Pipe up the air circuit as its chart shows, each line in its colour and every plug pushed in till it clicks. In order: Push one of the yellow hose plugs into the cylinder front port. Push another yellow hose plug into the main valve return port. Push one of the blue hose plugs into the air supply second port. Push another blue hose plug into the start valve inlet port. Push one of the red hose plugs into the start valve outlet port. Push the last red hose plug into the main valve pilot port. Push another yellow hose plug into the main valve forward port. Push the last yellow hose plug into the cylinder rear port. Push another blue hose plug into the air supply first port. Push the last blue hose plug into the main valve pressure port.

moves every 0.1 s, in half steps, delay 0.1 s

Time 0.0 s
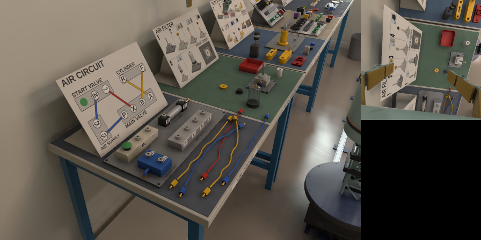C534 R528603632500600500586500449176e634480595

hold
B503500500
B510500500
B520500500
B530500500
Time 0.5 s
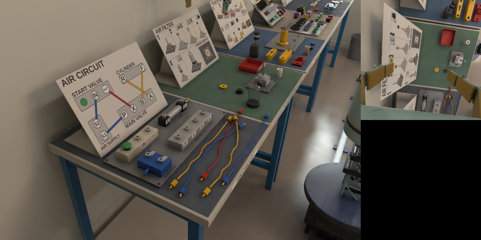C534 R526603629500600500586500449176e632480591

B539500500
B547500500
B554500500
B560500500
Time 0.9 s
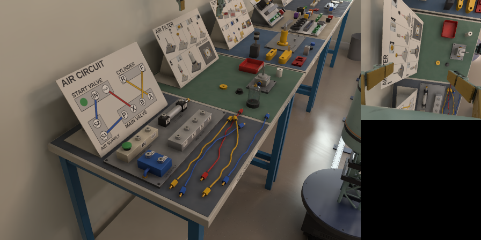C534 R517603613500600500586500449176e622480575

B564500500
B566500500
B566500500
B565500500
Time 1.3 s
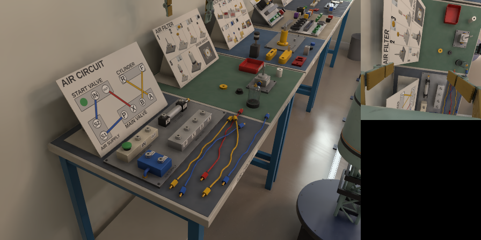C534 R503603589500600500586500449176e608480551

B562500500
B558501500
B553501500
B546500500
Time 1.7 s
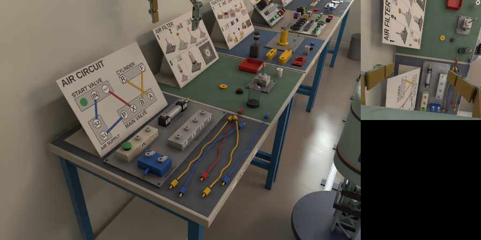C534 R490603567500600500586500449176e595480530

B538499500
B529500500
B519501501
B509500500
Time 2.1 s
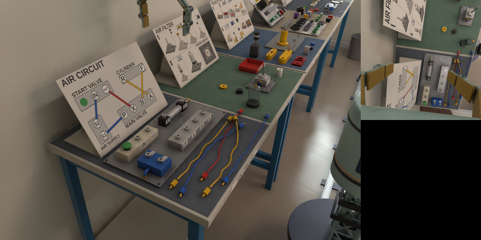C534 R483603556500600500586500449176e589480519

hold
hold
hold
hold
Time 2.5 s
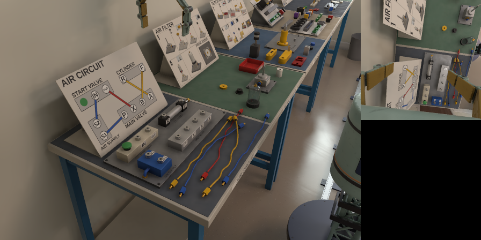C534 R483603556500600500586500449176e589480518

hold
hold
R507506497500500500460
R517514492503498499460
R539530479509496496460
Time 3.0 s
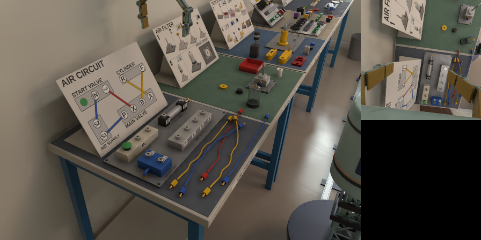C534 R485604555500600501586500449171e589479518

R561546465517492492460
R580562453528488489460
R590570447534482486460
R595576443538480483460
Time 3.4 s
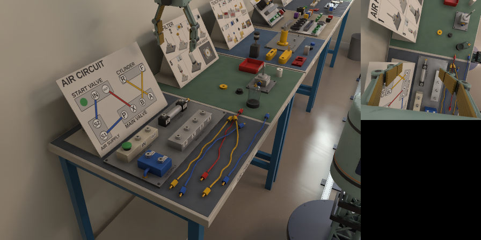C534 R500617547506598517590503457114e594474507

R594578445541480483460
R595580443540478484460
R598582442540476484471
R601578445537478485500
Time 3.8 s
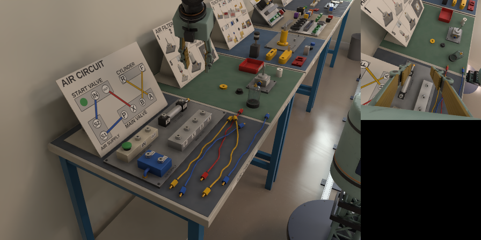C534 R520634535509589545596504473057e593473491

R604576444536478487500
R608570446535478489500
R607568448534478490500
R595566455529482492500
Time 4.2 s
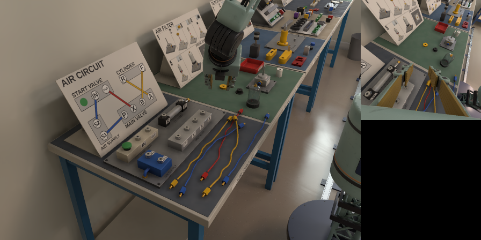C534 R542649524504573568599503490056e585478472

R577562465521488492500
R553552478511494493500
R531542488
R514526497
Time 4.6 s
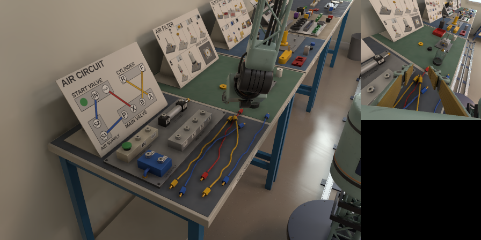C534 R554660519501565576600501498056e576489459

hold
R500502500498502499500
hold
hold
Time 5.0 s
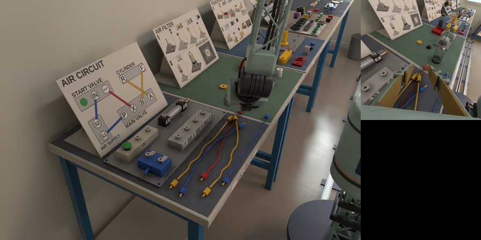C534 R555661519502565576600500497056e574490459

hold
hold
R501514494503498499465
R500530488505496499500
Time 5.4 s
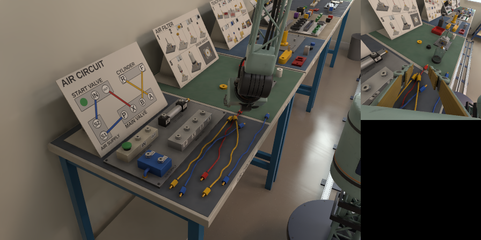C534 R555662518502565576600500497056e574491459

R499552486510496499500
R500562488512496500500
R501558491507496500500
R500544496
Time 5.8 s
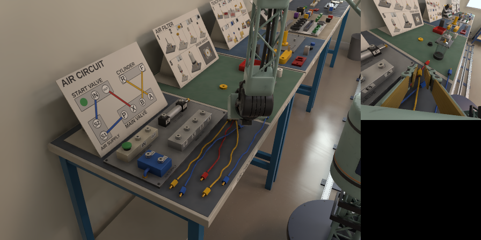C534 R555674516500560580600500500021e563505450

R503524499
R500512500
R501504503
R499502509
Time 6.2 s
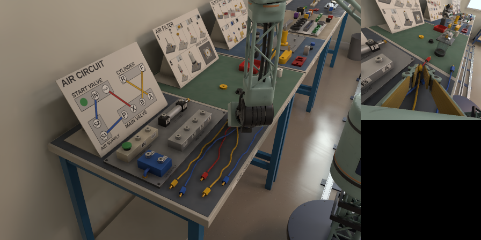C534 R555677516500560580600500500021e560508450

R500500512
R502498513
R499500509
R499500506
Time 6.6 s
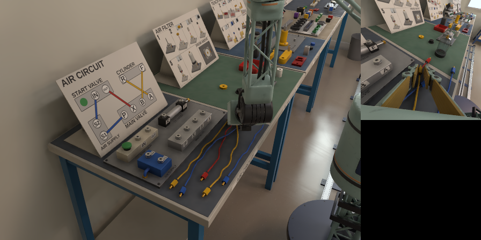C534 R555677518500560580600500500021e560508452

R499500502
hold
R500500500500500500479
R500500500
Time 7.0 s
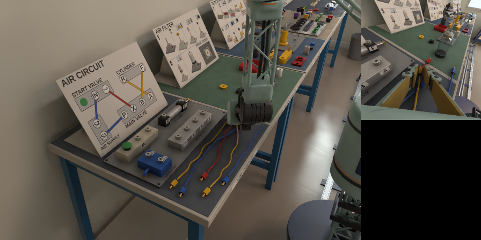C534 R555677519500560580600500500021e560508452

hold
hold
hold
hold
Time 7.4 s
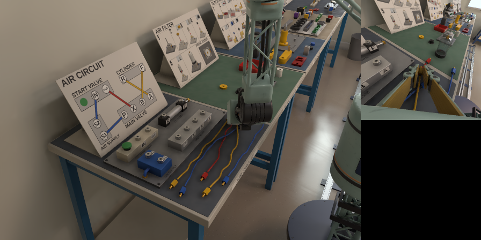C534 R555677519500560580600500500016e560508452

hold
hold
R500492500
R504480500
R515452502497500498500
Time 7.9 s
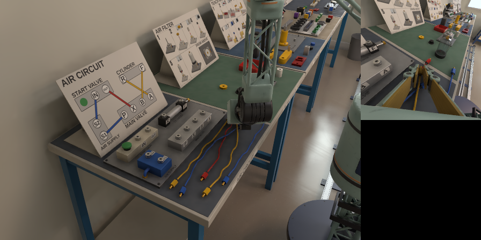C534 R555675519500560580600500500015e561506453

R525430506490502497500
R532424510483508494500
R534432514476510493500
R533436515473512491500
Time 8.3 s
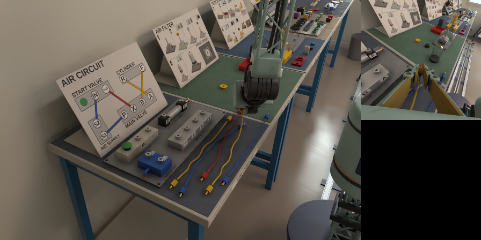C534 R561661520504569572600497498015e578486463

R535436519471512490500
R532438524468514490500
R530442528466514491500
R525444532462514493500
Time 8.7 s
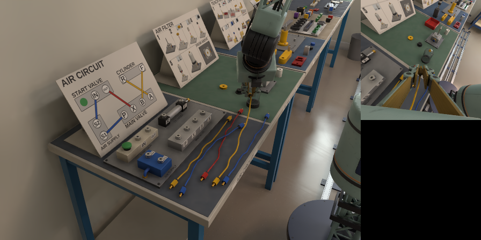C534 R568648525513582555599489492015e599468480

R518446536463512496500
R510450541464512497500
R502458543464512497500
R499462544465510500500
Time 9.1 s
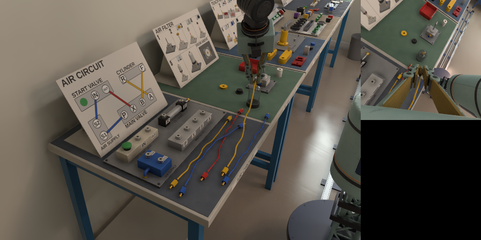C534 R571637532519594530598485487015e617459496

R491466546466508503500
R484470549465508504500
R476476551465508504500
R464482551464506506500
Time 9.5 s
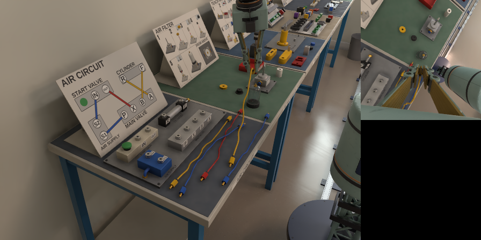C534 R568631542517598503597483485015e624458510

R452486553460504508500
R439494554458504512500
R423506547456502515500
R406518539454500519500
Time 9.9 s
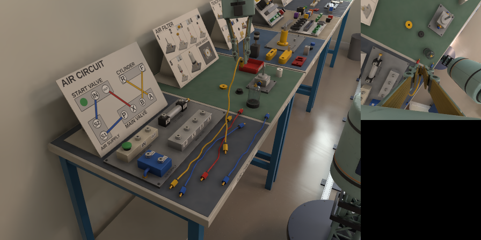C534 R555629553510596474598486488015e617465529

R390532522456498518500
R383542508461498518500
R379552492468498518500
R374560480472498518500
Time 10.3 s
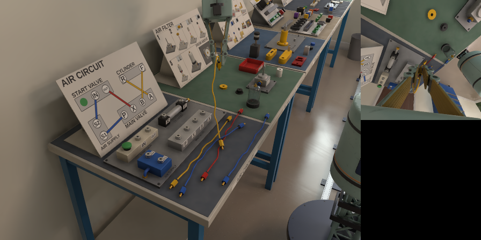C534 R531636556503586449600493494015e599484547

R376566469479498515500
R382572463488500512500
R399572462495502509500
R421568468
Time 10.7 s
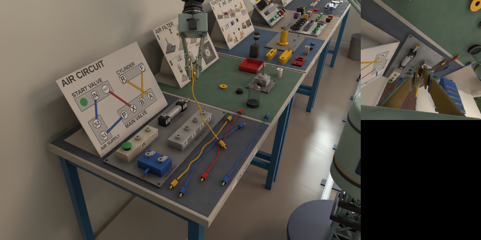C534 R507650549501580440600497498015e580503552

R448558478
R473546486
R491532492
R500518496
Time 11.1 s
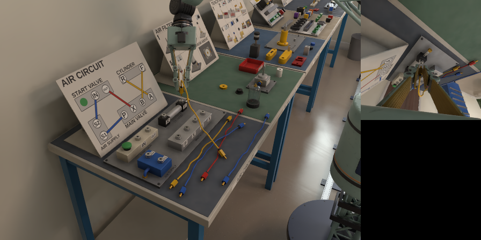C534 R499659547498580440600500496015e574510553

R502508497
hold
hold
hold
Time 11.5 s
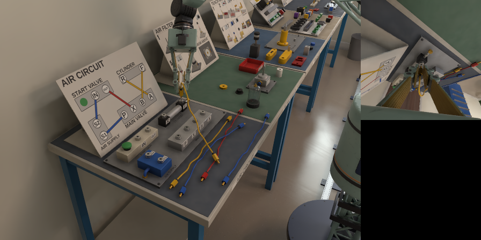C534 R499660546497580440600500496015e574510552

hold
hold
hold
hold
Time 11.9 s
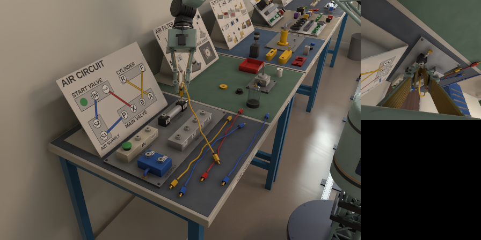C534 R499660546498580440600500496015e574510552

hold
hold
hold
hold
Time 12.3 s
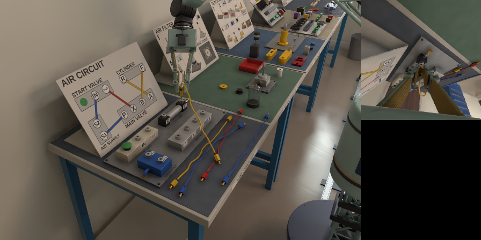C534 R499660546498580440600500496015e574510552

hold
hold
hold
hold
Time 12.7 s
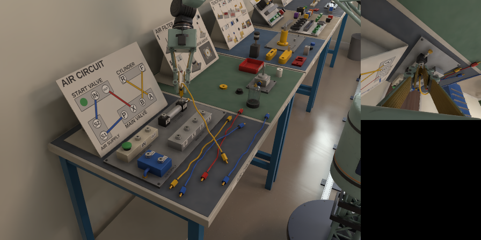C534 R499660546498580440600500496015e574510552

hold
hold
hold
hold
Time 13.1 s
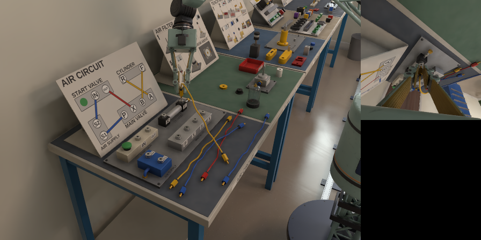C534 R499660546498580440600500496015e574510552

hold
hold
hold
R500504500
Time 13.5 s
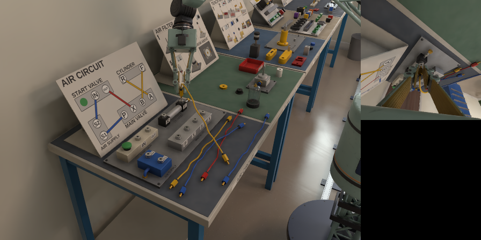C534 R499660546498580440600500496015e574510552

R501508498
R499510497
R499510497
R500512500
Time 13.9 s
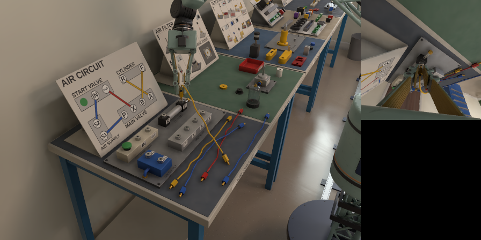C534 R499662546498580440600500496015e573511553

R500512500
R500512500
R500514500
R500516500
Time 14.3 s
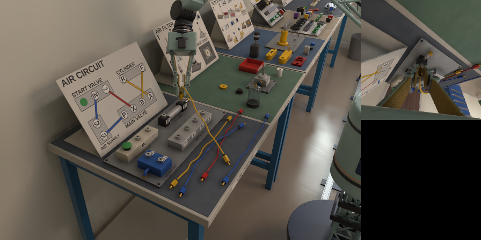C534 R499664546498580440600500496015e572513553

R500516500
R500520500
R500522500
R501522498
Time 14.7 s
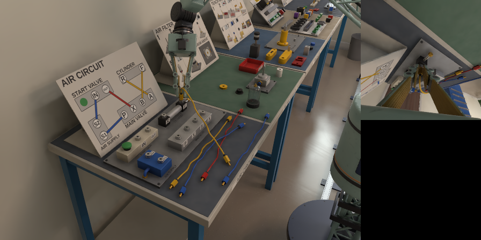C534 R499666546498579439600500496016e572514554

hold
hold
hold
hold
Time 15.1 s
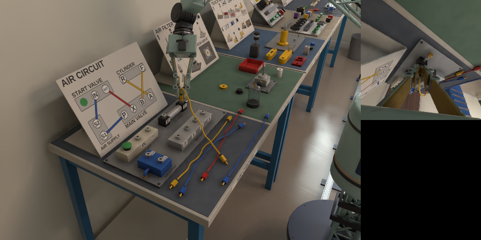C534 R500666546497579439600500496015e572514554

hold
hold
hold
hold
hold
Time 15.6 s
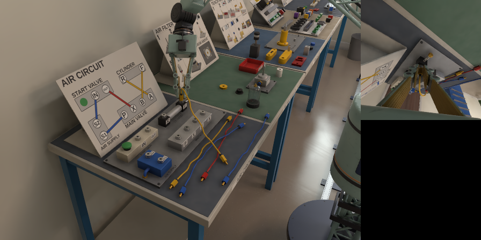C534 R500666546497579439600500496015e572514554

hold
hold
hold
hold
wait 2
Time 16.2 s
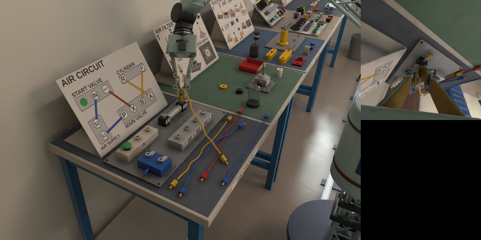C534 R500666546497579439600500496015e572514554

R500508500
R500502500503500499512
hold
hold
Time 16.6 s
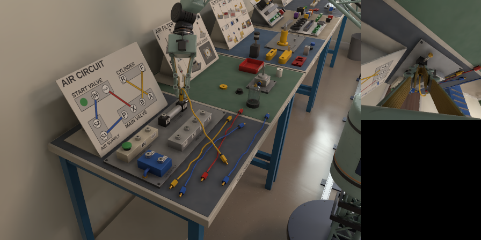C534 R500666546497580440600500496025e572514554

hold
R500498500
R500492504
R502480513501502498500
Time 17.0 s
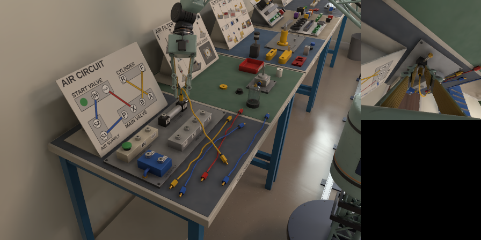C534 R500666546498580440600500496028e572513554

R509458527500506496500
R520438536501512491500
R536430529502528480500
R549434508505542468500
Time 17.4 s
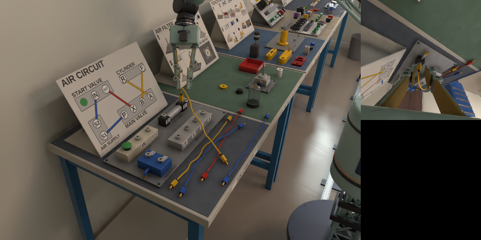C534 R504654552497581441599493485028e579506554

R555450479508552460500
R554468458509558454500
R551486435508560451500
R547496419507560450500
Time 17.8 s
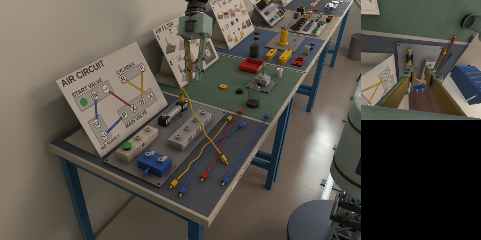C534 R515647545498585447578468445028e588492545

R543504407507558450500
R538510399507556453500
R534514394507554453500
R531516390506554455500
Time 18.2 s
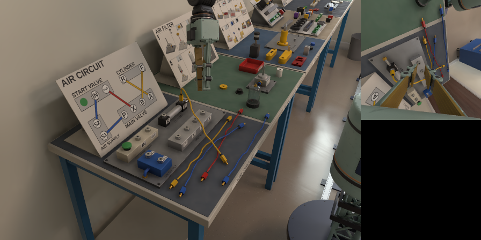C534 R523648524505587451534453419028e588485532

R528518388506556455500
R526518387506556455528
R524518388505554454500
R522516390505554454500
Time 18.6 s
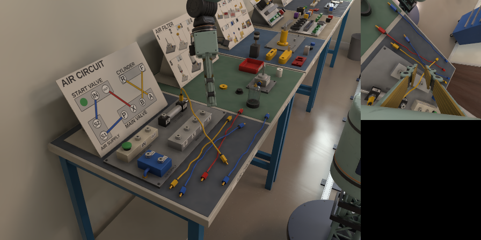C534 R529652501513587453483455412028e584484518

R521512389506556455500
R520508393506556455500
R519508399507558453500
R515508406505558454500
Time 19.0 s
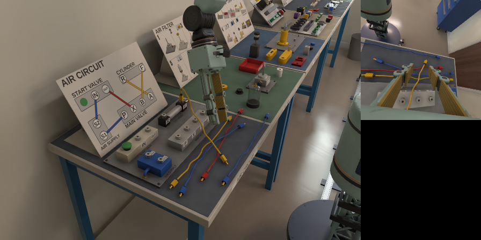C534 R533654479522585452436475427056e579485506

R515514413504554458500
R513522428504546463500
R509528450501532475500
R504528470498516487500
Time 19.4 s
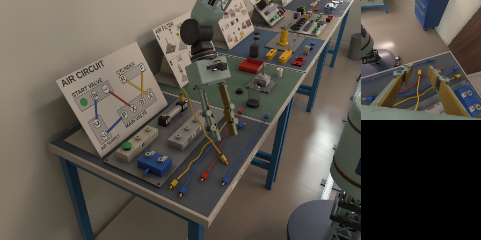C534 R536658463527581448412499452056e574489499

R503520488498506496500
R500512496498502499500
hold
hold
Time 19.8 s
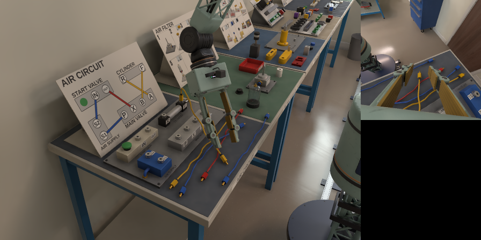C534 R536661462528580446411501455056e571491499

hold
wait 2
R500514500500496500474
R499530502500494500500
R497554501500490500500
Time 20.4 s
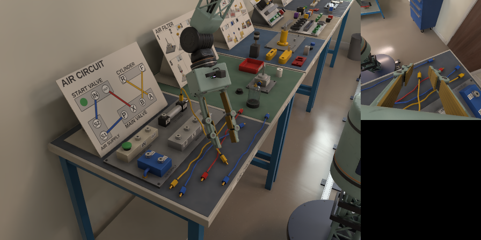C534 R536663462528580447412500453056e569494499

R500564500500490500500
R498560499500492500500
R499544502
R501524503
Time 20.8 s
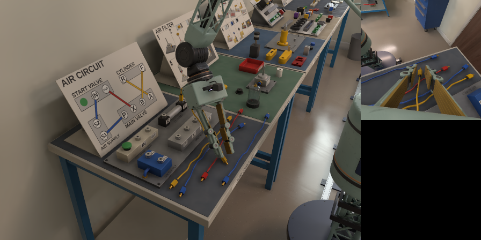C534 R536675462532579448415501448030e561503499

R502510501
hold
R500502500
hold
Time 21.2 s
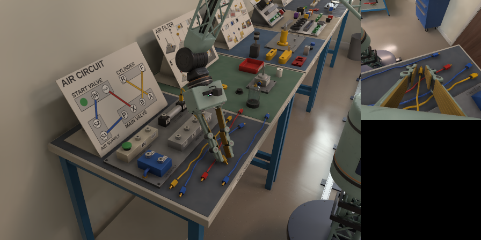C534 R536677462532580448415500448030e560504499

R500500500500500500470
hold
hold
hold
hold
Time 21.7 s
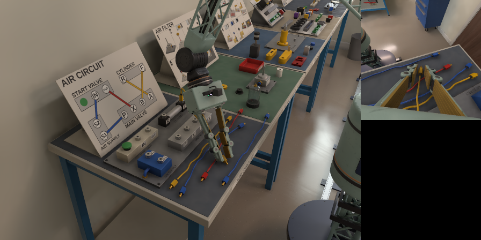C534 R536677462532580448415500448017e560504499

hold
hold
hold
R500492500
R499480502502502501500
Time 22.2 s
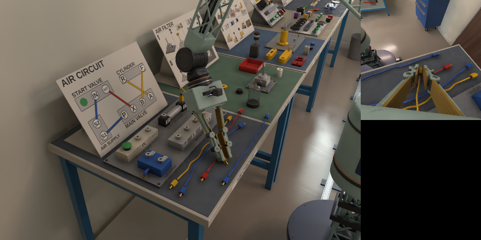C534 R536677462532580448415500448016e561503499

R494460510511504502500
R488442521522508502500
R480438532537512504500
R474446543551516505500
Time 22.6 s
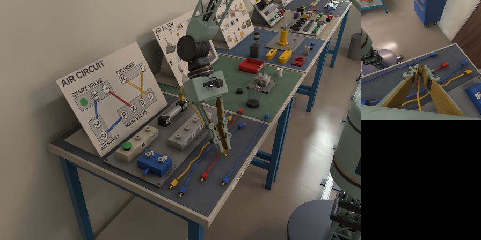C534 R533666466527587458411505454016e571492495

R470458550554518507500
R468466553556518508500
R469472556555516510500
R469476556554514512500
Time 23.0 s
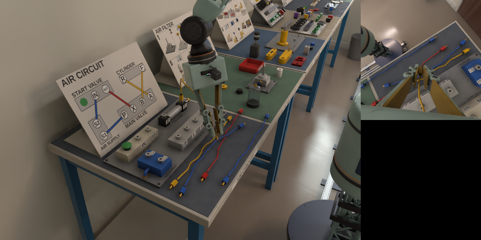C534 R528659477518598488405514471016e582481486

R469478556554514512500
R467478555553514513500
R464478555552514515500
R465484554551516517500
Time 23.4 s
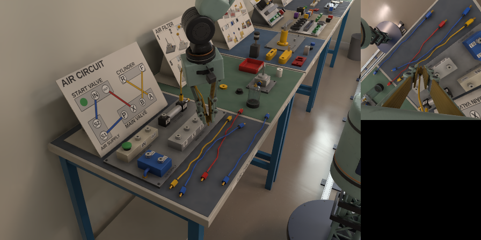C534 R521654489511598519402513486016e585479477

R465488549551516517500
R469498544550514518500
R471514536543512517500
R477528526536510515500
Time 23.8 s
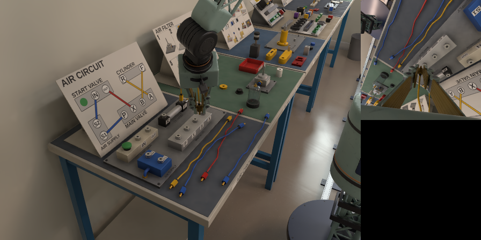C534 R515654498504588546400504501016e580483469

R486534515
R492530505511500505500
R499518502
R500508500
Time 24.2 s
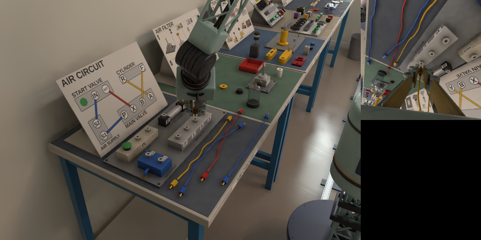C534 R513660500502583556400500503016e574490464

hold
R500500500497500501500
hold
R500500500
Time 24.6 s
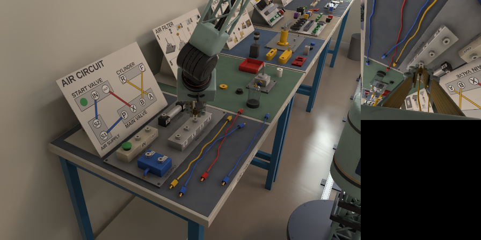C534 R513659501502584555400500503016e574489465

hold
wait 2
R500502500
R500506500
R500510500
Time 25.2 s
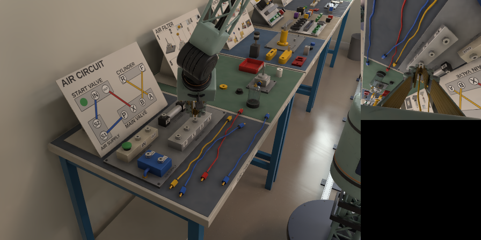C534 R513660501502584555400500503016e574489465

R500512500
R500512500
R500512500
R500512500
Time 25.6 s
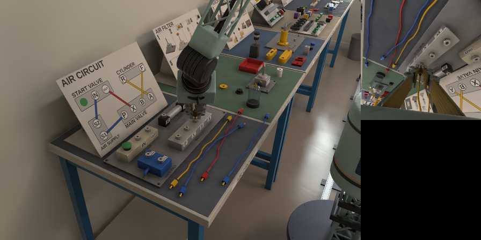C534 R513662501502584555400500503016e572491464

R499512502
R499514502
R499516502
R499518502
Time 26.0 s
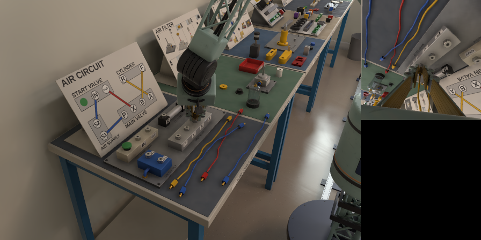C534 R513664500502583555400500503016e571492464

R499522502
R499524502
hold
hold
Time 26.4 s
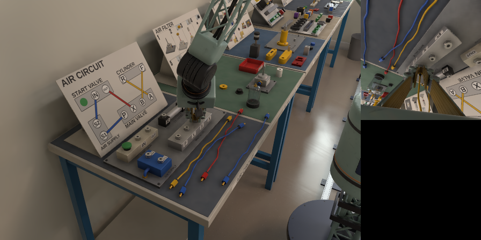C534 R513665500502583556400500503016e570494463

R499508502
R499502502497500501512
hold
hold
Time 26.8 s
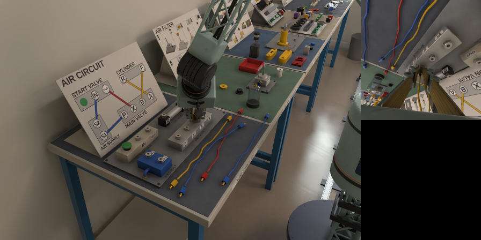C534 R513666500502583555400500503024e570493464

R500500500498500499500
R501496498
R500490496
R499480486
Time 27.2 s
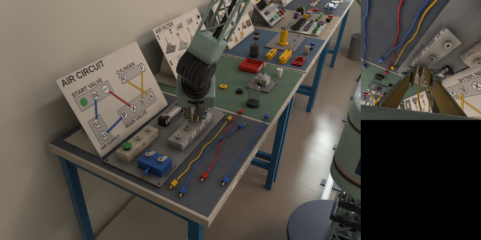C534 R513665500502584555400500503028e571493464

R499462462495500501500
R499448441486502501500
R498450422471504498500
R496468411456506499500
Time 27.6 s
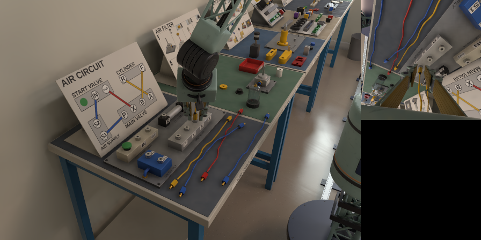C534 R512656489502589546400500504028e579485463

R494488414449508499500
R489498421446510500500
R486508426447510503500
R485508428449508504500
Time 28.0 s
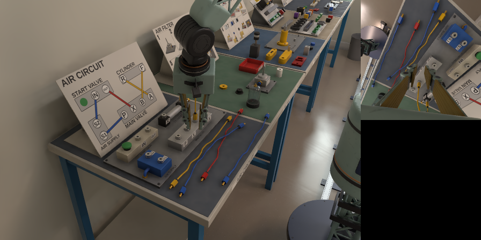C534 R511655472503599515401501510028e583480469

R484508430450508505500
R482510433453508504500
R486510435453510504528
R485508437455510505500
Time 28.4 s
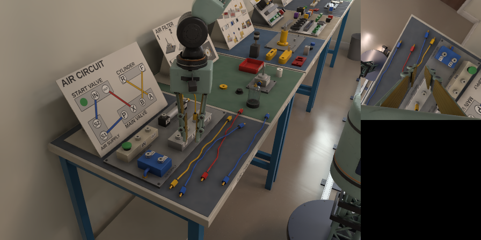C534 R508656457500599486401502516029e582481475

R483506439455508508500
R483504439457508509500
R485502440457508509500
R487502441457508509500
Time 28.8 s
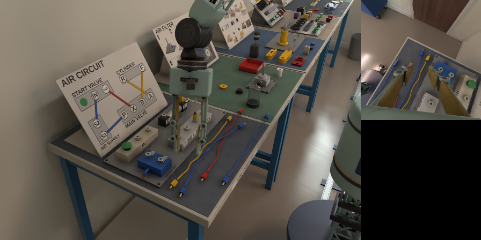C534 R505658444493591460402502521056e579484480

R489498442456510511500
R489498442458510512500
R490504443457510514500
R492512448458508515500
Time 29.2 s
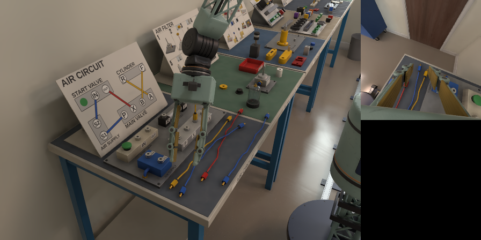C534 R503658431484577438404501527056e573489484

R494522464467506513500
R497526477479504508500
R499520490
R499510497
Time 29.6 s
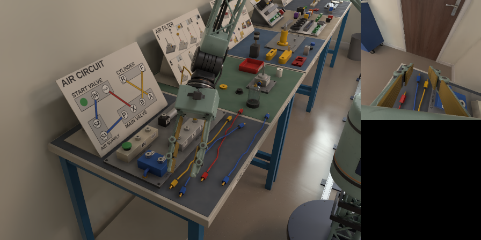C534 R502662426478566428404500529056e565497486

hold
R500502500
hold
hold
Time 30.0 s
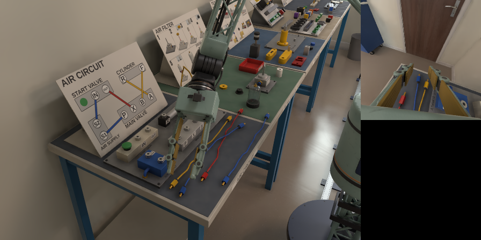C534 R502662426477565427404500529056e565498486

hold
R502514501498500499472
R503532502
R502554504500502500500
R503564502
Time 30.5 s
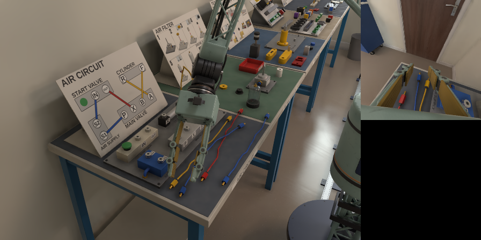C534 R502668426478565427405500530043e561502487

R502558501
R500544500
R500524500
R502514501
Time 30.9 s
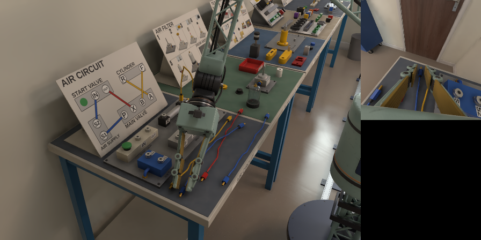C534 R502678426477565427405500530028e555510487

hold
hold
hold
R498500499500500500472
hold
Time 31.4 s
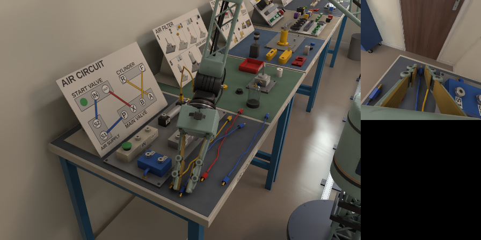C534 R503678426477565427405500530028e555510487

R500500500
hold
hold
hold
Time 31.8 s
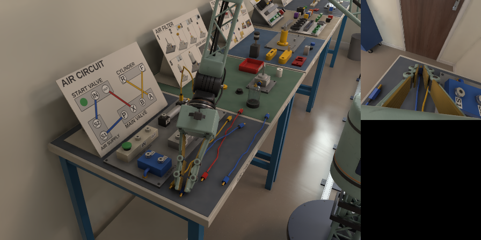C534 R502678426477565427405500530016e555510487

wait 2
R500492500
R499482497
R498460485502500497500
R493440470506498494500
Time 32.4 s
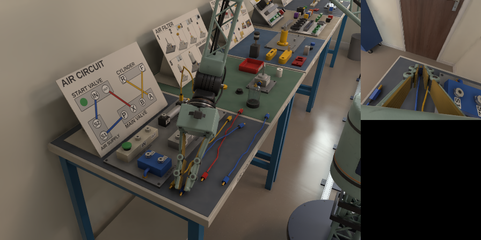C534 R502676426477565427405500530016e557507486

R488430455513496489500
R484432446519494484500
R479442445521494480500
R477450453520494482500
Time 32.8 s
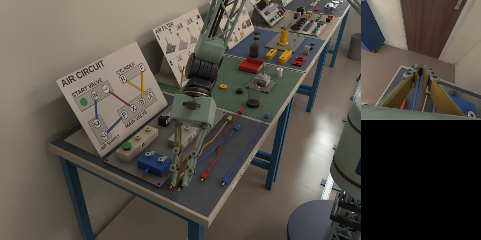C534 R500662416485573433404506528016e568495474

R477458460521496485500
R475466468524496484500
R472470476526498483500
R468478490529498483500
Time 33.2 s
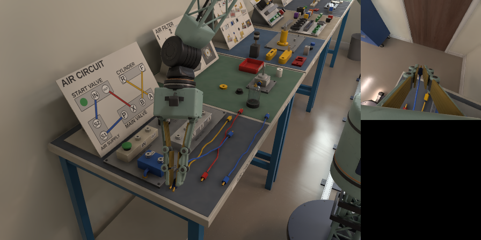C534 R494654409498584446405514526016e572492465

R468482499531498484500
R463490515536498482500
R458498531544500482500
R454504549549502481500
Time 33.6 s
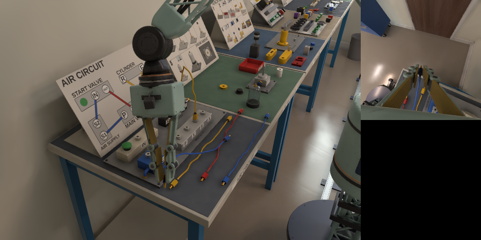C534 R487650410510594468406520529016e568498456

R450512568556504480500
R449516584564508480500
R453518593569512483500
R461516596570514484500
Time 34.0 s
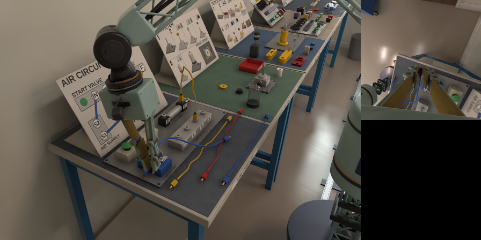C534 R476651425524597504411520542016e555516448

R470514592568516485500
R480516584565518486500
R490526571554516488500
R496534553541512490500
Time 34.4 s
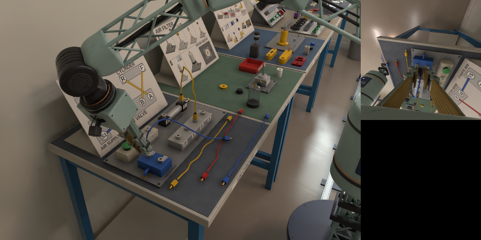C534 R470653443536585539420506559016e544540441

R501538533526506492500
R502534515512502496500
R504522505
R503510502
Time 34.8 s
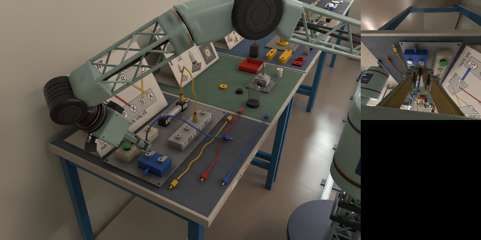C534 R469660449541576550423500564016e539552439

hold
hold
hold
R500502500
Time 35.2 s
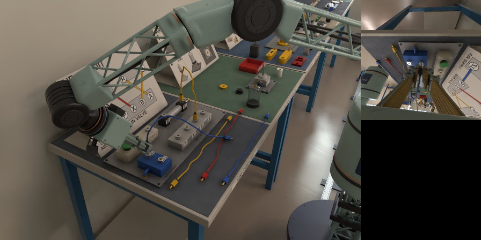C534 R470660450541577550423500563016e540551439

hold
hold
hold
hold
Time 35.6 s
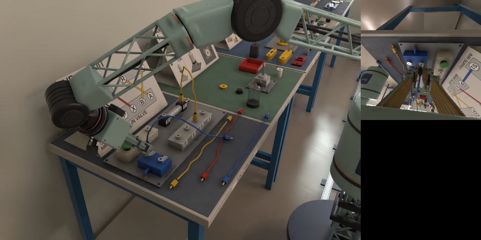C534 R470661450541577550423500564016e540551439

R501504498
R499508497
R498512499
R500512500
R502512501
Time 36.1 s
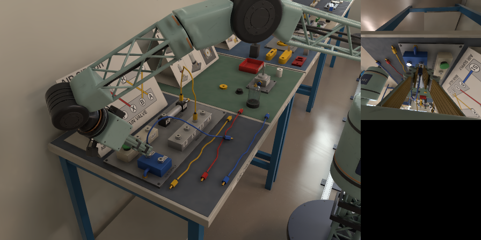C534 R469662449541577550423500564016e539553439

R500512500
R498514499
R500516500
R500518500
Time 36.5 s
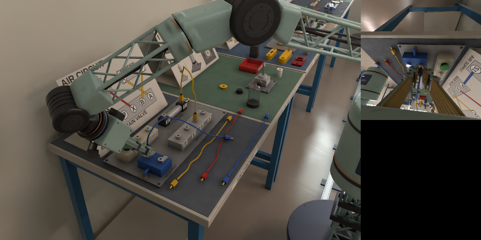C534 R470664449541576550423500564016e539554439

R501518498
R501522498
R500524500
hold
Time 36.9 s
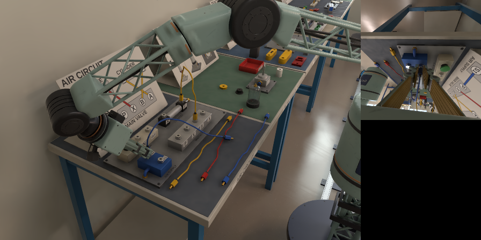C534 R470666449541576550423500563016e538556438

hold
R500508500
R500502500497500501512
hold
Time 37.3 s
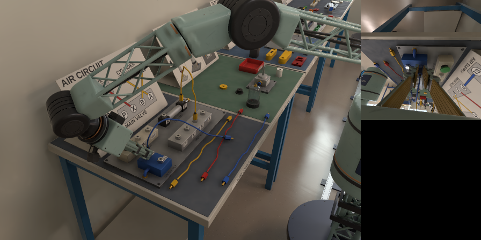C534 R470666449541576550423500563016e538555438

hold
R500500500499500502500
hold
hold
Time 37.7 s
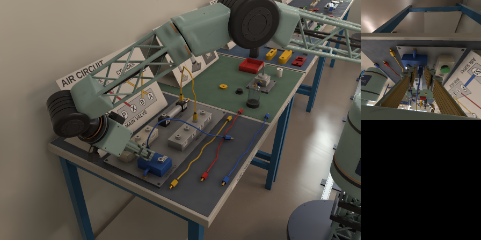C534 R470666449541576550423500563028e539554439

R499500497
R497494493
R493484489
R488462477497496498500
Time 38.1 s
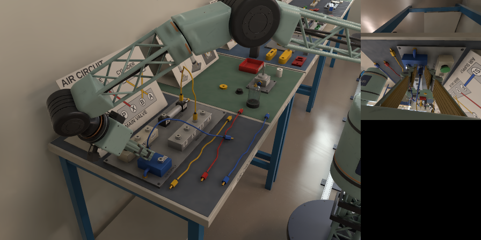C534 R469665449541577550423500563028e539555438

R490440463492488493500
R506428459483474485500
R526434464474462477500
R546446481465450472500
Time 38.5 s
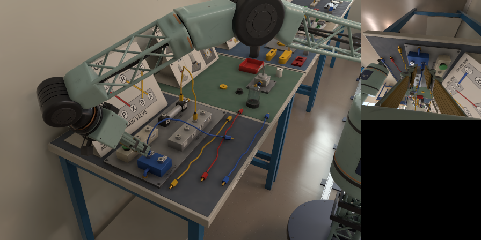C534 R469653441540578548415511552028e542547436

R560462497460444469500
R571478515459444468500
R576488525457444467500
R578498538457444467500
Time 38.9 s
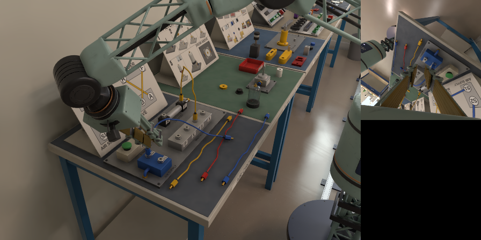C534 R482646442539582543408539508028e552525440

R580506546456446469500
R582512554458448470500
R582516561458446470500
R582518566458446470500
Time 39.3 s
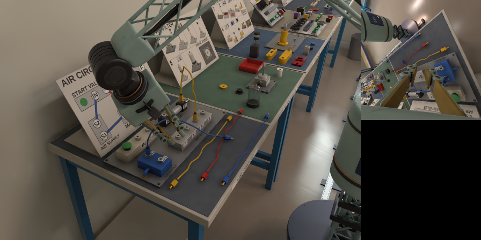C534 R499648452541584535426553458028e560509450

R579520567458448470528
R578520568459448471500
R578518568458446472500
R580514569458446472500
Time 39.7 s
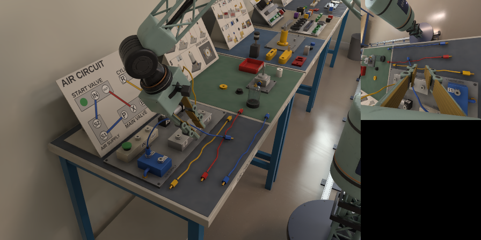C534 R516652466546585527462546420028e564501461

R574510571460446473500
R571510569461444472500
R568508565461444472500
R562514559465450477500
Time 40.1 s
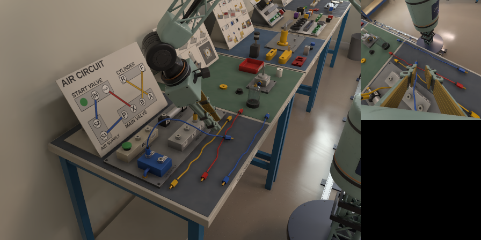C534 R531655480552583522506521403042e566497471

R553522551472458481500
R535528535482470487500
R520528521492484490500
R508520510498494496500
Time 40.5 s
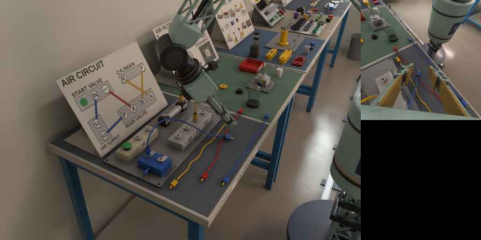C534 R541659489556580521534501406056e565498476

R502510504
hold
R500500500
hold
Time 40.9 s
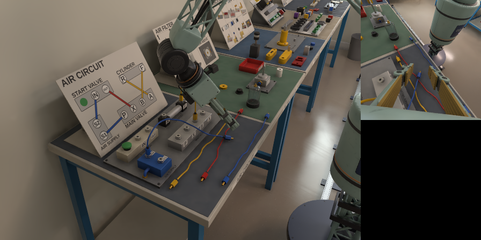C534 R542661490556580521535500406056e564498476

hold
hold
R500514500500506500474
R499530502500514500500
R500552504500520500500
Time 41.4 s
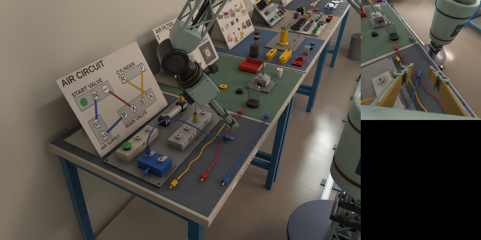C534 R542663490557580520532500405055e562500477

R500562504499522502500
R501558503499516502500
R499542502
R500524500
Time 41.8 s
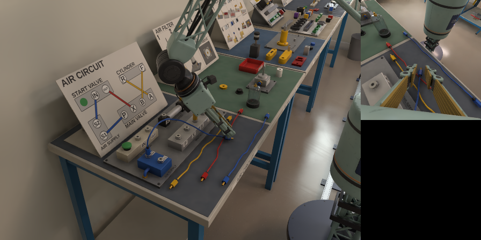C534 R542675491559580512520500402030e556509481

R500512500
hold
hold
R500500500499500502500
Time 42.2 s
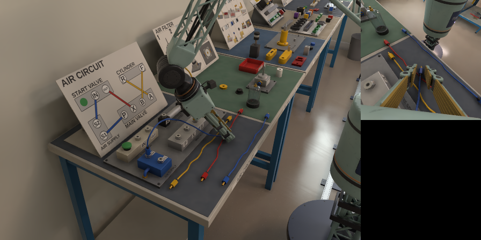C534 R542677490559580512520500402030e555509481

R500500500499500502470
hold
hold
hold
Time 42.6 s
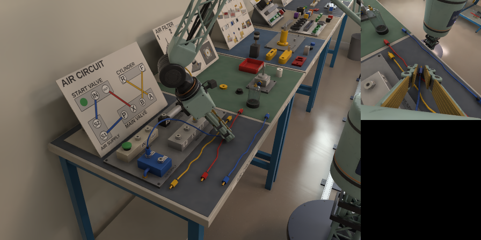C534 R542677490558581512520500402017e556509481

hold
hold
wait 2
R500492500
R496480500
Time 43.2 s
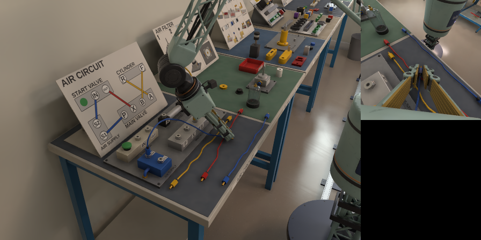C534 R542676490558581512520500402016e556508481

R484456495495494504500
R467434492488488509500
R442420488477478519500
R420422485466470529500
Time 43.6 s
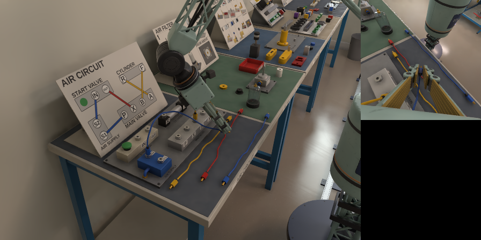C534 R535664489551586510530493405016e564498482

R404432481460466534500
R394444482457466540500
R386458484456466541500
R384468486457468544500
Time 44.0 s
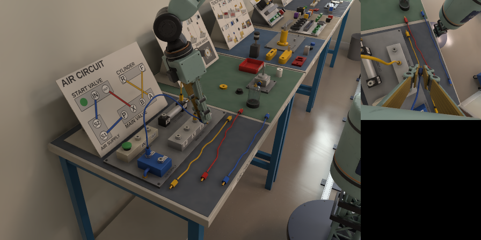C534 R513651485527596494557479420016e574488487

R383478488459470545500
R385484489460472546500
R391494490463476545500
R394500494466478545500
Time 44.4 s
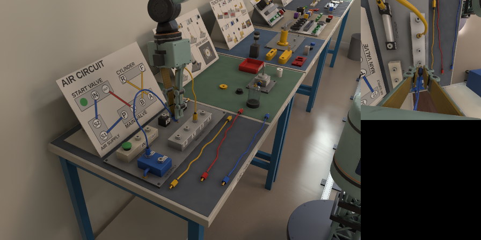C534 R490648482504596472578480441016e574488496

R396510498469478544500
R400520500470478545500
R413532501476484539500
R431542502480490532500
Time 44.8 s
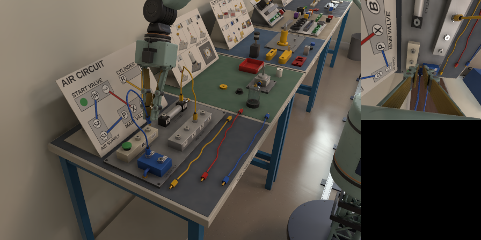C534 R469651481485587454591493458016e567497505

R455546501488494521500
R477542503493498512500
R493528500
R500516500
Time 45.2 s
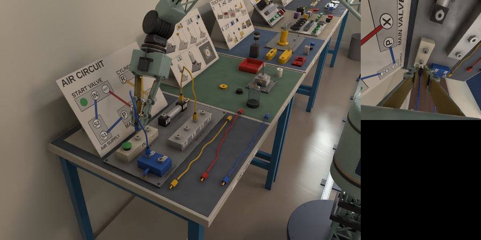C534 R463659482479583448592499461016e562504509

hold
hold
hold
hold
hold
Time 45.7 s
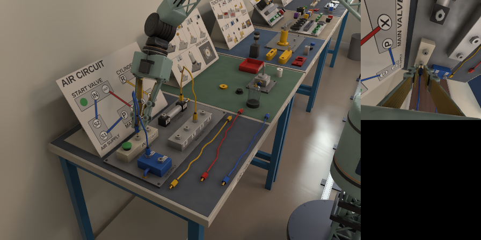C534 R463660482478583448592500461016e562504509

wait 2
R500502500
R499506502
R497510501
R498512499
R500512500
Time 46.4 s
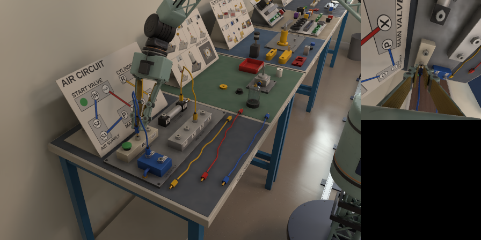C534 R463661482479583448592499461016e560506509

R500512500
R500510500
R500514500
R500516500
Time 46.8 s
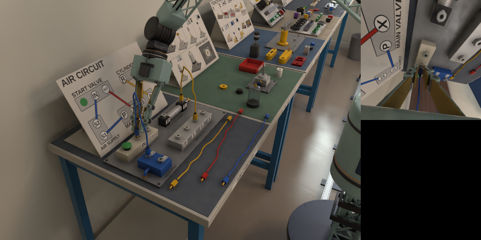C534 R463663482478582448592499461016e560507510

R500518500
R500518500
R498522499
R498524499
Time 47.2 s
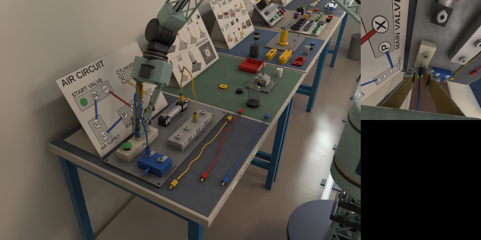C534 R463664482478582447592500461016e559508510

hold
hold
hold
R500510500
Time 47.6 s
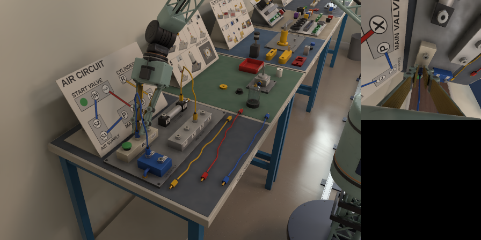C534 R463665482478582447592500461016e559508510

R500504500503500499512
hold
hold
hold
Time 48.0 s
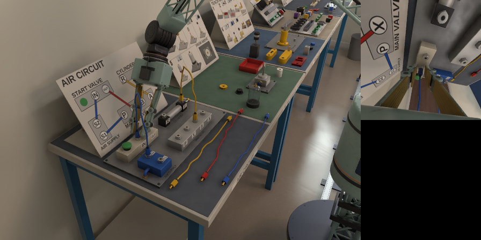C534 R463666482478582447592500461028e559508510

R499496502
R501490505
R504480512501502498500
R512456523500504496500
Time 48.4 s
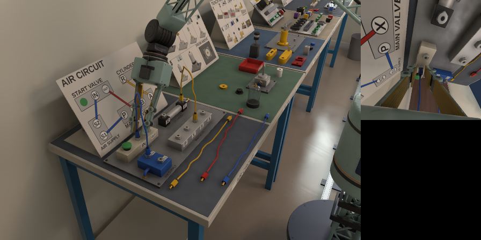C534 R463664483478583448592500461028e560507510

R518432532498508492500
R521420531495522481500
R521424520491534469500
R520440502487544459500
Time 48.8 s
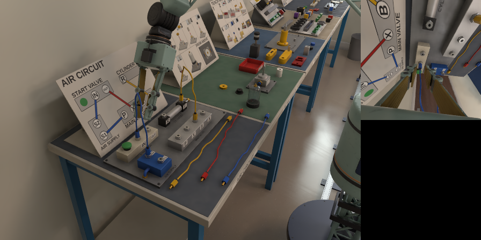C534 R467649489480583448584487447028e568498512

R521452492485550456500
R527466479484554453500
R530474469482558452500
R537484459481562451500
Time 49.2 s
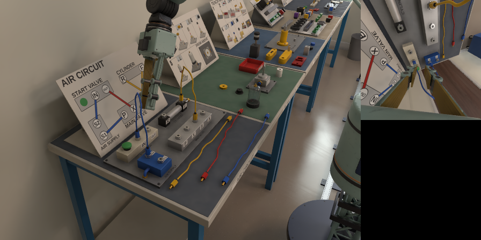C534 R473640485486583446548458423028e572493510

R541496452478562452500
R544504447477562453500
R548508445475564452500
R552512441475564452500
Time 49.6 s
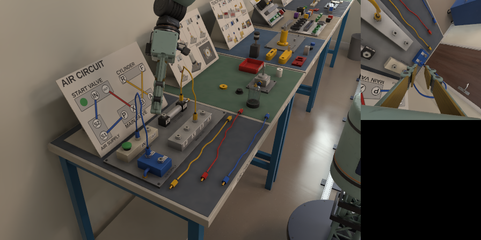C534 R482641474486578439491438422028e574490508

R554516437474564454500
R554520437474564454500
R558522439472564453528
R559524442471564455500
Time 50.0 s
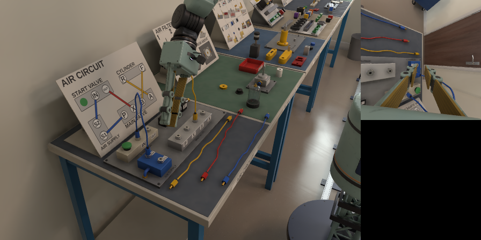C534 R494645461480572433438438452028e577487505

R559524445471564455500
R559522449470562454500
R559524454470562454500
R560526459470560454500
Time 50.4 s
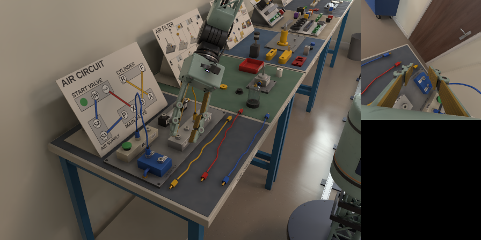C534 R506650450470565431408460502056e578486501

R560528464469558455500
R553534471471552459500
R547542477472544465500
R534542486482528475500
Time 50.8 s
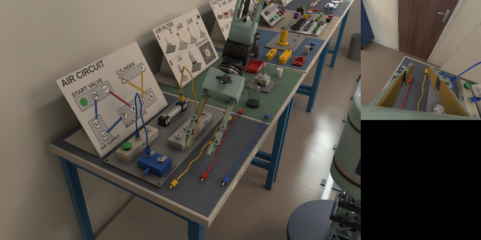C534 R517657444461561431411492544056e573489499

R521540492489514487500
R510524495496504495500
R504512498
hold
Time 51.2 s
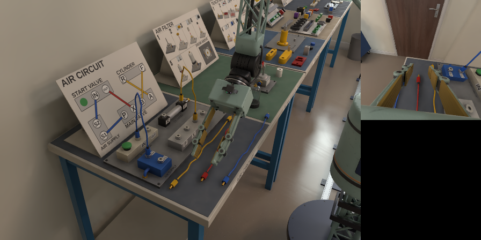C534 R520662442459560431414500551056e568494499

hold
R499502502
hold
hold
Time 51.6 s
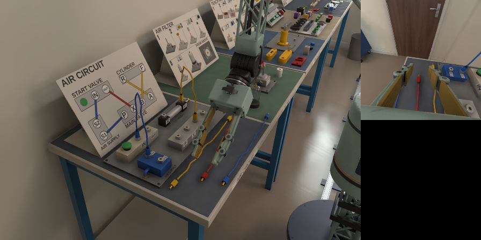C534 R520663443460560431414500550056e568495499

hold
R500514500500496500474
R502530501500492500500
R501552503500490500500
R501562503500488500500
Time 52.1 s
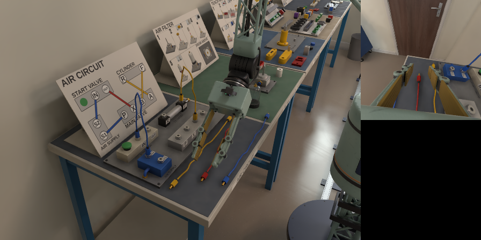C534 R520667443462560430412500547047e564500501

R498560503
R501544503
R502524501
R500512500501500498500
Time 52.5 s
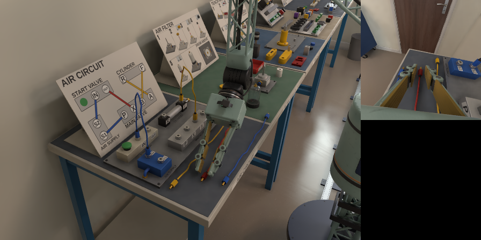C534 R520678443465560428410500543030e556510503

R500504500
hold
hold
R500500500500500500470
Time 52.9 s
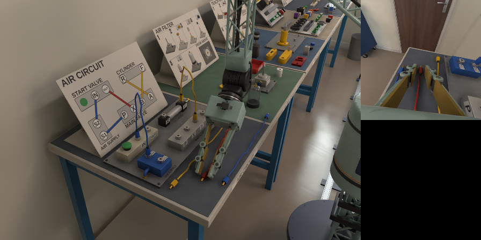C534 R520679443466560428410500543030e556510503

hold
hold
hold
hold
hold
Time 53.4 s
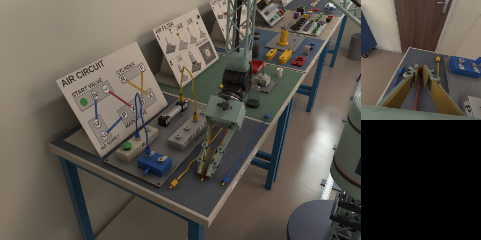C534 R520679443466560428410500543016e556510503

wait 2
R501492498
R504480498
R512456491504498500500
R520434482509492501500
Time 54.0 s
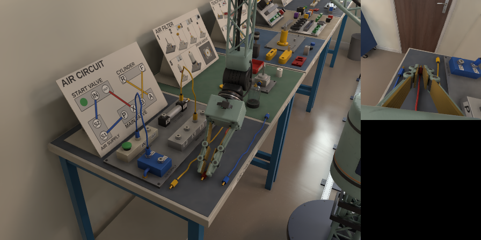C534 R521676443466560428410500543016e560505502

R529422471517484499500
R536422463523478497500
R538422460525474497500
R538422457529468499500
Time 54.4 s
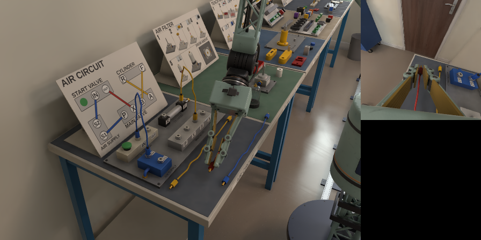C534 R527660437474569432405495532016e579484490

R536424456533464499500
R529430457532466501500
R523438462532468501500
R515444464530468504500
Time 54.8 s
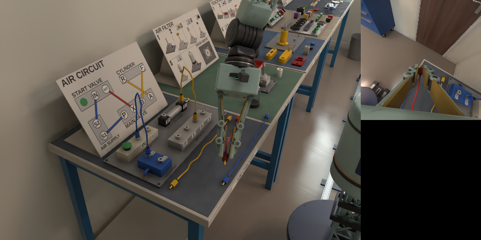C534 R534644428487583445401490508016e600468476

R512446465530468504500
R506448466529468506500
R500452469531468507500
R492456471532468510500
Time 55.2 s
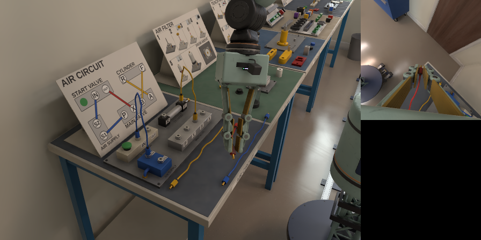C534 R537633421494592462402487483016e613461467

R484460476533466511500
R475462480536464515500
R464468490538464518500
R455474496540466519500
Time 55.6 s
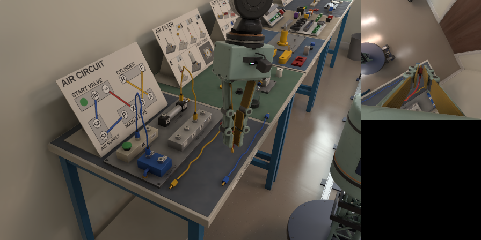C534 R533625417493598483412486455016e619459458

R443484512540468522500
R435494526541468525500
R427506543538472526500
R426514556536476526500
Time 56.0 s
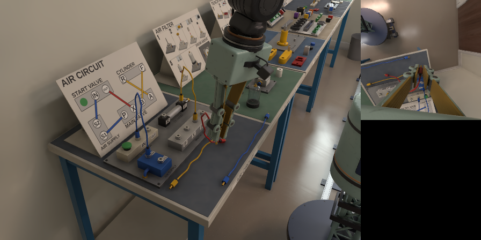C534 R521622420480598507427490433016e618462451

R425524569531480526500
R425532581529484525500
R426538591526488523500
R429544595525490520500
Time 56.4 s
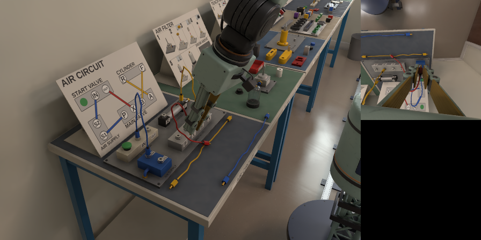C534 R505627435464591522438495422016e609466450

R432548601522492518500
R432552604520494517500
R433552607515496514500
R434556609510498511500
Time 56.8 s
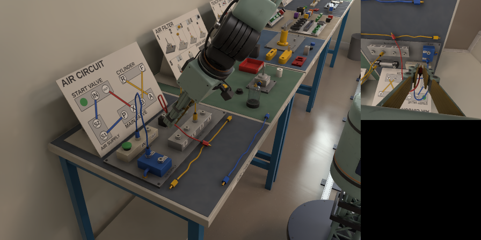C534 R491637456454583531443499418016e596474454

R438560610
R441562605504500505500
R448560593
R460558574
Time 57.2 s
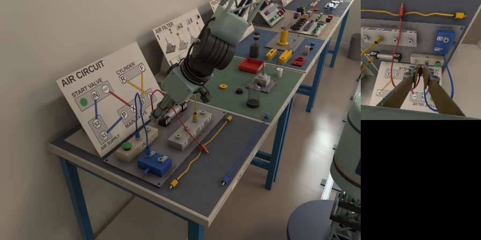C534 R478649478452581534443500418016e581483463

R476550551
R488540528
R495528511
R501514503
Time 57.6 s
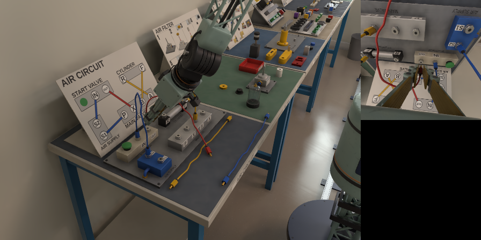C534 R473658487451580534443500418016e574489467

R502508501
hold
hold
hold
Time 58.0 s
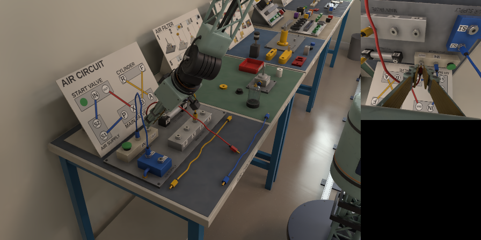C534 R473660487451580534443500418016e573490467

hold
hold
hold
hold
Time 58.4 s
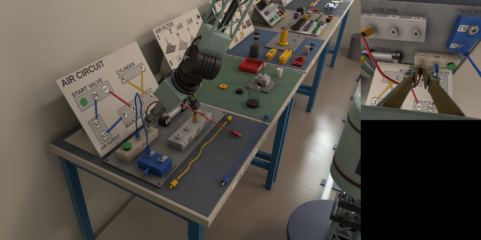C534 R473660487451580534443500418016e573490467

hold
hold
hold
hold
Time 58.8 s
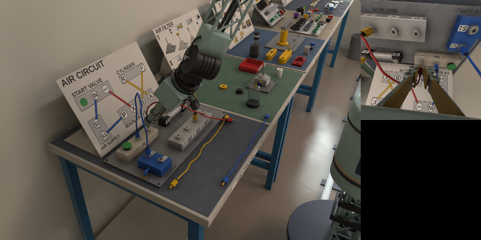C534 R473660487451580534443500418016e573490467

hold
hold
R499504502
R499510502
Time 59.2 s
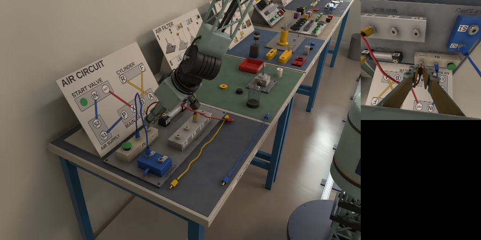C534 R473660487451580534443500418016e573490467

R497512501
R498512499
R501510498
R500512500
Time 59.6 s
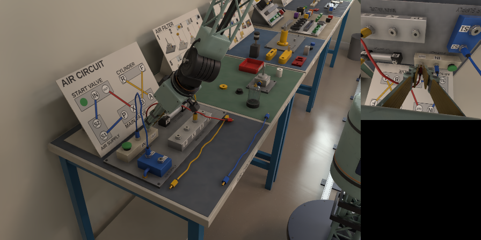C534 R473662487451580534443500418016e571492466

R500514500
R500516500
R500518500
R500518500
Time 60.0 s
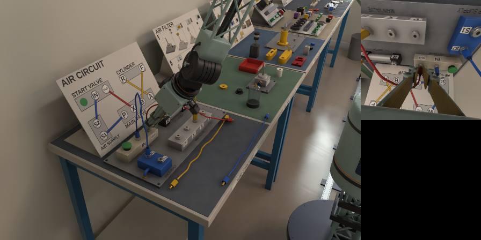C534 R473664487450579535443500418016e570493466

R500522500
R500524500
R499524502
hold
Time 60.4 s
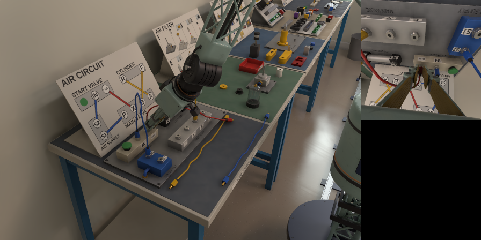C534 R473665487450579535443500418016e569494465

hold
R500510500
R500504500497498498512
hold
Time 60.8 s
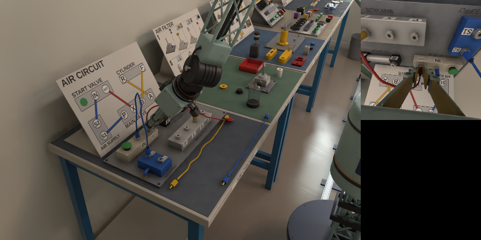C534 R473665487450579535443500418016e569494466

R499502502
hold
R502498501
R506492494
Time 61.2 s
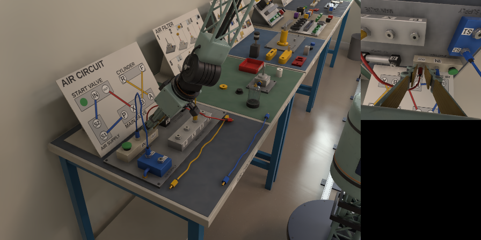C534 R473666487450580534444500417028e570494467

R514482488501500498500
R532460470502498497500
R547446454502494492500
R564446441504484486500
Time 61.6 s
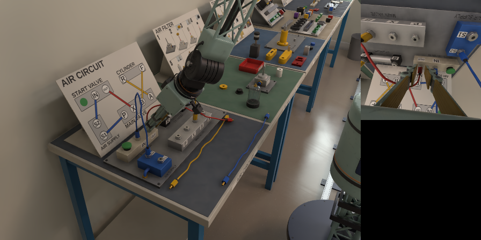C534 R477660483451580534445501417028e577487463

R575462438507476476500
R583482457508474472500
R583494478507474469500
R586504508506474466500
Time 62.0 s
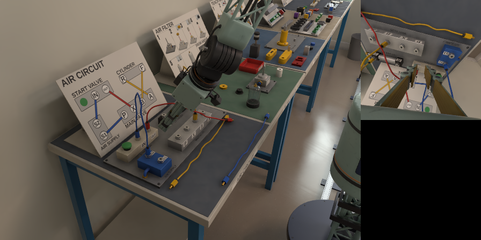C534 R493653472458585530460513409028e588478460

R591506527505476465500
R592508542502478466500
R592510553500480465500
R590508559501480468528
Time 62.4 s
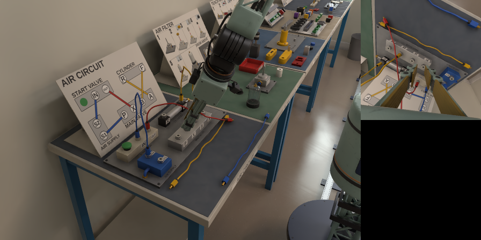C534 R511653478471592527481522404028e594473467

R587510565501482468500
R582508566499482467500
R577506570498482464500
R574504571498482464500
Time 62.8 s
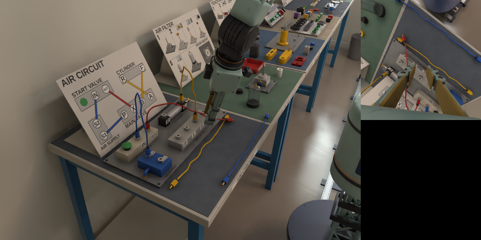C534 R529655491487596524501524403054e597470477

R570504570498482464500
R560504571496480460500
R552502572495478457500
R541506572493474454500
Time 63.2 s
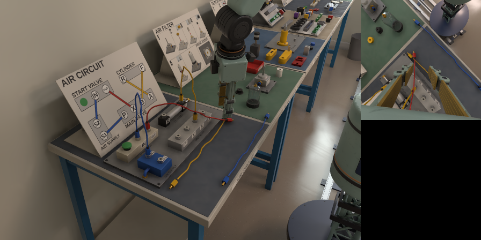C534 R543655506508597521521519404056e595471488

R527512568492472448500
R512522557490476454500
R502530536494484468500
R500526519499490483500
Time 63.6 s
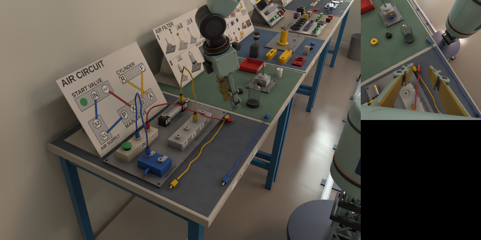C534 R547658518534593517541501409056e581482497

R499518506
hold
R500500500
hold
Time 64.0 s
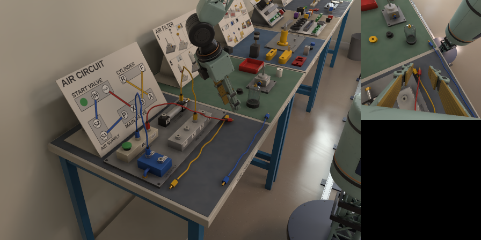C534 R547661520538591518544499410056e578485497

hold
hold
R497512501500498500466
R496524500499494502500
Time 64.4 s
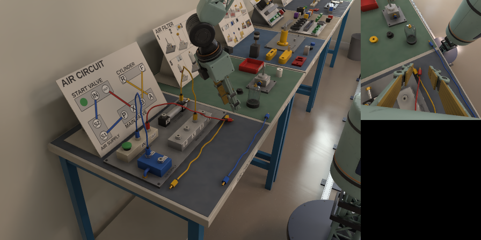C534 R547662520538591518545500411055e578485497

R494542499500492504500
R494552499499492506500
R496550500
R498536499498496503500
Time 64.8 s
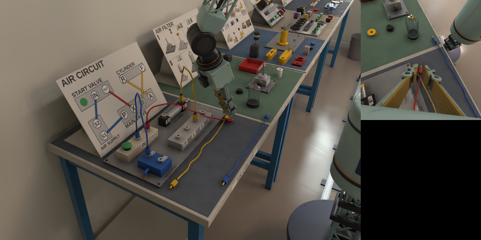C534 R546672520535592520549500413022e572490497

R501520498
R498508499
R503502495
R508500486
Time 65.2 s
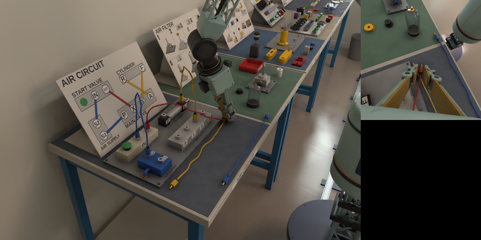C534 R546674519534592519550500413022e571491497

R511500481
R511500478
R509502482
R507502488
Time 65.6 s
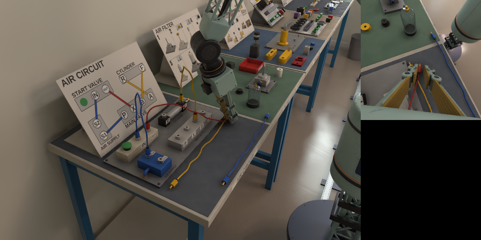C534 R548675515533592520550500413022e572490494

R507508497
R507514504
R506514506
R504510505
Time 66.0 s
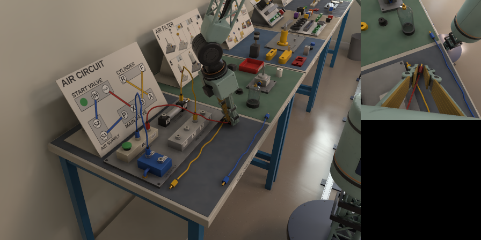C534 R550677515534592519550500413022e571492494

hold
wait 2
R500500500500500500478
hold
hold
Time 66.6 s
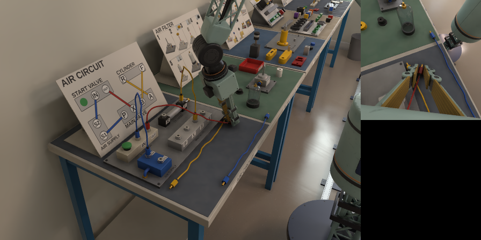C534 R550677515534592519550500413022e570492495

hold
hold
hold
hold
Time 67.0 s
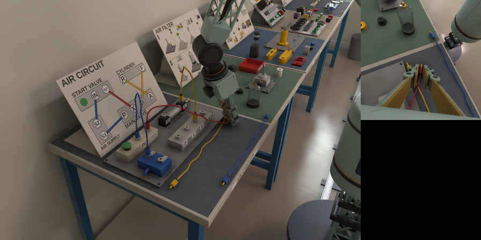C534 R550677515534592519550500413016e570492495

hold
R500492500
R500480496502502501500
R500462481503508507500
R499448467508516514500
R494446452512526523500
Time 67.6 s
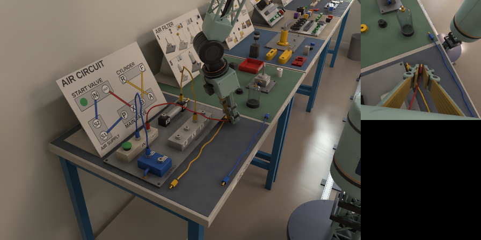C534 R550672513531593520546503411016e577486491

R489454442515534530500
R483466443516536531500
R480476448515534530500
R475482457512534531500
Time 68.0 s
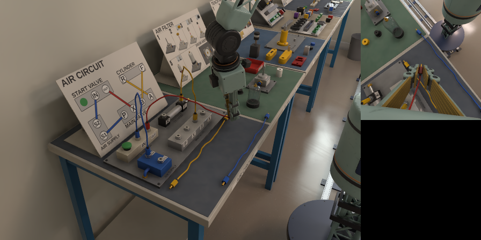C534 R547663502516595525521522405016e588476480

R472484462512532531500
R467484466512530531500
R463486468512528531500
R461486472512528531500
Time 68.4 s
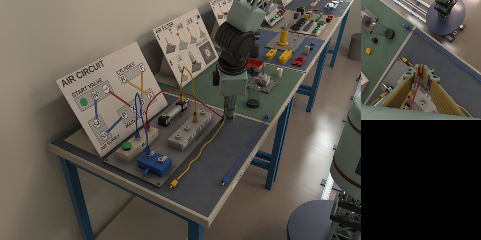C534 R541660494502595532493532405016e592474472

R459488475512528531500
R455488477514528532500
R451488480514528532500
R448488482514528534500
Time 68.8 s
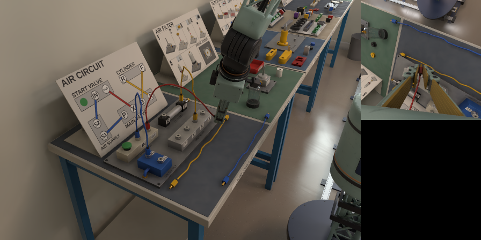C534 R532657489490591541466535413016e592475463

R447488484513530536500
R447488487514532539500
R445488490515534542500
R443490494515536544500
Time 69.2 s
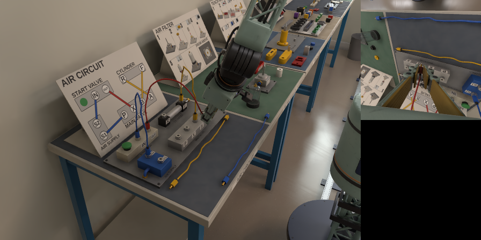C534 R521654485479583552438530427016e588479454

R447494498516538547500
R450498502517538550500
R460510508515534544500
R469524512512530538500
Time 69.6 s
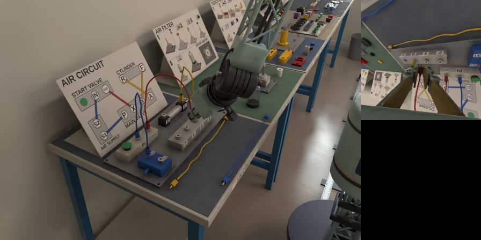C534 R510653485471569566414512451016e579489445

R482534510509518524500
R491534506504508512500
R500522504
R502512504
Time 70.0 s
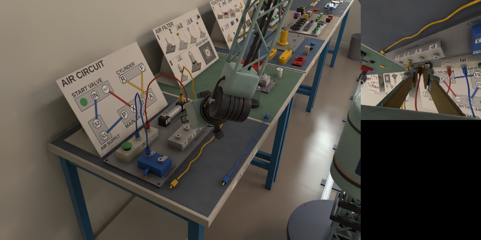C534 R506660487470561573408500462016e572498440

hold
R500500500
hold
hold
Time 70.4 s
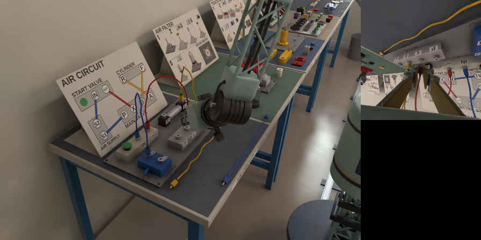C534 R507661487470561573408500462016e572498440

hold
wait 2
R500502500
R502506501
R502510501
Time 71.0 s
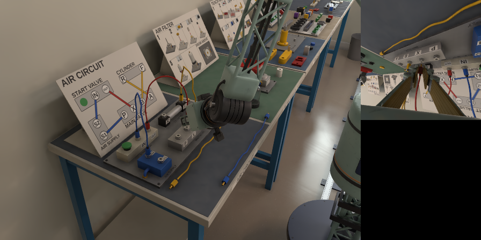C534 R507661487470562573408500462016e572499440

R503512499
R501512498
R500512500
R500512500
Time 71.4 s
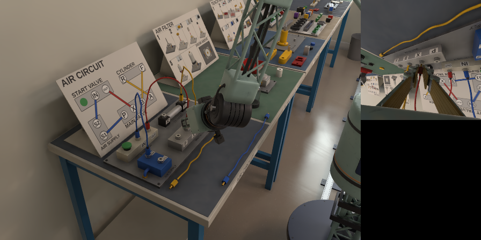C534 R507663487470561573408500462016e570501439

R500514500
R500516500
R500516500
R502518501
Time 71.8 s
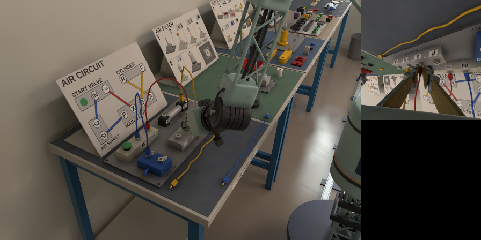C534 R507665487470560574408500462016e569502439

R502520501
R500524500
hold
hold
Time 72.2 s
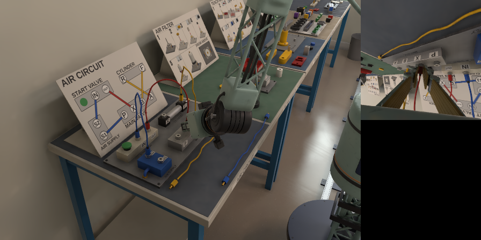C534 R507666487469560574408500462016e568504438

hold
R501508503
R501502503497500498512
hold
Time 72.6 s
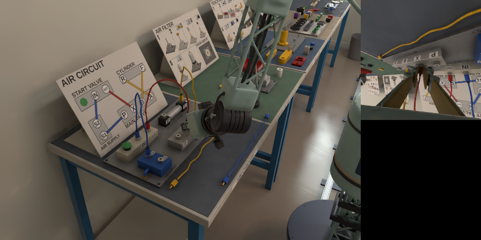C534 R507666487470560574408500462016e568504438

hold
hold
R501498498
R502494492
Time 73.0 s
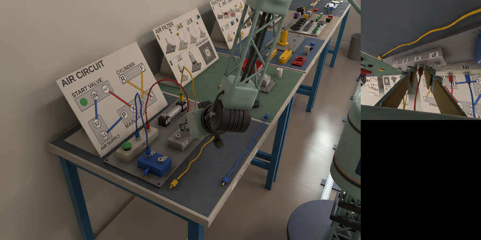C534 R507667487470561573408500462028e568503439

R507486485
R521470473500496496500
R535458465500490488500
R551456475500480472500
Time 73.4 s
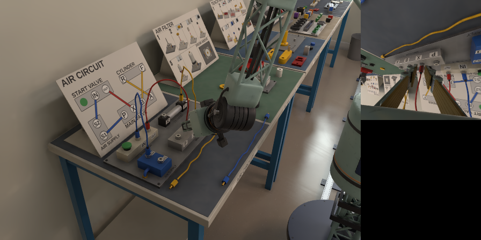C534 R511661482469562572409504458028e574498436

R557464495502472459500
R556476515503466448500
R552490529504464444500
R546500540503464441500
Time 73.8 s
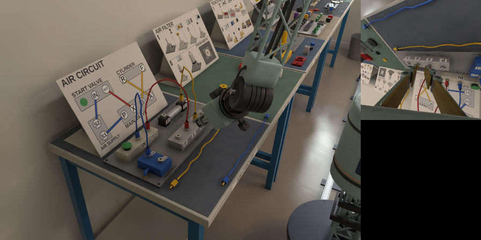C534 R523656483474570567428533438028e584486442

R542504542502464443500
R540510543501466444500
R538512546501468444500
R532514547501468444500
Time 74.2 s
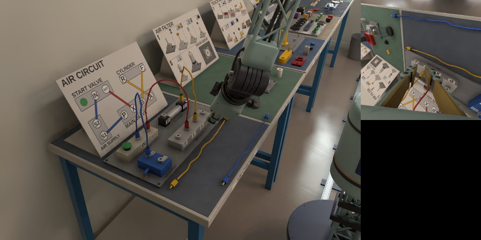C534 R531657492486576563465556425028e585483452

R529516545502468447500
R529516545502470447500
R528514543502470447500
R525512543501468444528
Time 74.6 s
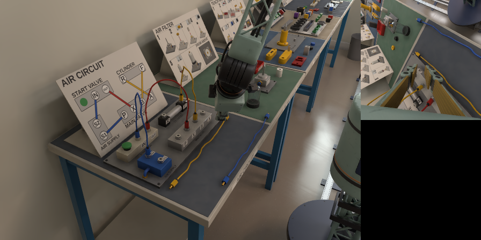C534 R537660502501579562507562422028e580485459

R522512544501468444500
R521510546501468444500
R520504545499466443500
R517498541499464441500
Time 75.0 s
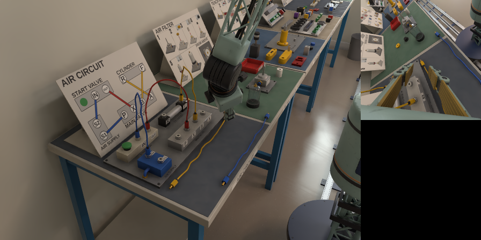C534 R542662511517575564549549428056e574490465

R513492541498462438500
R509488538499462436500
R510490534499464441500
R503498530499466448500
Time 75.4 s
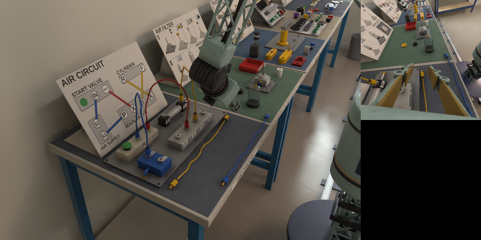C534 R544660519531567568582517446056e567496468

R502508520501476463500
R500516512502486478500
R500514504
R501508503
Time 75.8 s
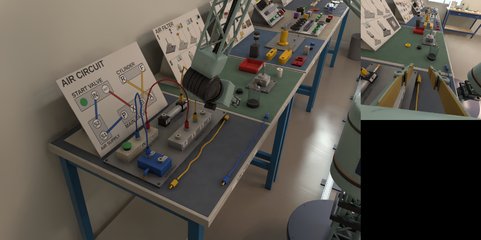C534 R544662522535560571590500456056e561503468

R500502500502498501500
R500500500
hold
hold
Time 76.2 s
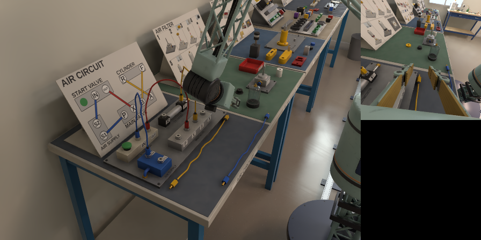C534 R544662522534560572590500457056e561503467

hold
R500512500500500500467
R499526502
R499544502
R500552500498498499500
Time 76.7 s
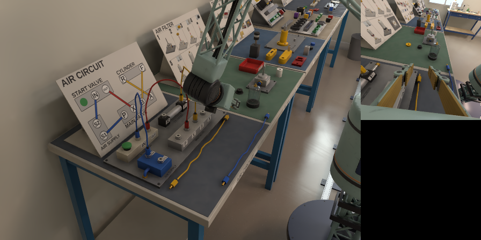C534 R544666523535560572590500457044e558507467

R500550500
R500538500
R498522499
R500510500
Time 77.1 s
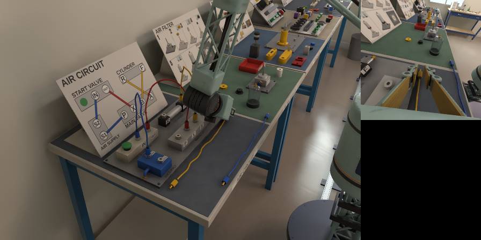C534 R544675523535560572590499457023e553513466

R505502499
R509500496
R511500493
R513500494
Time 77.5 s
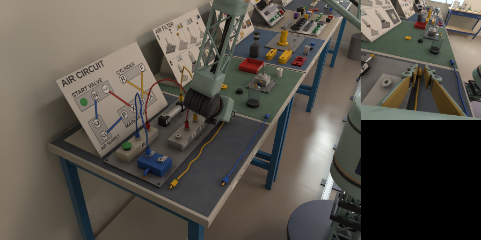C534 R545676522534560572591500457023e554513466

R509500496
R504502498
R501510498
R500518500500500500477
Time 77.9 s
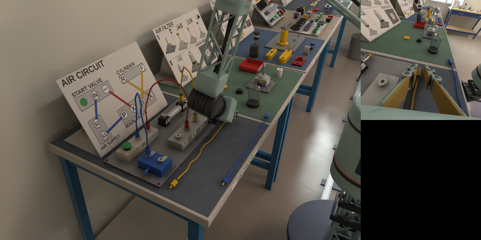C534 R547676521534560572591500458023e554513465

R500516500
hold
hold
hold
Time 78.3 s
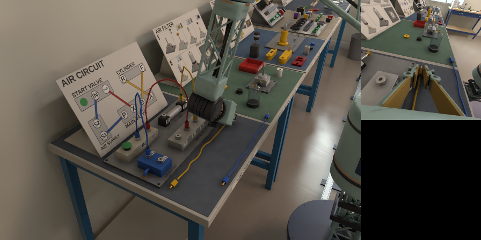C534 R547679521534560572591500458016e553515465

hold
hold
hold
R500492500
R500480500497500501500
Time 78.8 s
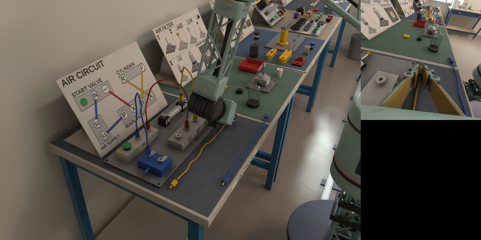C534 R547678521534560572591500458016e553514465

R500460500487500502500
R500444500474502501500
R499444502457502502500
R497454505446504505500
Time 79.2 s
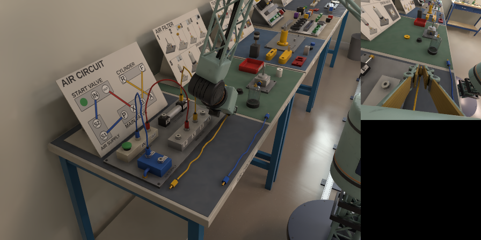C534 R547668521533572562591494459016e564498473

R497464510442504507500
R494468510441504509500
R494472510442504511500
R491474511444506515500
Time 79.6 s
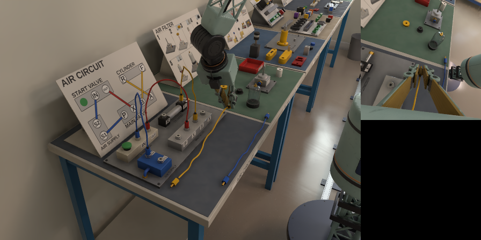C534 R546661523529591529591483462016e581482493

R490476513447506517500
R486478512451504519500
R484480511453504520500
R478480510454504521500
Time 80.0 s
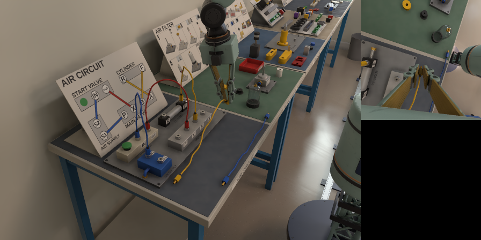C534 R544657525517598496592482465016e592475510

R470482507453502523500
R465484504454500526500
R455490501452500529500
R444494496450500533500
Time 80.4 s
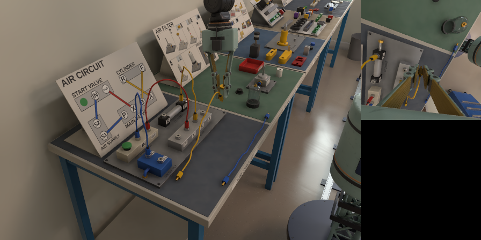C534 R537653525502594466595488470016e596477526

R433504495451500534500
R434516493460500532500
R446530493471500525500
R467534496482500515500
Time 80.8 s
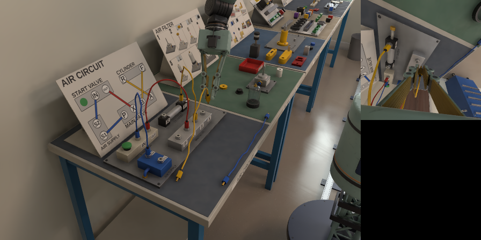C534 R524656524486581442597498474016e590488541

R485530498
R497518498
R499508497
hold
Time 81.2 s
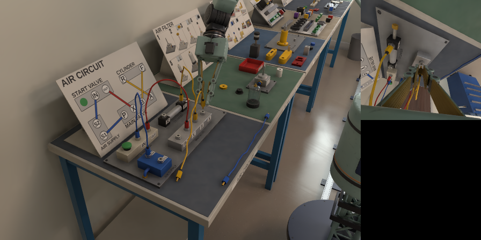C534 R522660524484578439596500474016e587492544

R500502500
R500500500500500500500
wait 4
R500502500
R500506500
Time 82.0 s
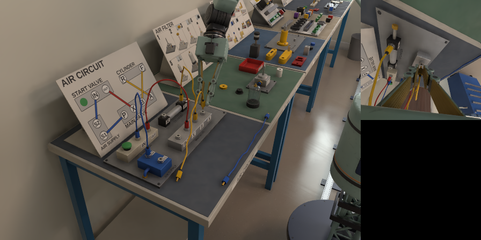C534 R522660524484578440596500474016e586492544

R500510500
R500512500
R500512500
R500512500
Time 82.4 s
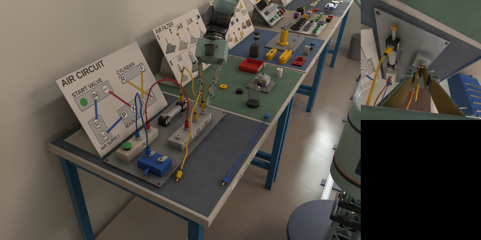C534 R522663524484578439597500474016e585494545

R500512500
R500512500
R502514501
R500516500
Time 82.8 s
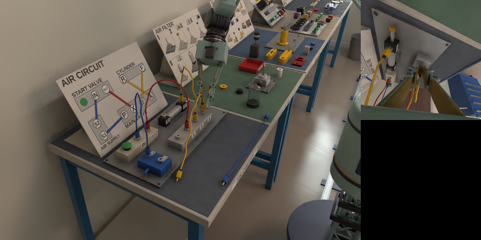C534 R522665524483577439596500474016e584495546

R500514500
R500518500
R500520500
R500520500
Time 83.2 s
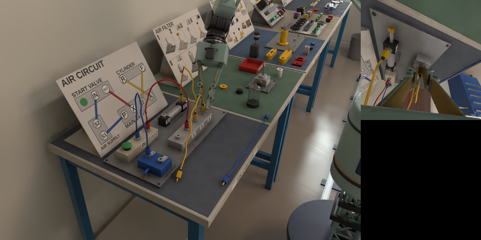C534 R522666524483577439596500474016e583497547

hold
hold
hold
hold
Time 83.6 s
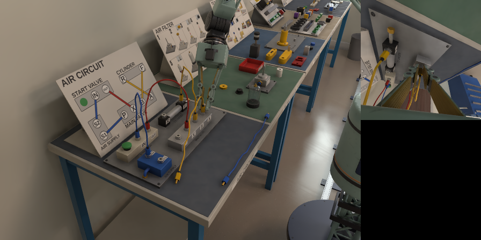C534 R522667524483577438597500474016e583497547

R500506500
R500502500503500499512
hold
hold
R500500500
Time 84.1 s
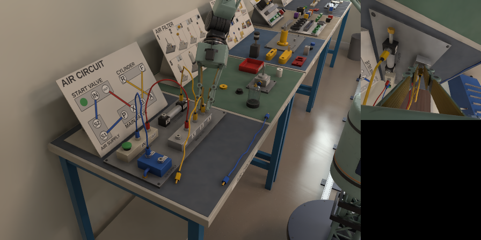C534 R522667524483577439597500474028e583497547

R499498502
R500492507
R503482514501502498500
R512456523500506496500
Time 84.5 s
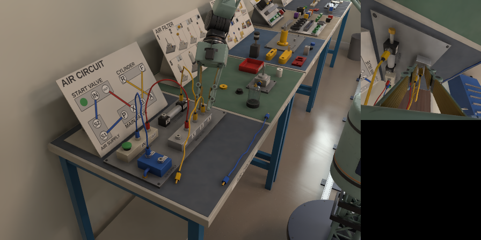C534 R522665525483578439596500473028e585495546

R517432529500512493500
R524416519497526482500
R522418499494540471500
R516430474494552464500
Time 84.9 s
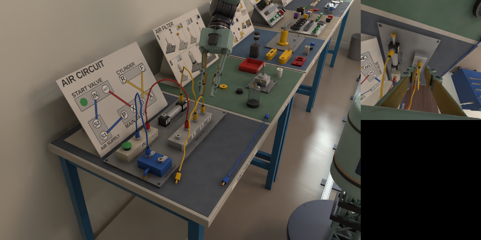C534 R527649529481579441589488456028e596483543

R512442458492560460500
R506458440493562458500
R502470431493562458500
R496480422493562461500
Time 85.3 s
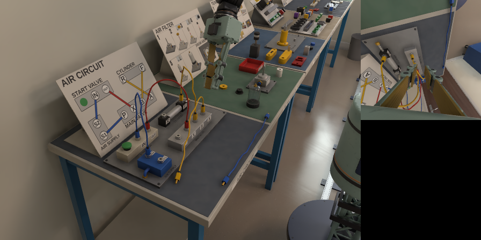C534 R528639517479582447553464423028e604473529

R490490419492560463500
R486496415491560464500
R483504412493558465500
R481506411493558465500
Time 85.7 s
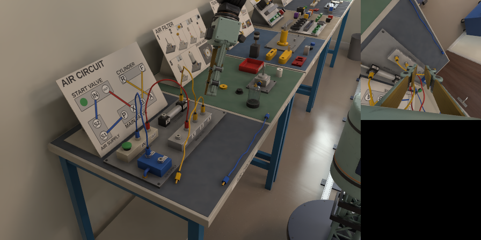C534 R526639499479585452504452412028e605468515

R479510410494558468500
R477512411493556470500
R476514413492554471500
R472516420492554471500
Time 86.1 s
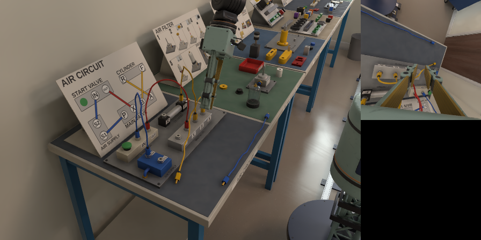C534 R521641481481588457457453423028e601468502

R472518420492554471500
R471518421493552473528
R467518426492552474500
R466518428492552474500
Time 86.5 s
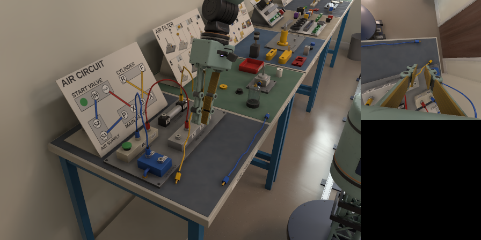C534 R515645464484591460422464448033e595471492

R464518432491554473500
R463520433491554473500
R460522438489556472500
R457526439489558472500
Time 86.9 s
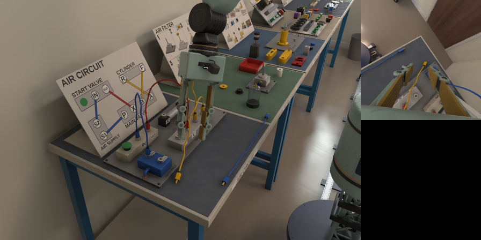C534 R507649450488591461403481485056e587477483

R458536446491554473500
R461542453490548478500
R469544467492534486500
R481538481494518494500
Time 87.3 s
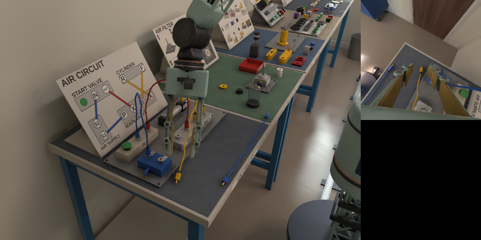C534 R499658440492591460402500520056e577486477

R491524492496508500500
R496512500
hold
hold
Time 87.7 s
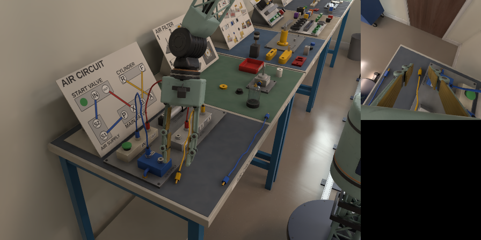C534 R498661439491591459403501523056e574488477

hold
hold
hold
R500514500499500502467
R500532500497500501500
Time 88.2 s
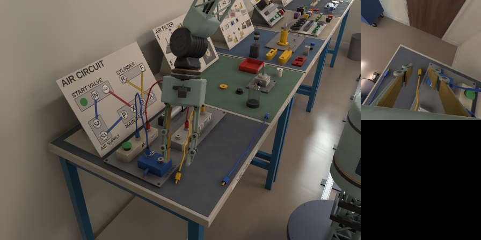C534 R498661439490591459403500523056e573488478

R500554500
R499564502496500502500
R500558500496500502500
R499544502
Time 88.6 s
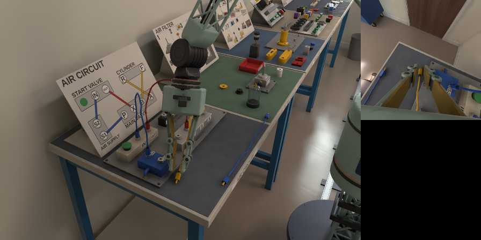C534 R498673439490590457403500523023e566496478

R500524500
R500512500
hold
hold
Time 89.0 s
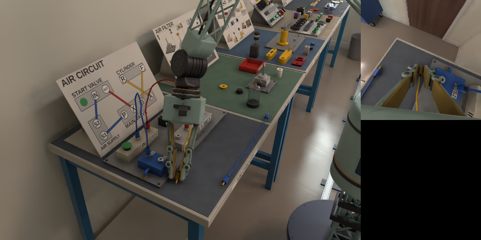C534 R498677439490589456403500523023e564499478

hold
R500500500500502500477
hold
R500500500500500500500
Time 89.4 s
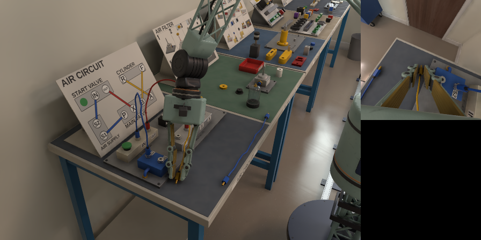C534 R498677439489589456403500524021e564499478

hold
hold
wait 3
R501492503
R501478503
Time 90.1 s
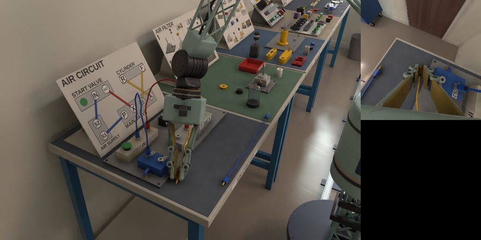C534 R498677439489589456403500524016e564498478

R505450508
R508424514502502497500
R512398526504506493500
R513384536506508490500
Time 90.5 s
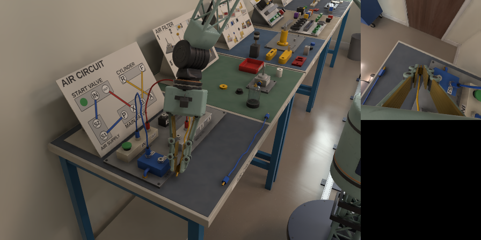C534 R499665441489590457403500525016e574488480

R513378548509510485500
R511378558512514479500
R507384570516516477500
R504388582517518475500
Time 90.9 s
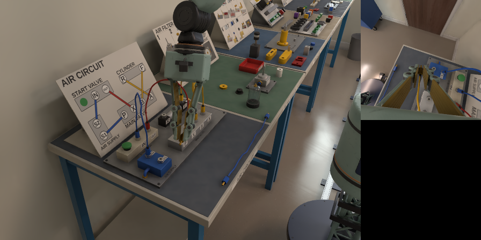C534 R501639452493593464407507535016e590474483

R500400593520518475500
R495410605521518473500
R488422612524516472500
R484436619527516472500
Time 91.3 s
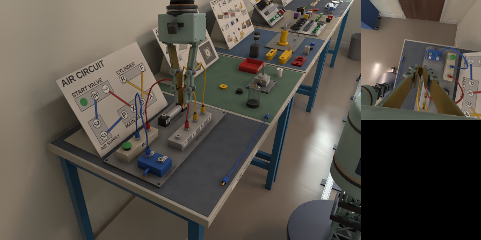C534 R501618472505597476414516549016e595471489

R476454624529518471500
R472468628533518469500
R465492626539518467500
R462516617543518468500
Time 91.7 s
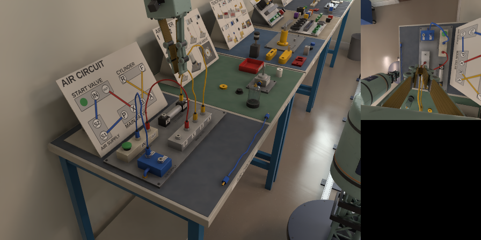C534 R496608498522597492425522563016e583480494

R459546590544514470500
R460564562542512474500
R463578538541510478500
R465590519539508482500
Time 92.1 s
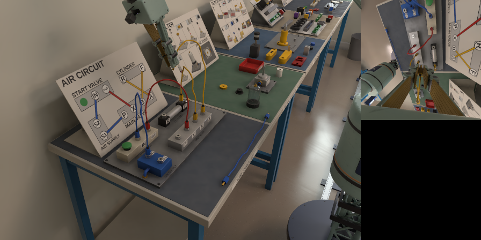C534 R488618515541590513438518576016e561502494

R468600502535508484500
R470610489532506486500
R473614479529506487500
R476612474524504491500
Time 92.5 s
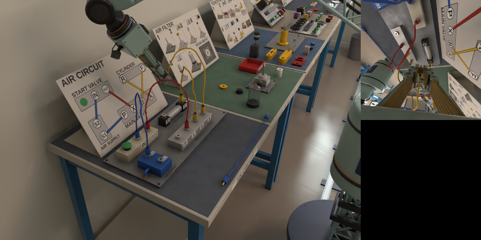C534 R482638515553580529445507583016e544527486

R481602477518502494500
R490582482
R495558490
R498536496
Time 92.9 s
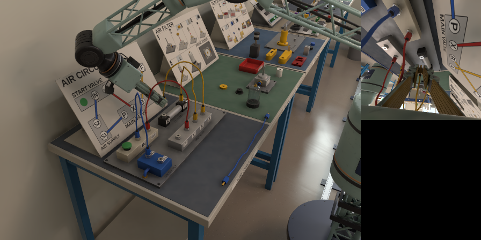C534 R479657511557574536447500585016e536543481

R498518499
hold
hold
hold
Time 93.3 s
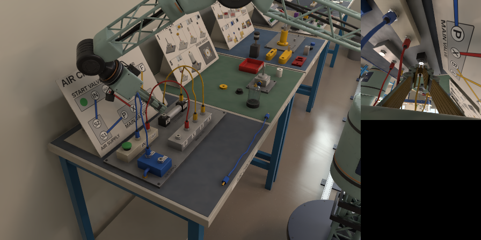C534 R479660510556575536446500584016e536543482

hold
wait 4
R500502500
R500508500
R501512498
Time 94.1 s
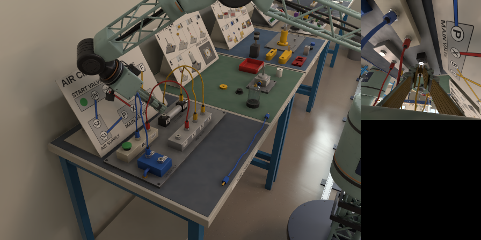C534 R478661510556575535446500584016e536544482

R501512498
R500512500
R500512500
R500512500
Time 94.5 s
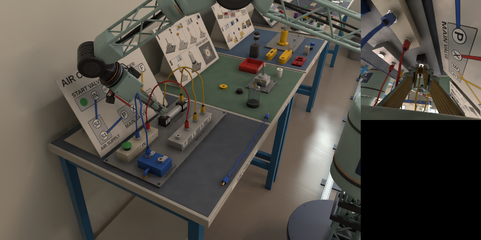C534 R479663510556575536446500584016e535545482

R500512500
R500516500
R500516500
R500518500
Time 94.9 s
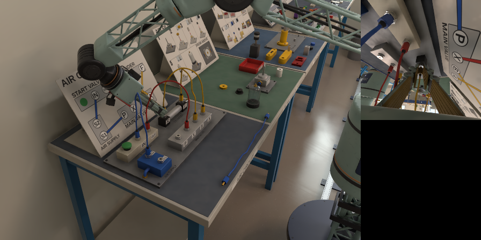C534 R479665510557574536446500584016e535547481

R500522500
R500524500
hold
hold
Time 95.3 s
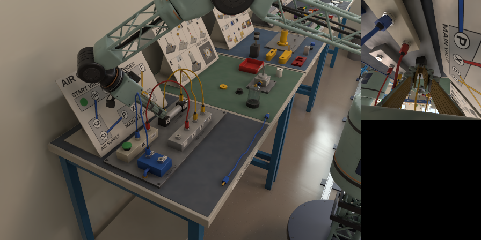C534 R479666510557574536446500584016e534548481

R500508500
R500502500499500502512
hold
hold
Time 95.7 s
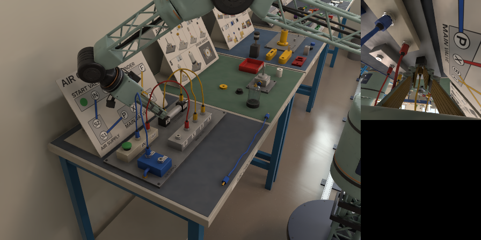C534 R478667510557574536446500584028e534548481

hold
R498496499
R495492497
R487480494499500502500
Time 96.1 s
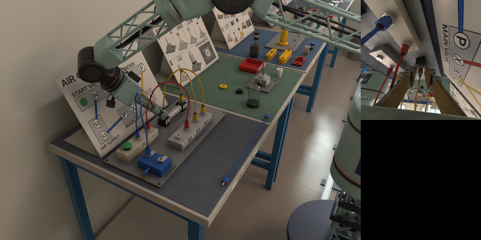C534 R478666510557574536446500584028e534547481

R472456492498498503500
R459428494494496506500
R458406507484494514500
R463396522475490522500
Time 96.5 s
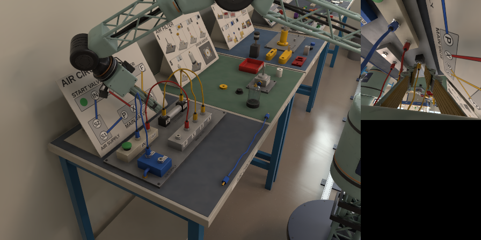C534 R471653509552579533444502583028e537542482

R478402524467488527500
R489418514466488529500
R497426512467490527500
R503426502466490529500
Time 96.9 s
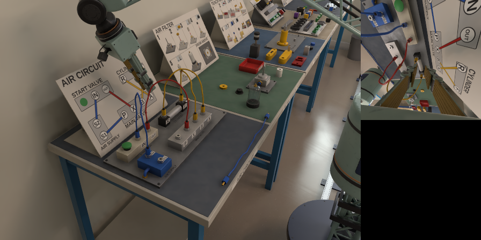C534 R468634513534592518436508576028e550517491

R511430490465490530500
R518428478465490530500
R525430466462490531500
R535438451460490532500
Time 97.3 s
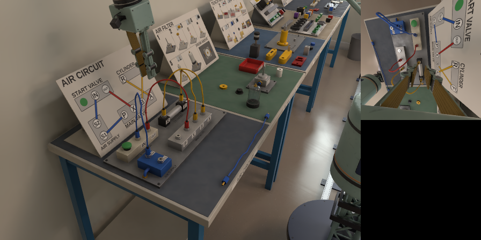C534 R471620509513599497428511568028e569493498

R544442435459490533500
R553450420459490533500
R562462409457490532500
R571480403458490531500
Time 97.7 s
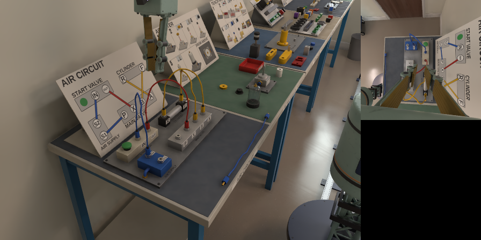C534 R481610493490595471420510559028e592474500

R574496402462492528500
R574514405467494524500
R576528410469494521500
R577544416471494520500
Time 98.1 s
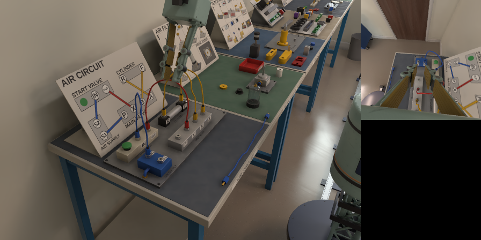C534 R497612473474583450416506553028e606465499

R577556423475494518528
R577568427476496516500
R576574429480496514500
R575582433481496512500
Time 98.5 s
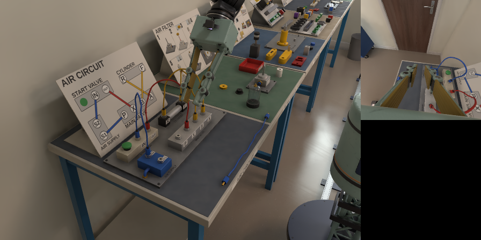C534 R512625457465570438414502551039e605466498

R577590435484494511500
R574600440488496509500
R571604440490496505500
R564602448
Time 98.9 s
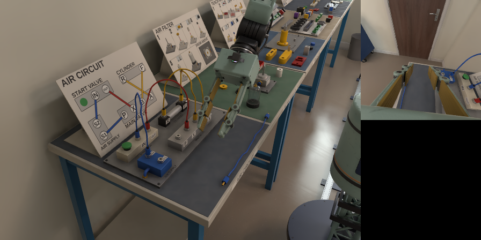C534 R528644444460562432413499550056e587477498

R553596459496498500500
R539576470
R524556484
R514532492
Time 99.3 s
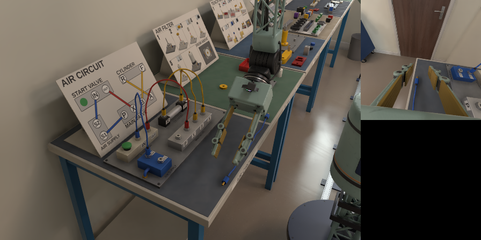C534 R536661438460560431413499549056e571492497

R505514496
hold
hold
hold
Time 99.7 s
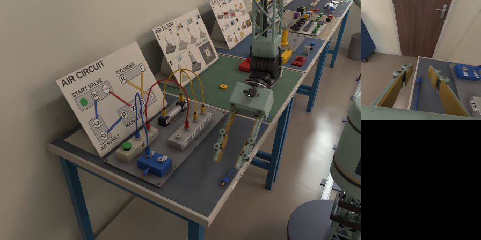C534 R537662437461560430413500549056e569494496

hold
hold
R502514501500498500474
R501532503
R500552504
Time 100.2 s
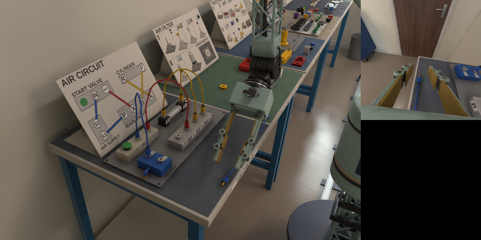C534 R537664438462560430412500548051e566497497

R502562504
R501560503
R502544501
R502524501
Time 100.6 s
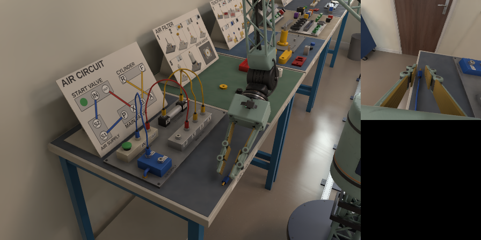C534 R537676438462560430412500548030e556509499

R502512501
R500504500
hold
hold
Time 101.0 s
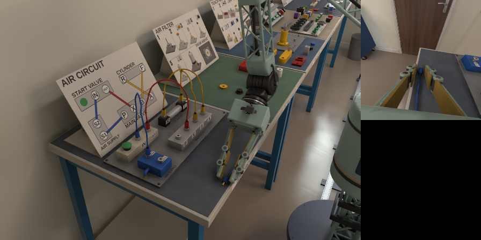C534 R537679438462560430412500548030e555511499

R500500500500500500470
hold
hold
hold
hold
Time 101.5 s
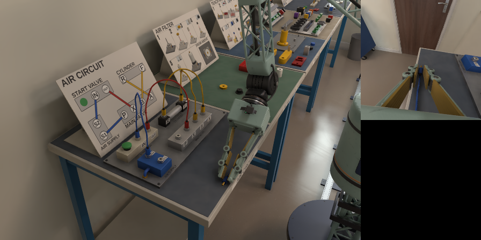C534 R537679438462560430412500548016e555511499

hold
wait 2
R498492499
R495480501501498498500
R484462504505498496500
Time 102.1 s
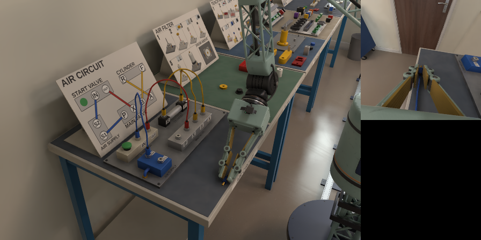C534 R537678438462560430412500548016e557509499

R469448505508498491500
R454448503512494484500
R446458505516492477500
R445468506519494476500
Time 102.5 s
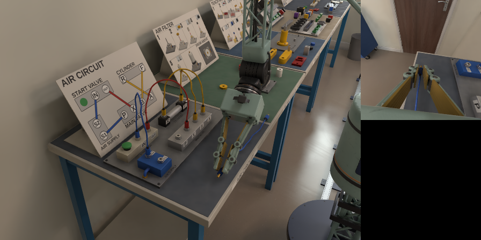C534 R530668439469567432411505545016e570493494

R446474507520494479500
R449478504519496484500
R451482503519496484500
R455484501521494485500
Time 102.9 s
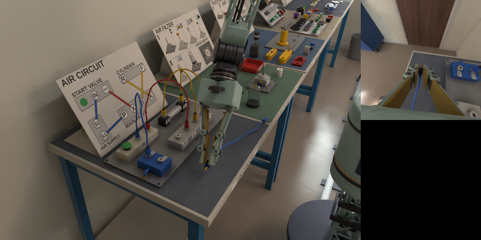C534 R519663440484579440410514542016e576486488

R457488502521494485500
R456490499521494485500
R459490498524494484500
R459492498528492484500
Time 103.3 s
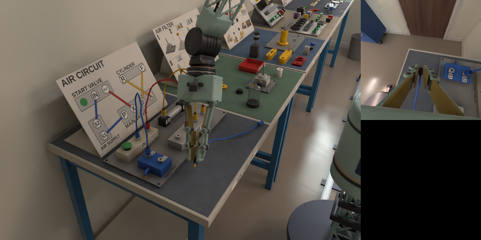C534 R509660441497588452410519539016e575487481

R460494497528492484500
R460494497533492485500
R458496496537492485500
R456496495545490483500
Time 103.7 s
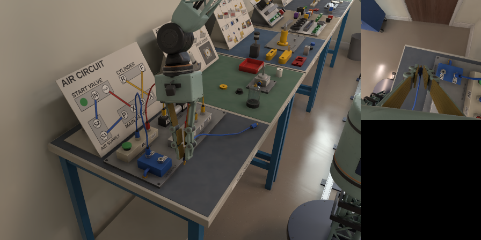C534 R500658441510595471410521538016e571492471

R453494497554492484500
R453492497560492485500
R454492503568494488500
R455492505576498490500
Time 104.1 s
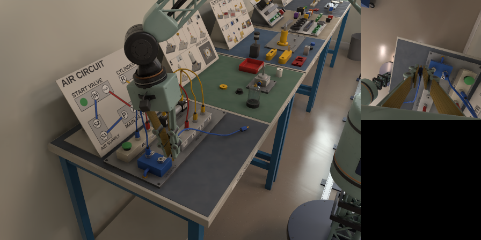C534 R490655441522597508410517541016e562505453

R461502507572500492500
R470516507564500494500
R486530508543500495500
R498534503523500497500
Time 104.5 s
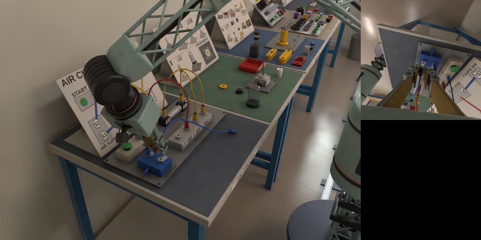C534 R481656442527583548412502547016e553526435

R503526502
hold
R504504500
hold
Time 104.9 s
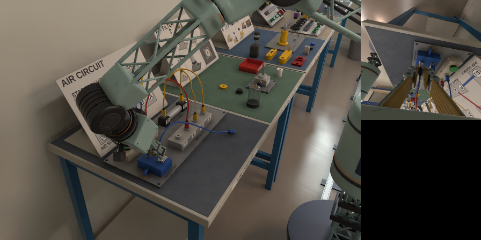C534 R481660443528580553412500547016e552530433

R502502501500500500500
R500500500
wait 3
R500502500
R500506500
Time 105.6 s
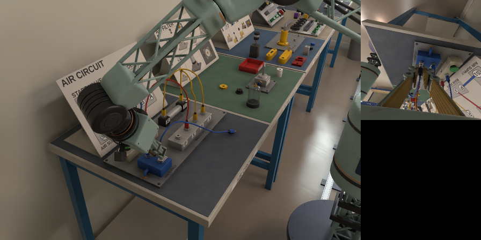C534 R481660443528580553411500547016e552529433

R502510501
R502512501
R500514500
R498512499
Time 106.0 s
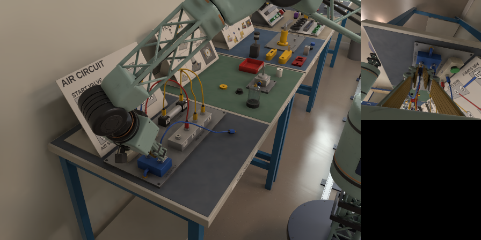C534 R482662443528580553412500547016e551531433

R500514500
R500514500
R500516500
R500516500
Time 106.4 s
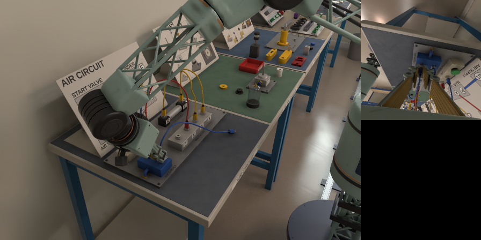C534 R481664443528580554412500547016e550532432

R500520500
R500524500
R502522501
hold
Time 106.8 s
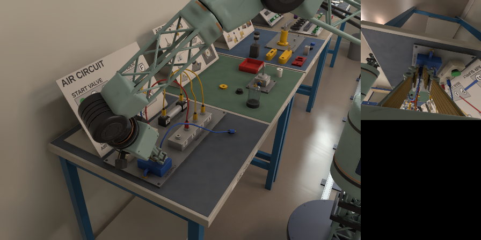C534 R481665443528579554412500547016e550534432

hold
R502510501
R501504503497500501512
R501502503
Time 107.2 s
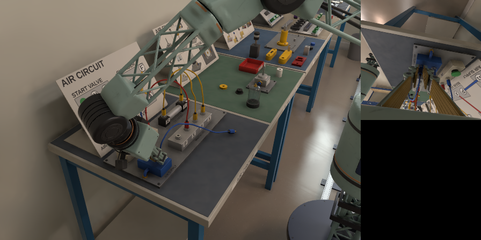C534 R481665443528579554411500546016e550533432

hold
hold
R499498497
R497490493
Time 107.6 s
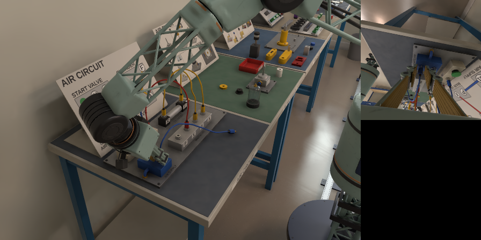C534 R481666443528580553411500546028e550533432

R496480488
R495458474497496498500
R499440460492488493500
R517430457487472483500
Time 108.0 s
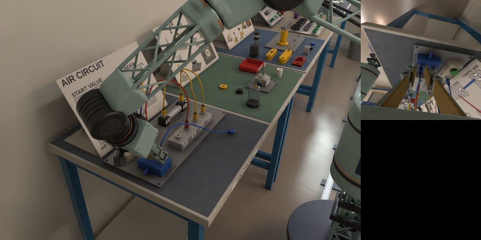C534 R480660439527581553410502544028e553530431

R535438465481456474500
R552452487473446467500
R563468508470440465500
R569484528469440462500
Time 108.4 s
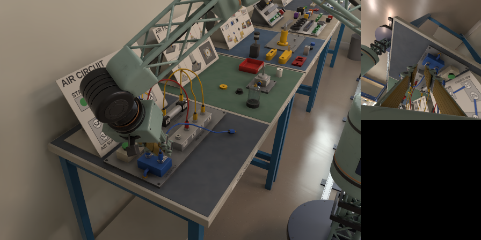C534 R489648434525583549403524510028e562514432

R573494542469440462500
R572506558468442460500
R576510567470444461500
R574514575469444462500
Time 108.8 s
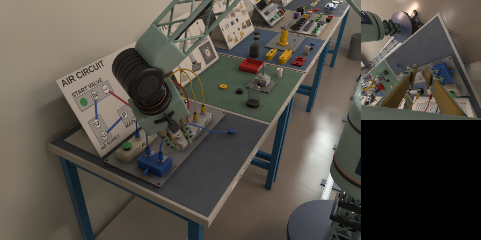C534 R504647443527586542419545461028e569501441

R572516581469444462500
R569518586471444464500
R568520588472444462528
R568516588473444463500
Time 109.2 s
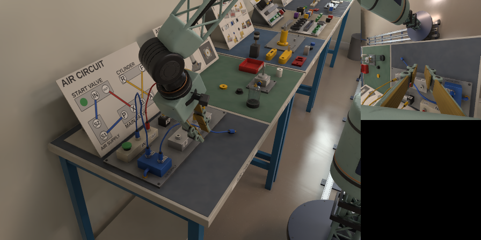C534 R519651460533587536457548423028e572493453

R565514589472444465500
R564512588471444464500
R560510586471444464500
R557508584472442462500
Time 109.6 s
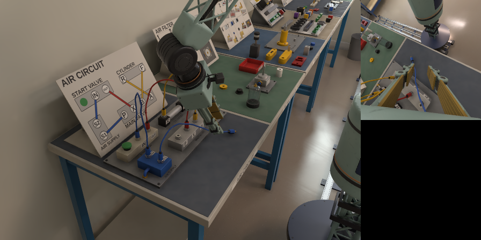C534 R533654479540586533505534406056e573490465

R555506580473442463500
R546514570476448467500
R539522559480456471500
R528528543488470481500
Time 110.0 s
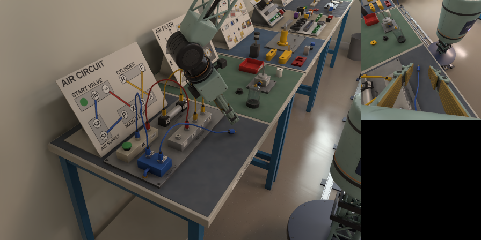C534 R544656494547582533548508412056e571491473

R517528526495484490500
R507520511499494495500
R500510504501498498500
R499502502
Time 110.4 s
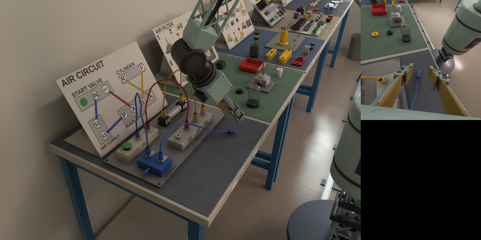C534 R547661499550580534557499418056e568494475

hold
hold
hold
hold
R499514502497502505474
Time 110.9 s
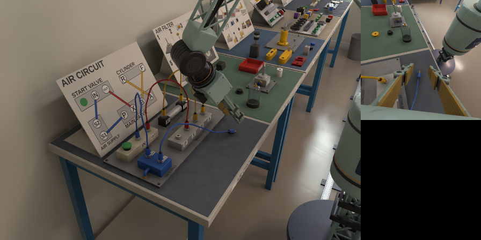C534 R547661499549580535558500418056e568494475

R501530503493506512500
R503550507489510519500
R503560507488510521500
R501558503491506515500
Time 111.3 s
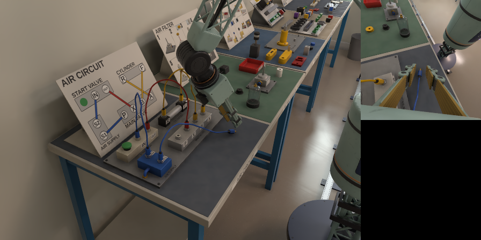C534 R547671500542586527553501415030e568494479

R500544500
R498526499
R500512500
hold
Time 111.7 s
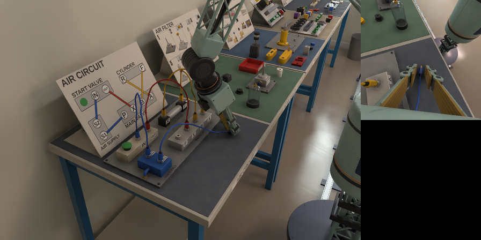C534 R547677500540588525552501415030e565497480

hold
hold
R500500500499500502470
hold
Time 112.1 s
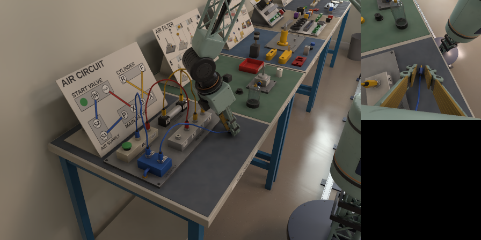C534 R547677500539589525552501415030e566496480

hold
hold
hold
hold
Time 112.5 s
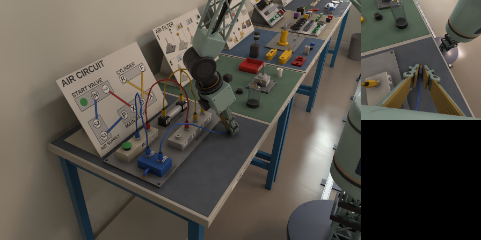C534 R547677500539589525552501415016e566496481

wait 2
R500494500
R499484497500502500500
R496466491503508507500
R491452480505514515500
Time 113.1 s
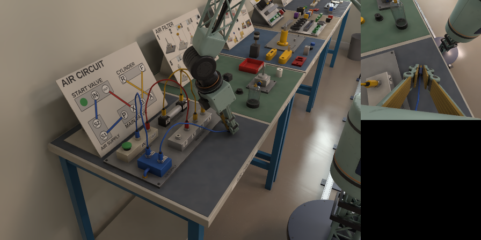C534 R547675500539589524551501414016e569493480

R484448465511526528500
R476456455515536537500
R469468451516538540500
R464476452513534541500
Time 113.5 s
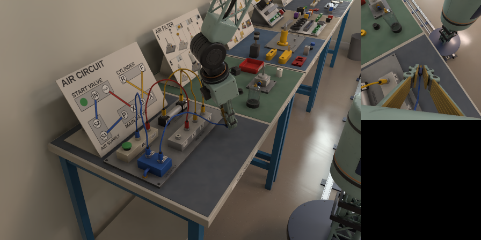C534 R543665492524593526530518406016e581482474

R459482456511532540500
R457482460511532539500
R455482463509530538500
R454482465508528537500
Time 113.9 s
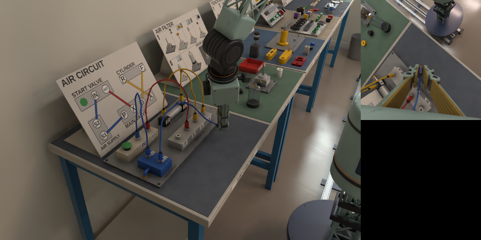C534 R534661483504595531500531405016e588477465

R454482468506526536500
R452486471504526535500
R451486473504526535500
R452486475504526535500
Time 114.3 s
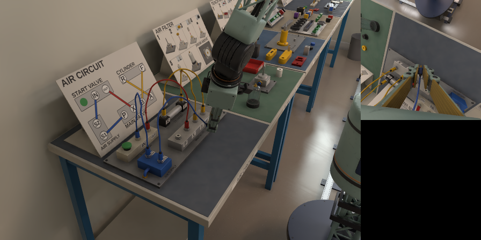C534 R524658476488592536472532409016e590476459

R451484480506528536500
R450486486506528536500
R448486489505530538500
R449488495504530540500
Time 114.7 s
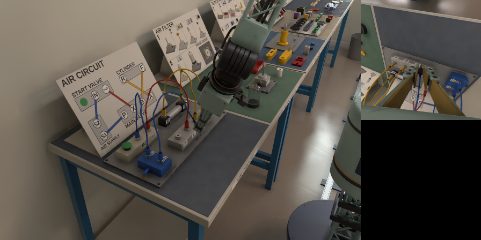C534 R514655472474587543447524419016e590478452

R448492501503534542500
R447502510503534542500
R454516514503528534500
R467526513502520527500
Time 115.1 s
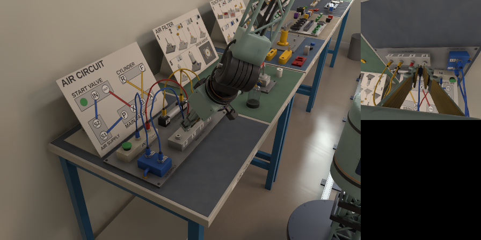C534 R503654473463578551424507435016e584485447

R482530510502510515500
R494528506503504507500
R500516504501500503500
R501508503
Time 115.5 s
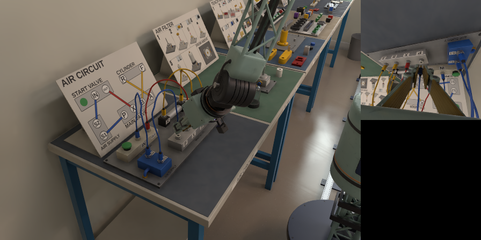C534 R500660474460573555419500441016e579490444

hold
hold
hold
hold
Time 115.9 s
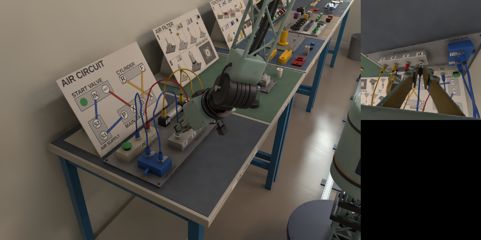C534 R500660475460573555420500441016e579490444

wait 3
R500502500
R500506500
R499510502
R499512502
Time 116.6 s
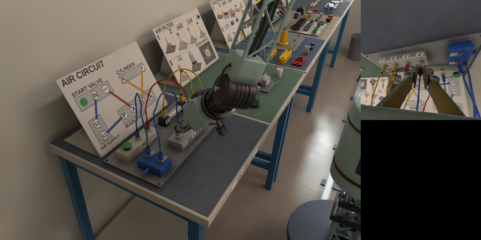C534 R500662475460573555419500441016e578491444

R500512500
R501510498
R500510500
R499514502
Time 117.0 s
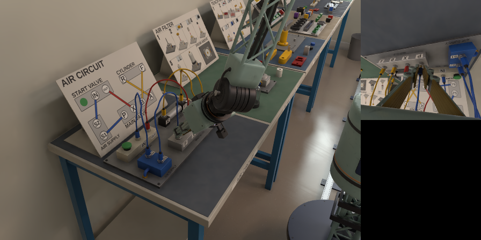C534 R500664475459573555419500441016e576493444

R499516502
R499518502
R499516502
R499520502
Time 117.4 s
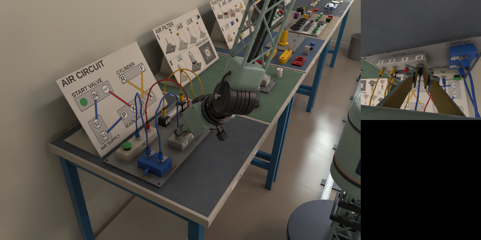C534 R500665475459572555419500441016e575494443

R499522502
R499520502
hold
hold
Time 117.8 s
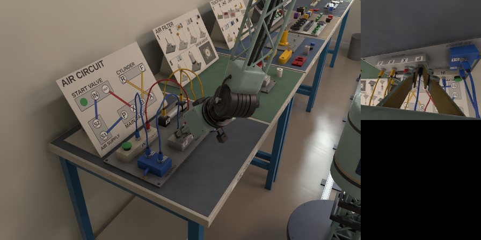C534 R500666475459572556419500441016e574495442

R499508502
R499502502497500498512
hold
hold
hold
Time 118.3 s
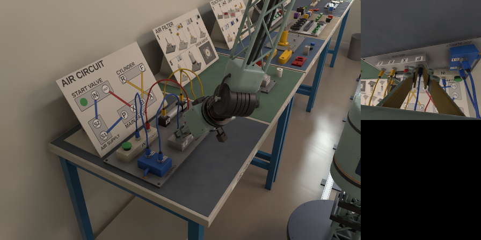C534 R500667475459573555419500441020e574495443

hold
hold
R498498499
R503494495
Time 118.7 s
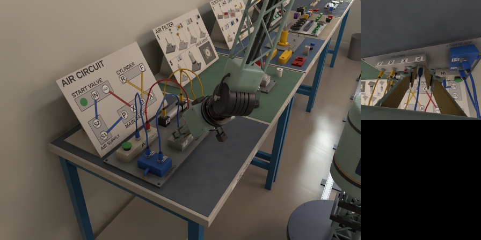C534 R500667475460573555419500441028e574495443

R509484489500500500540
R520462475500500500540
R528440461501500498540
R537418447501500498540
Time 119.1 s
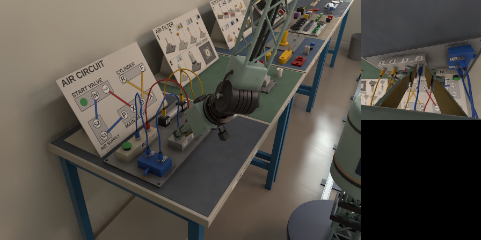C534 R503661471459573555420500441044e581489441

R539406444501502498540
R539400447500502500540
R535404454501502498540
R525424466501502498540
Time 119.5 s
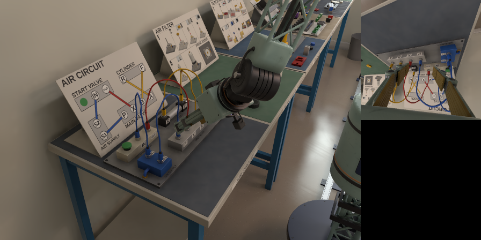C534 R511641460459573554420499440101e600475440

R517446475501502498540
R509472489501502498540
R503488495501502498539
hold
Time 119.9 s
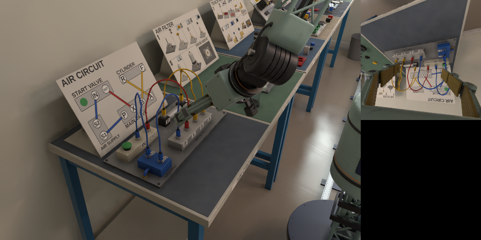C534 R514631456459573555420500441158e606471440

hold
hold
hold
hold
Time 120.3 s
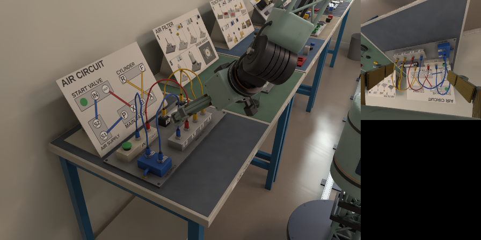C534 R514631456460573555419500441176e606471440

hold
hold
hold
hold
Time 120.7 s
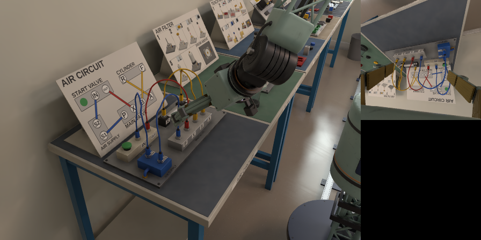C534 R514631456460573555419500441176e606471440

hold
hold
hold
hold
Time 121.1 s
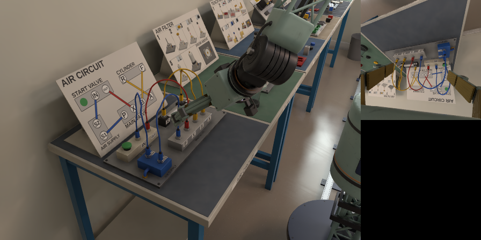C534 R514631456460573555419500441176e606471440

done
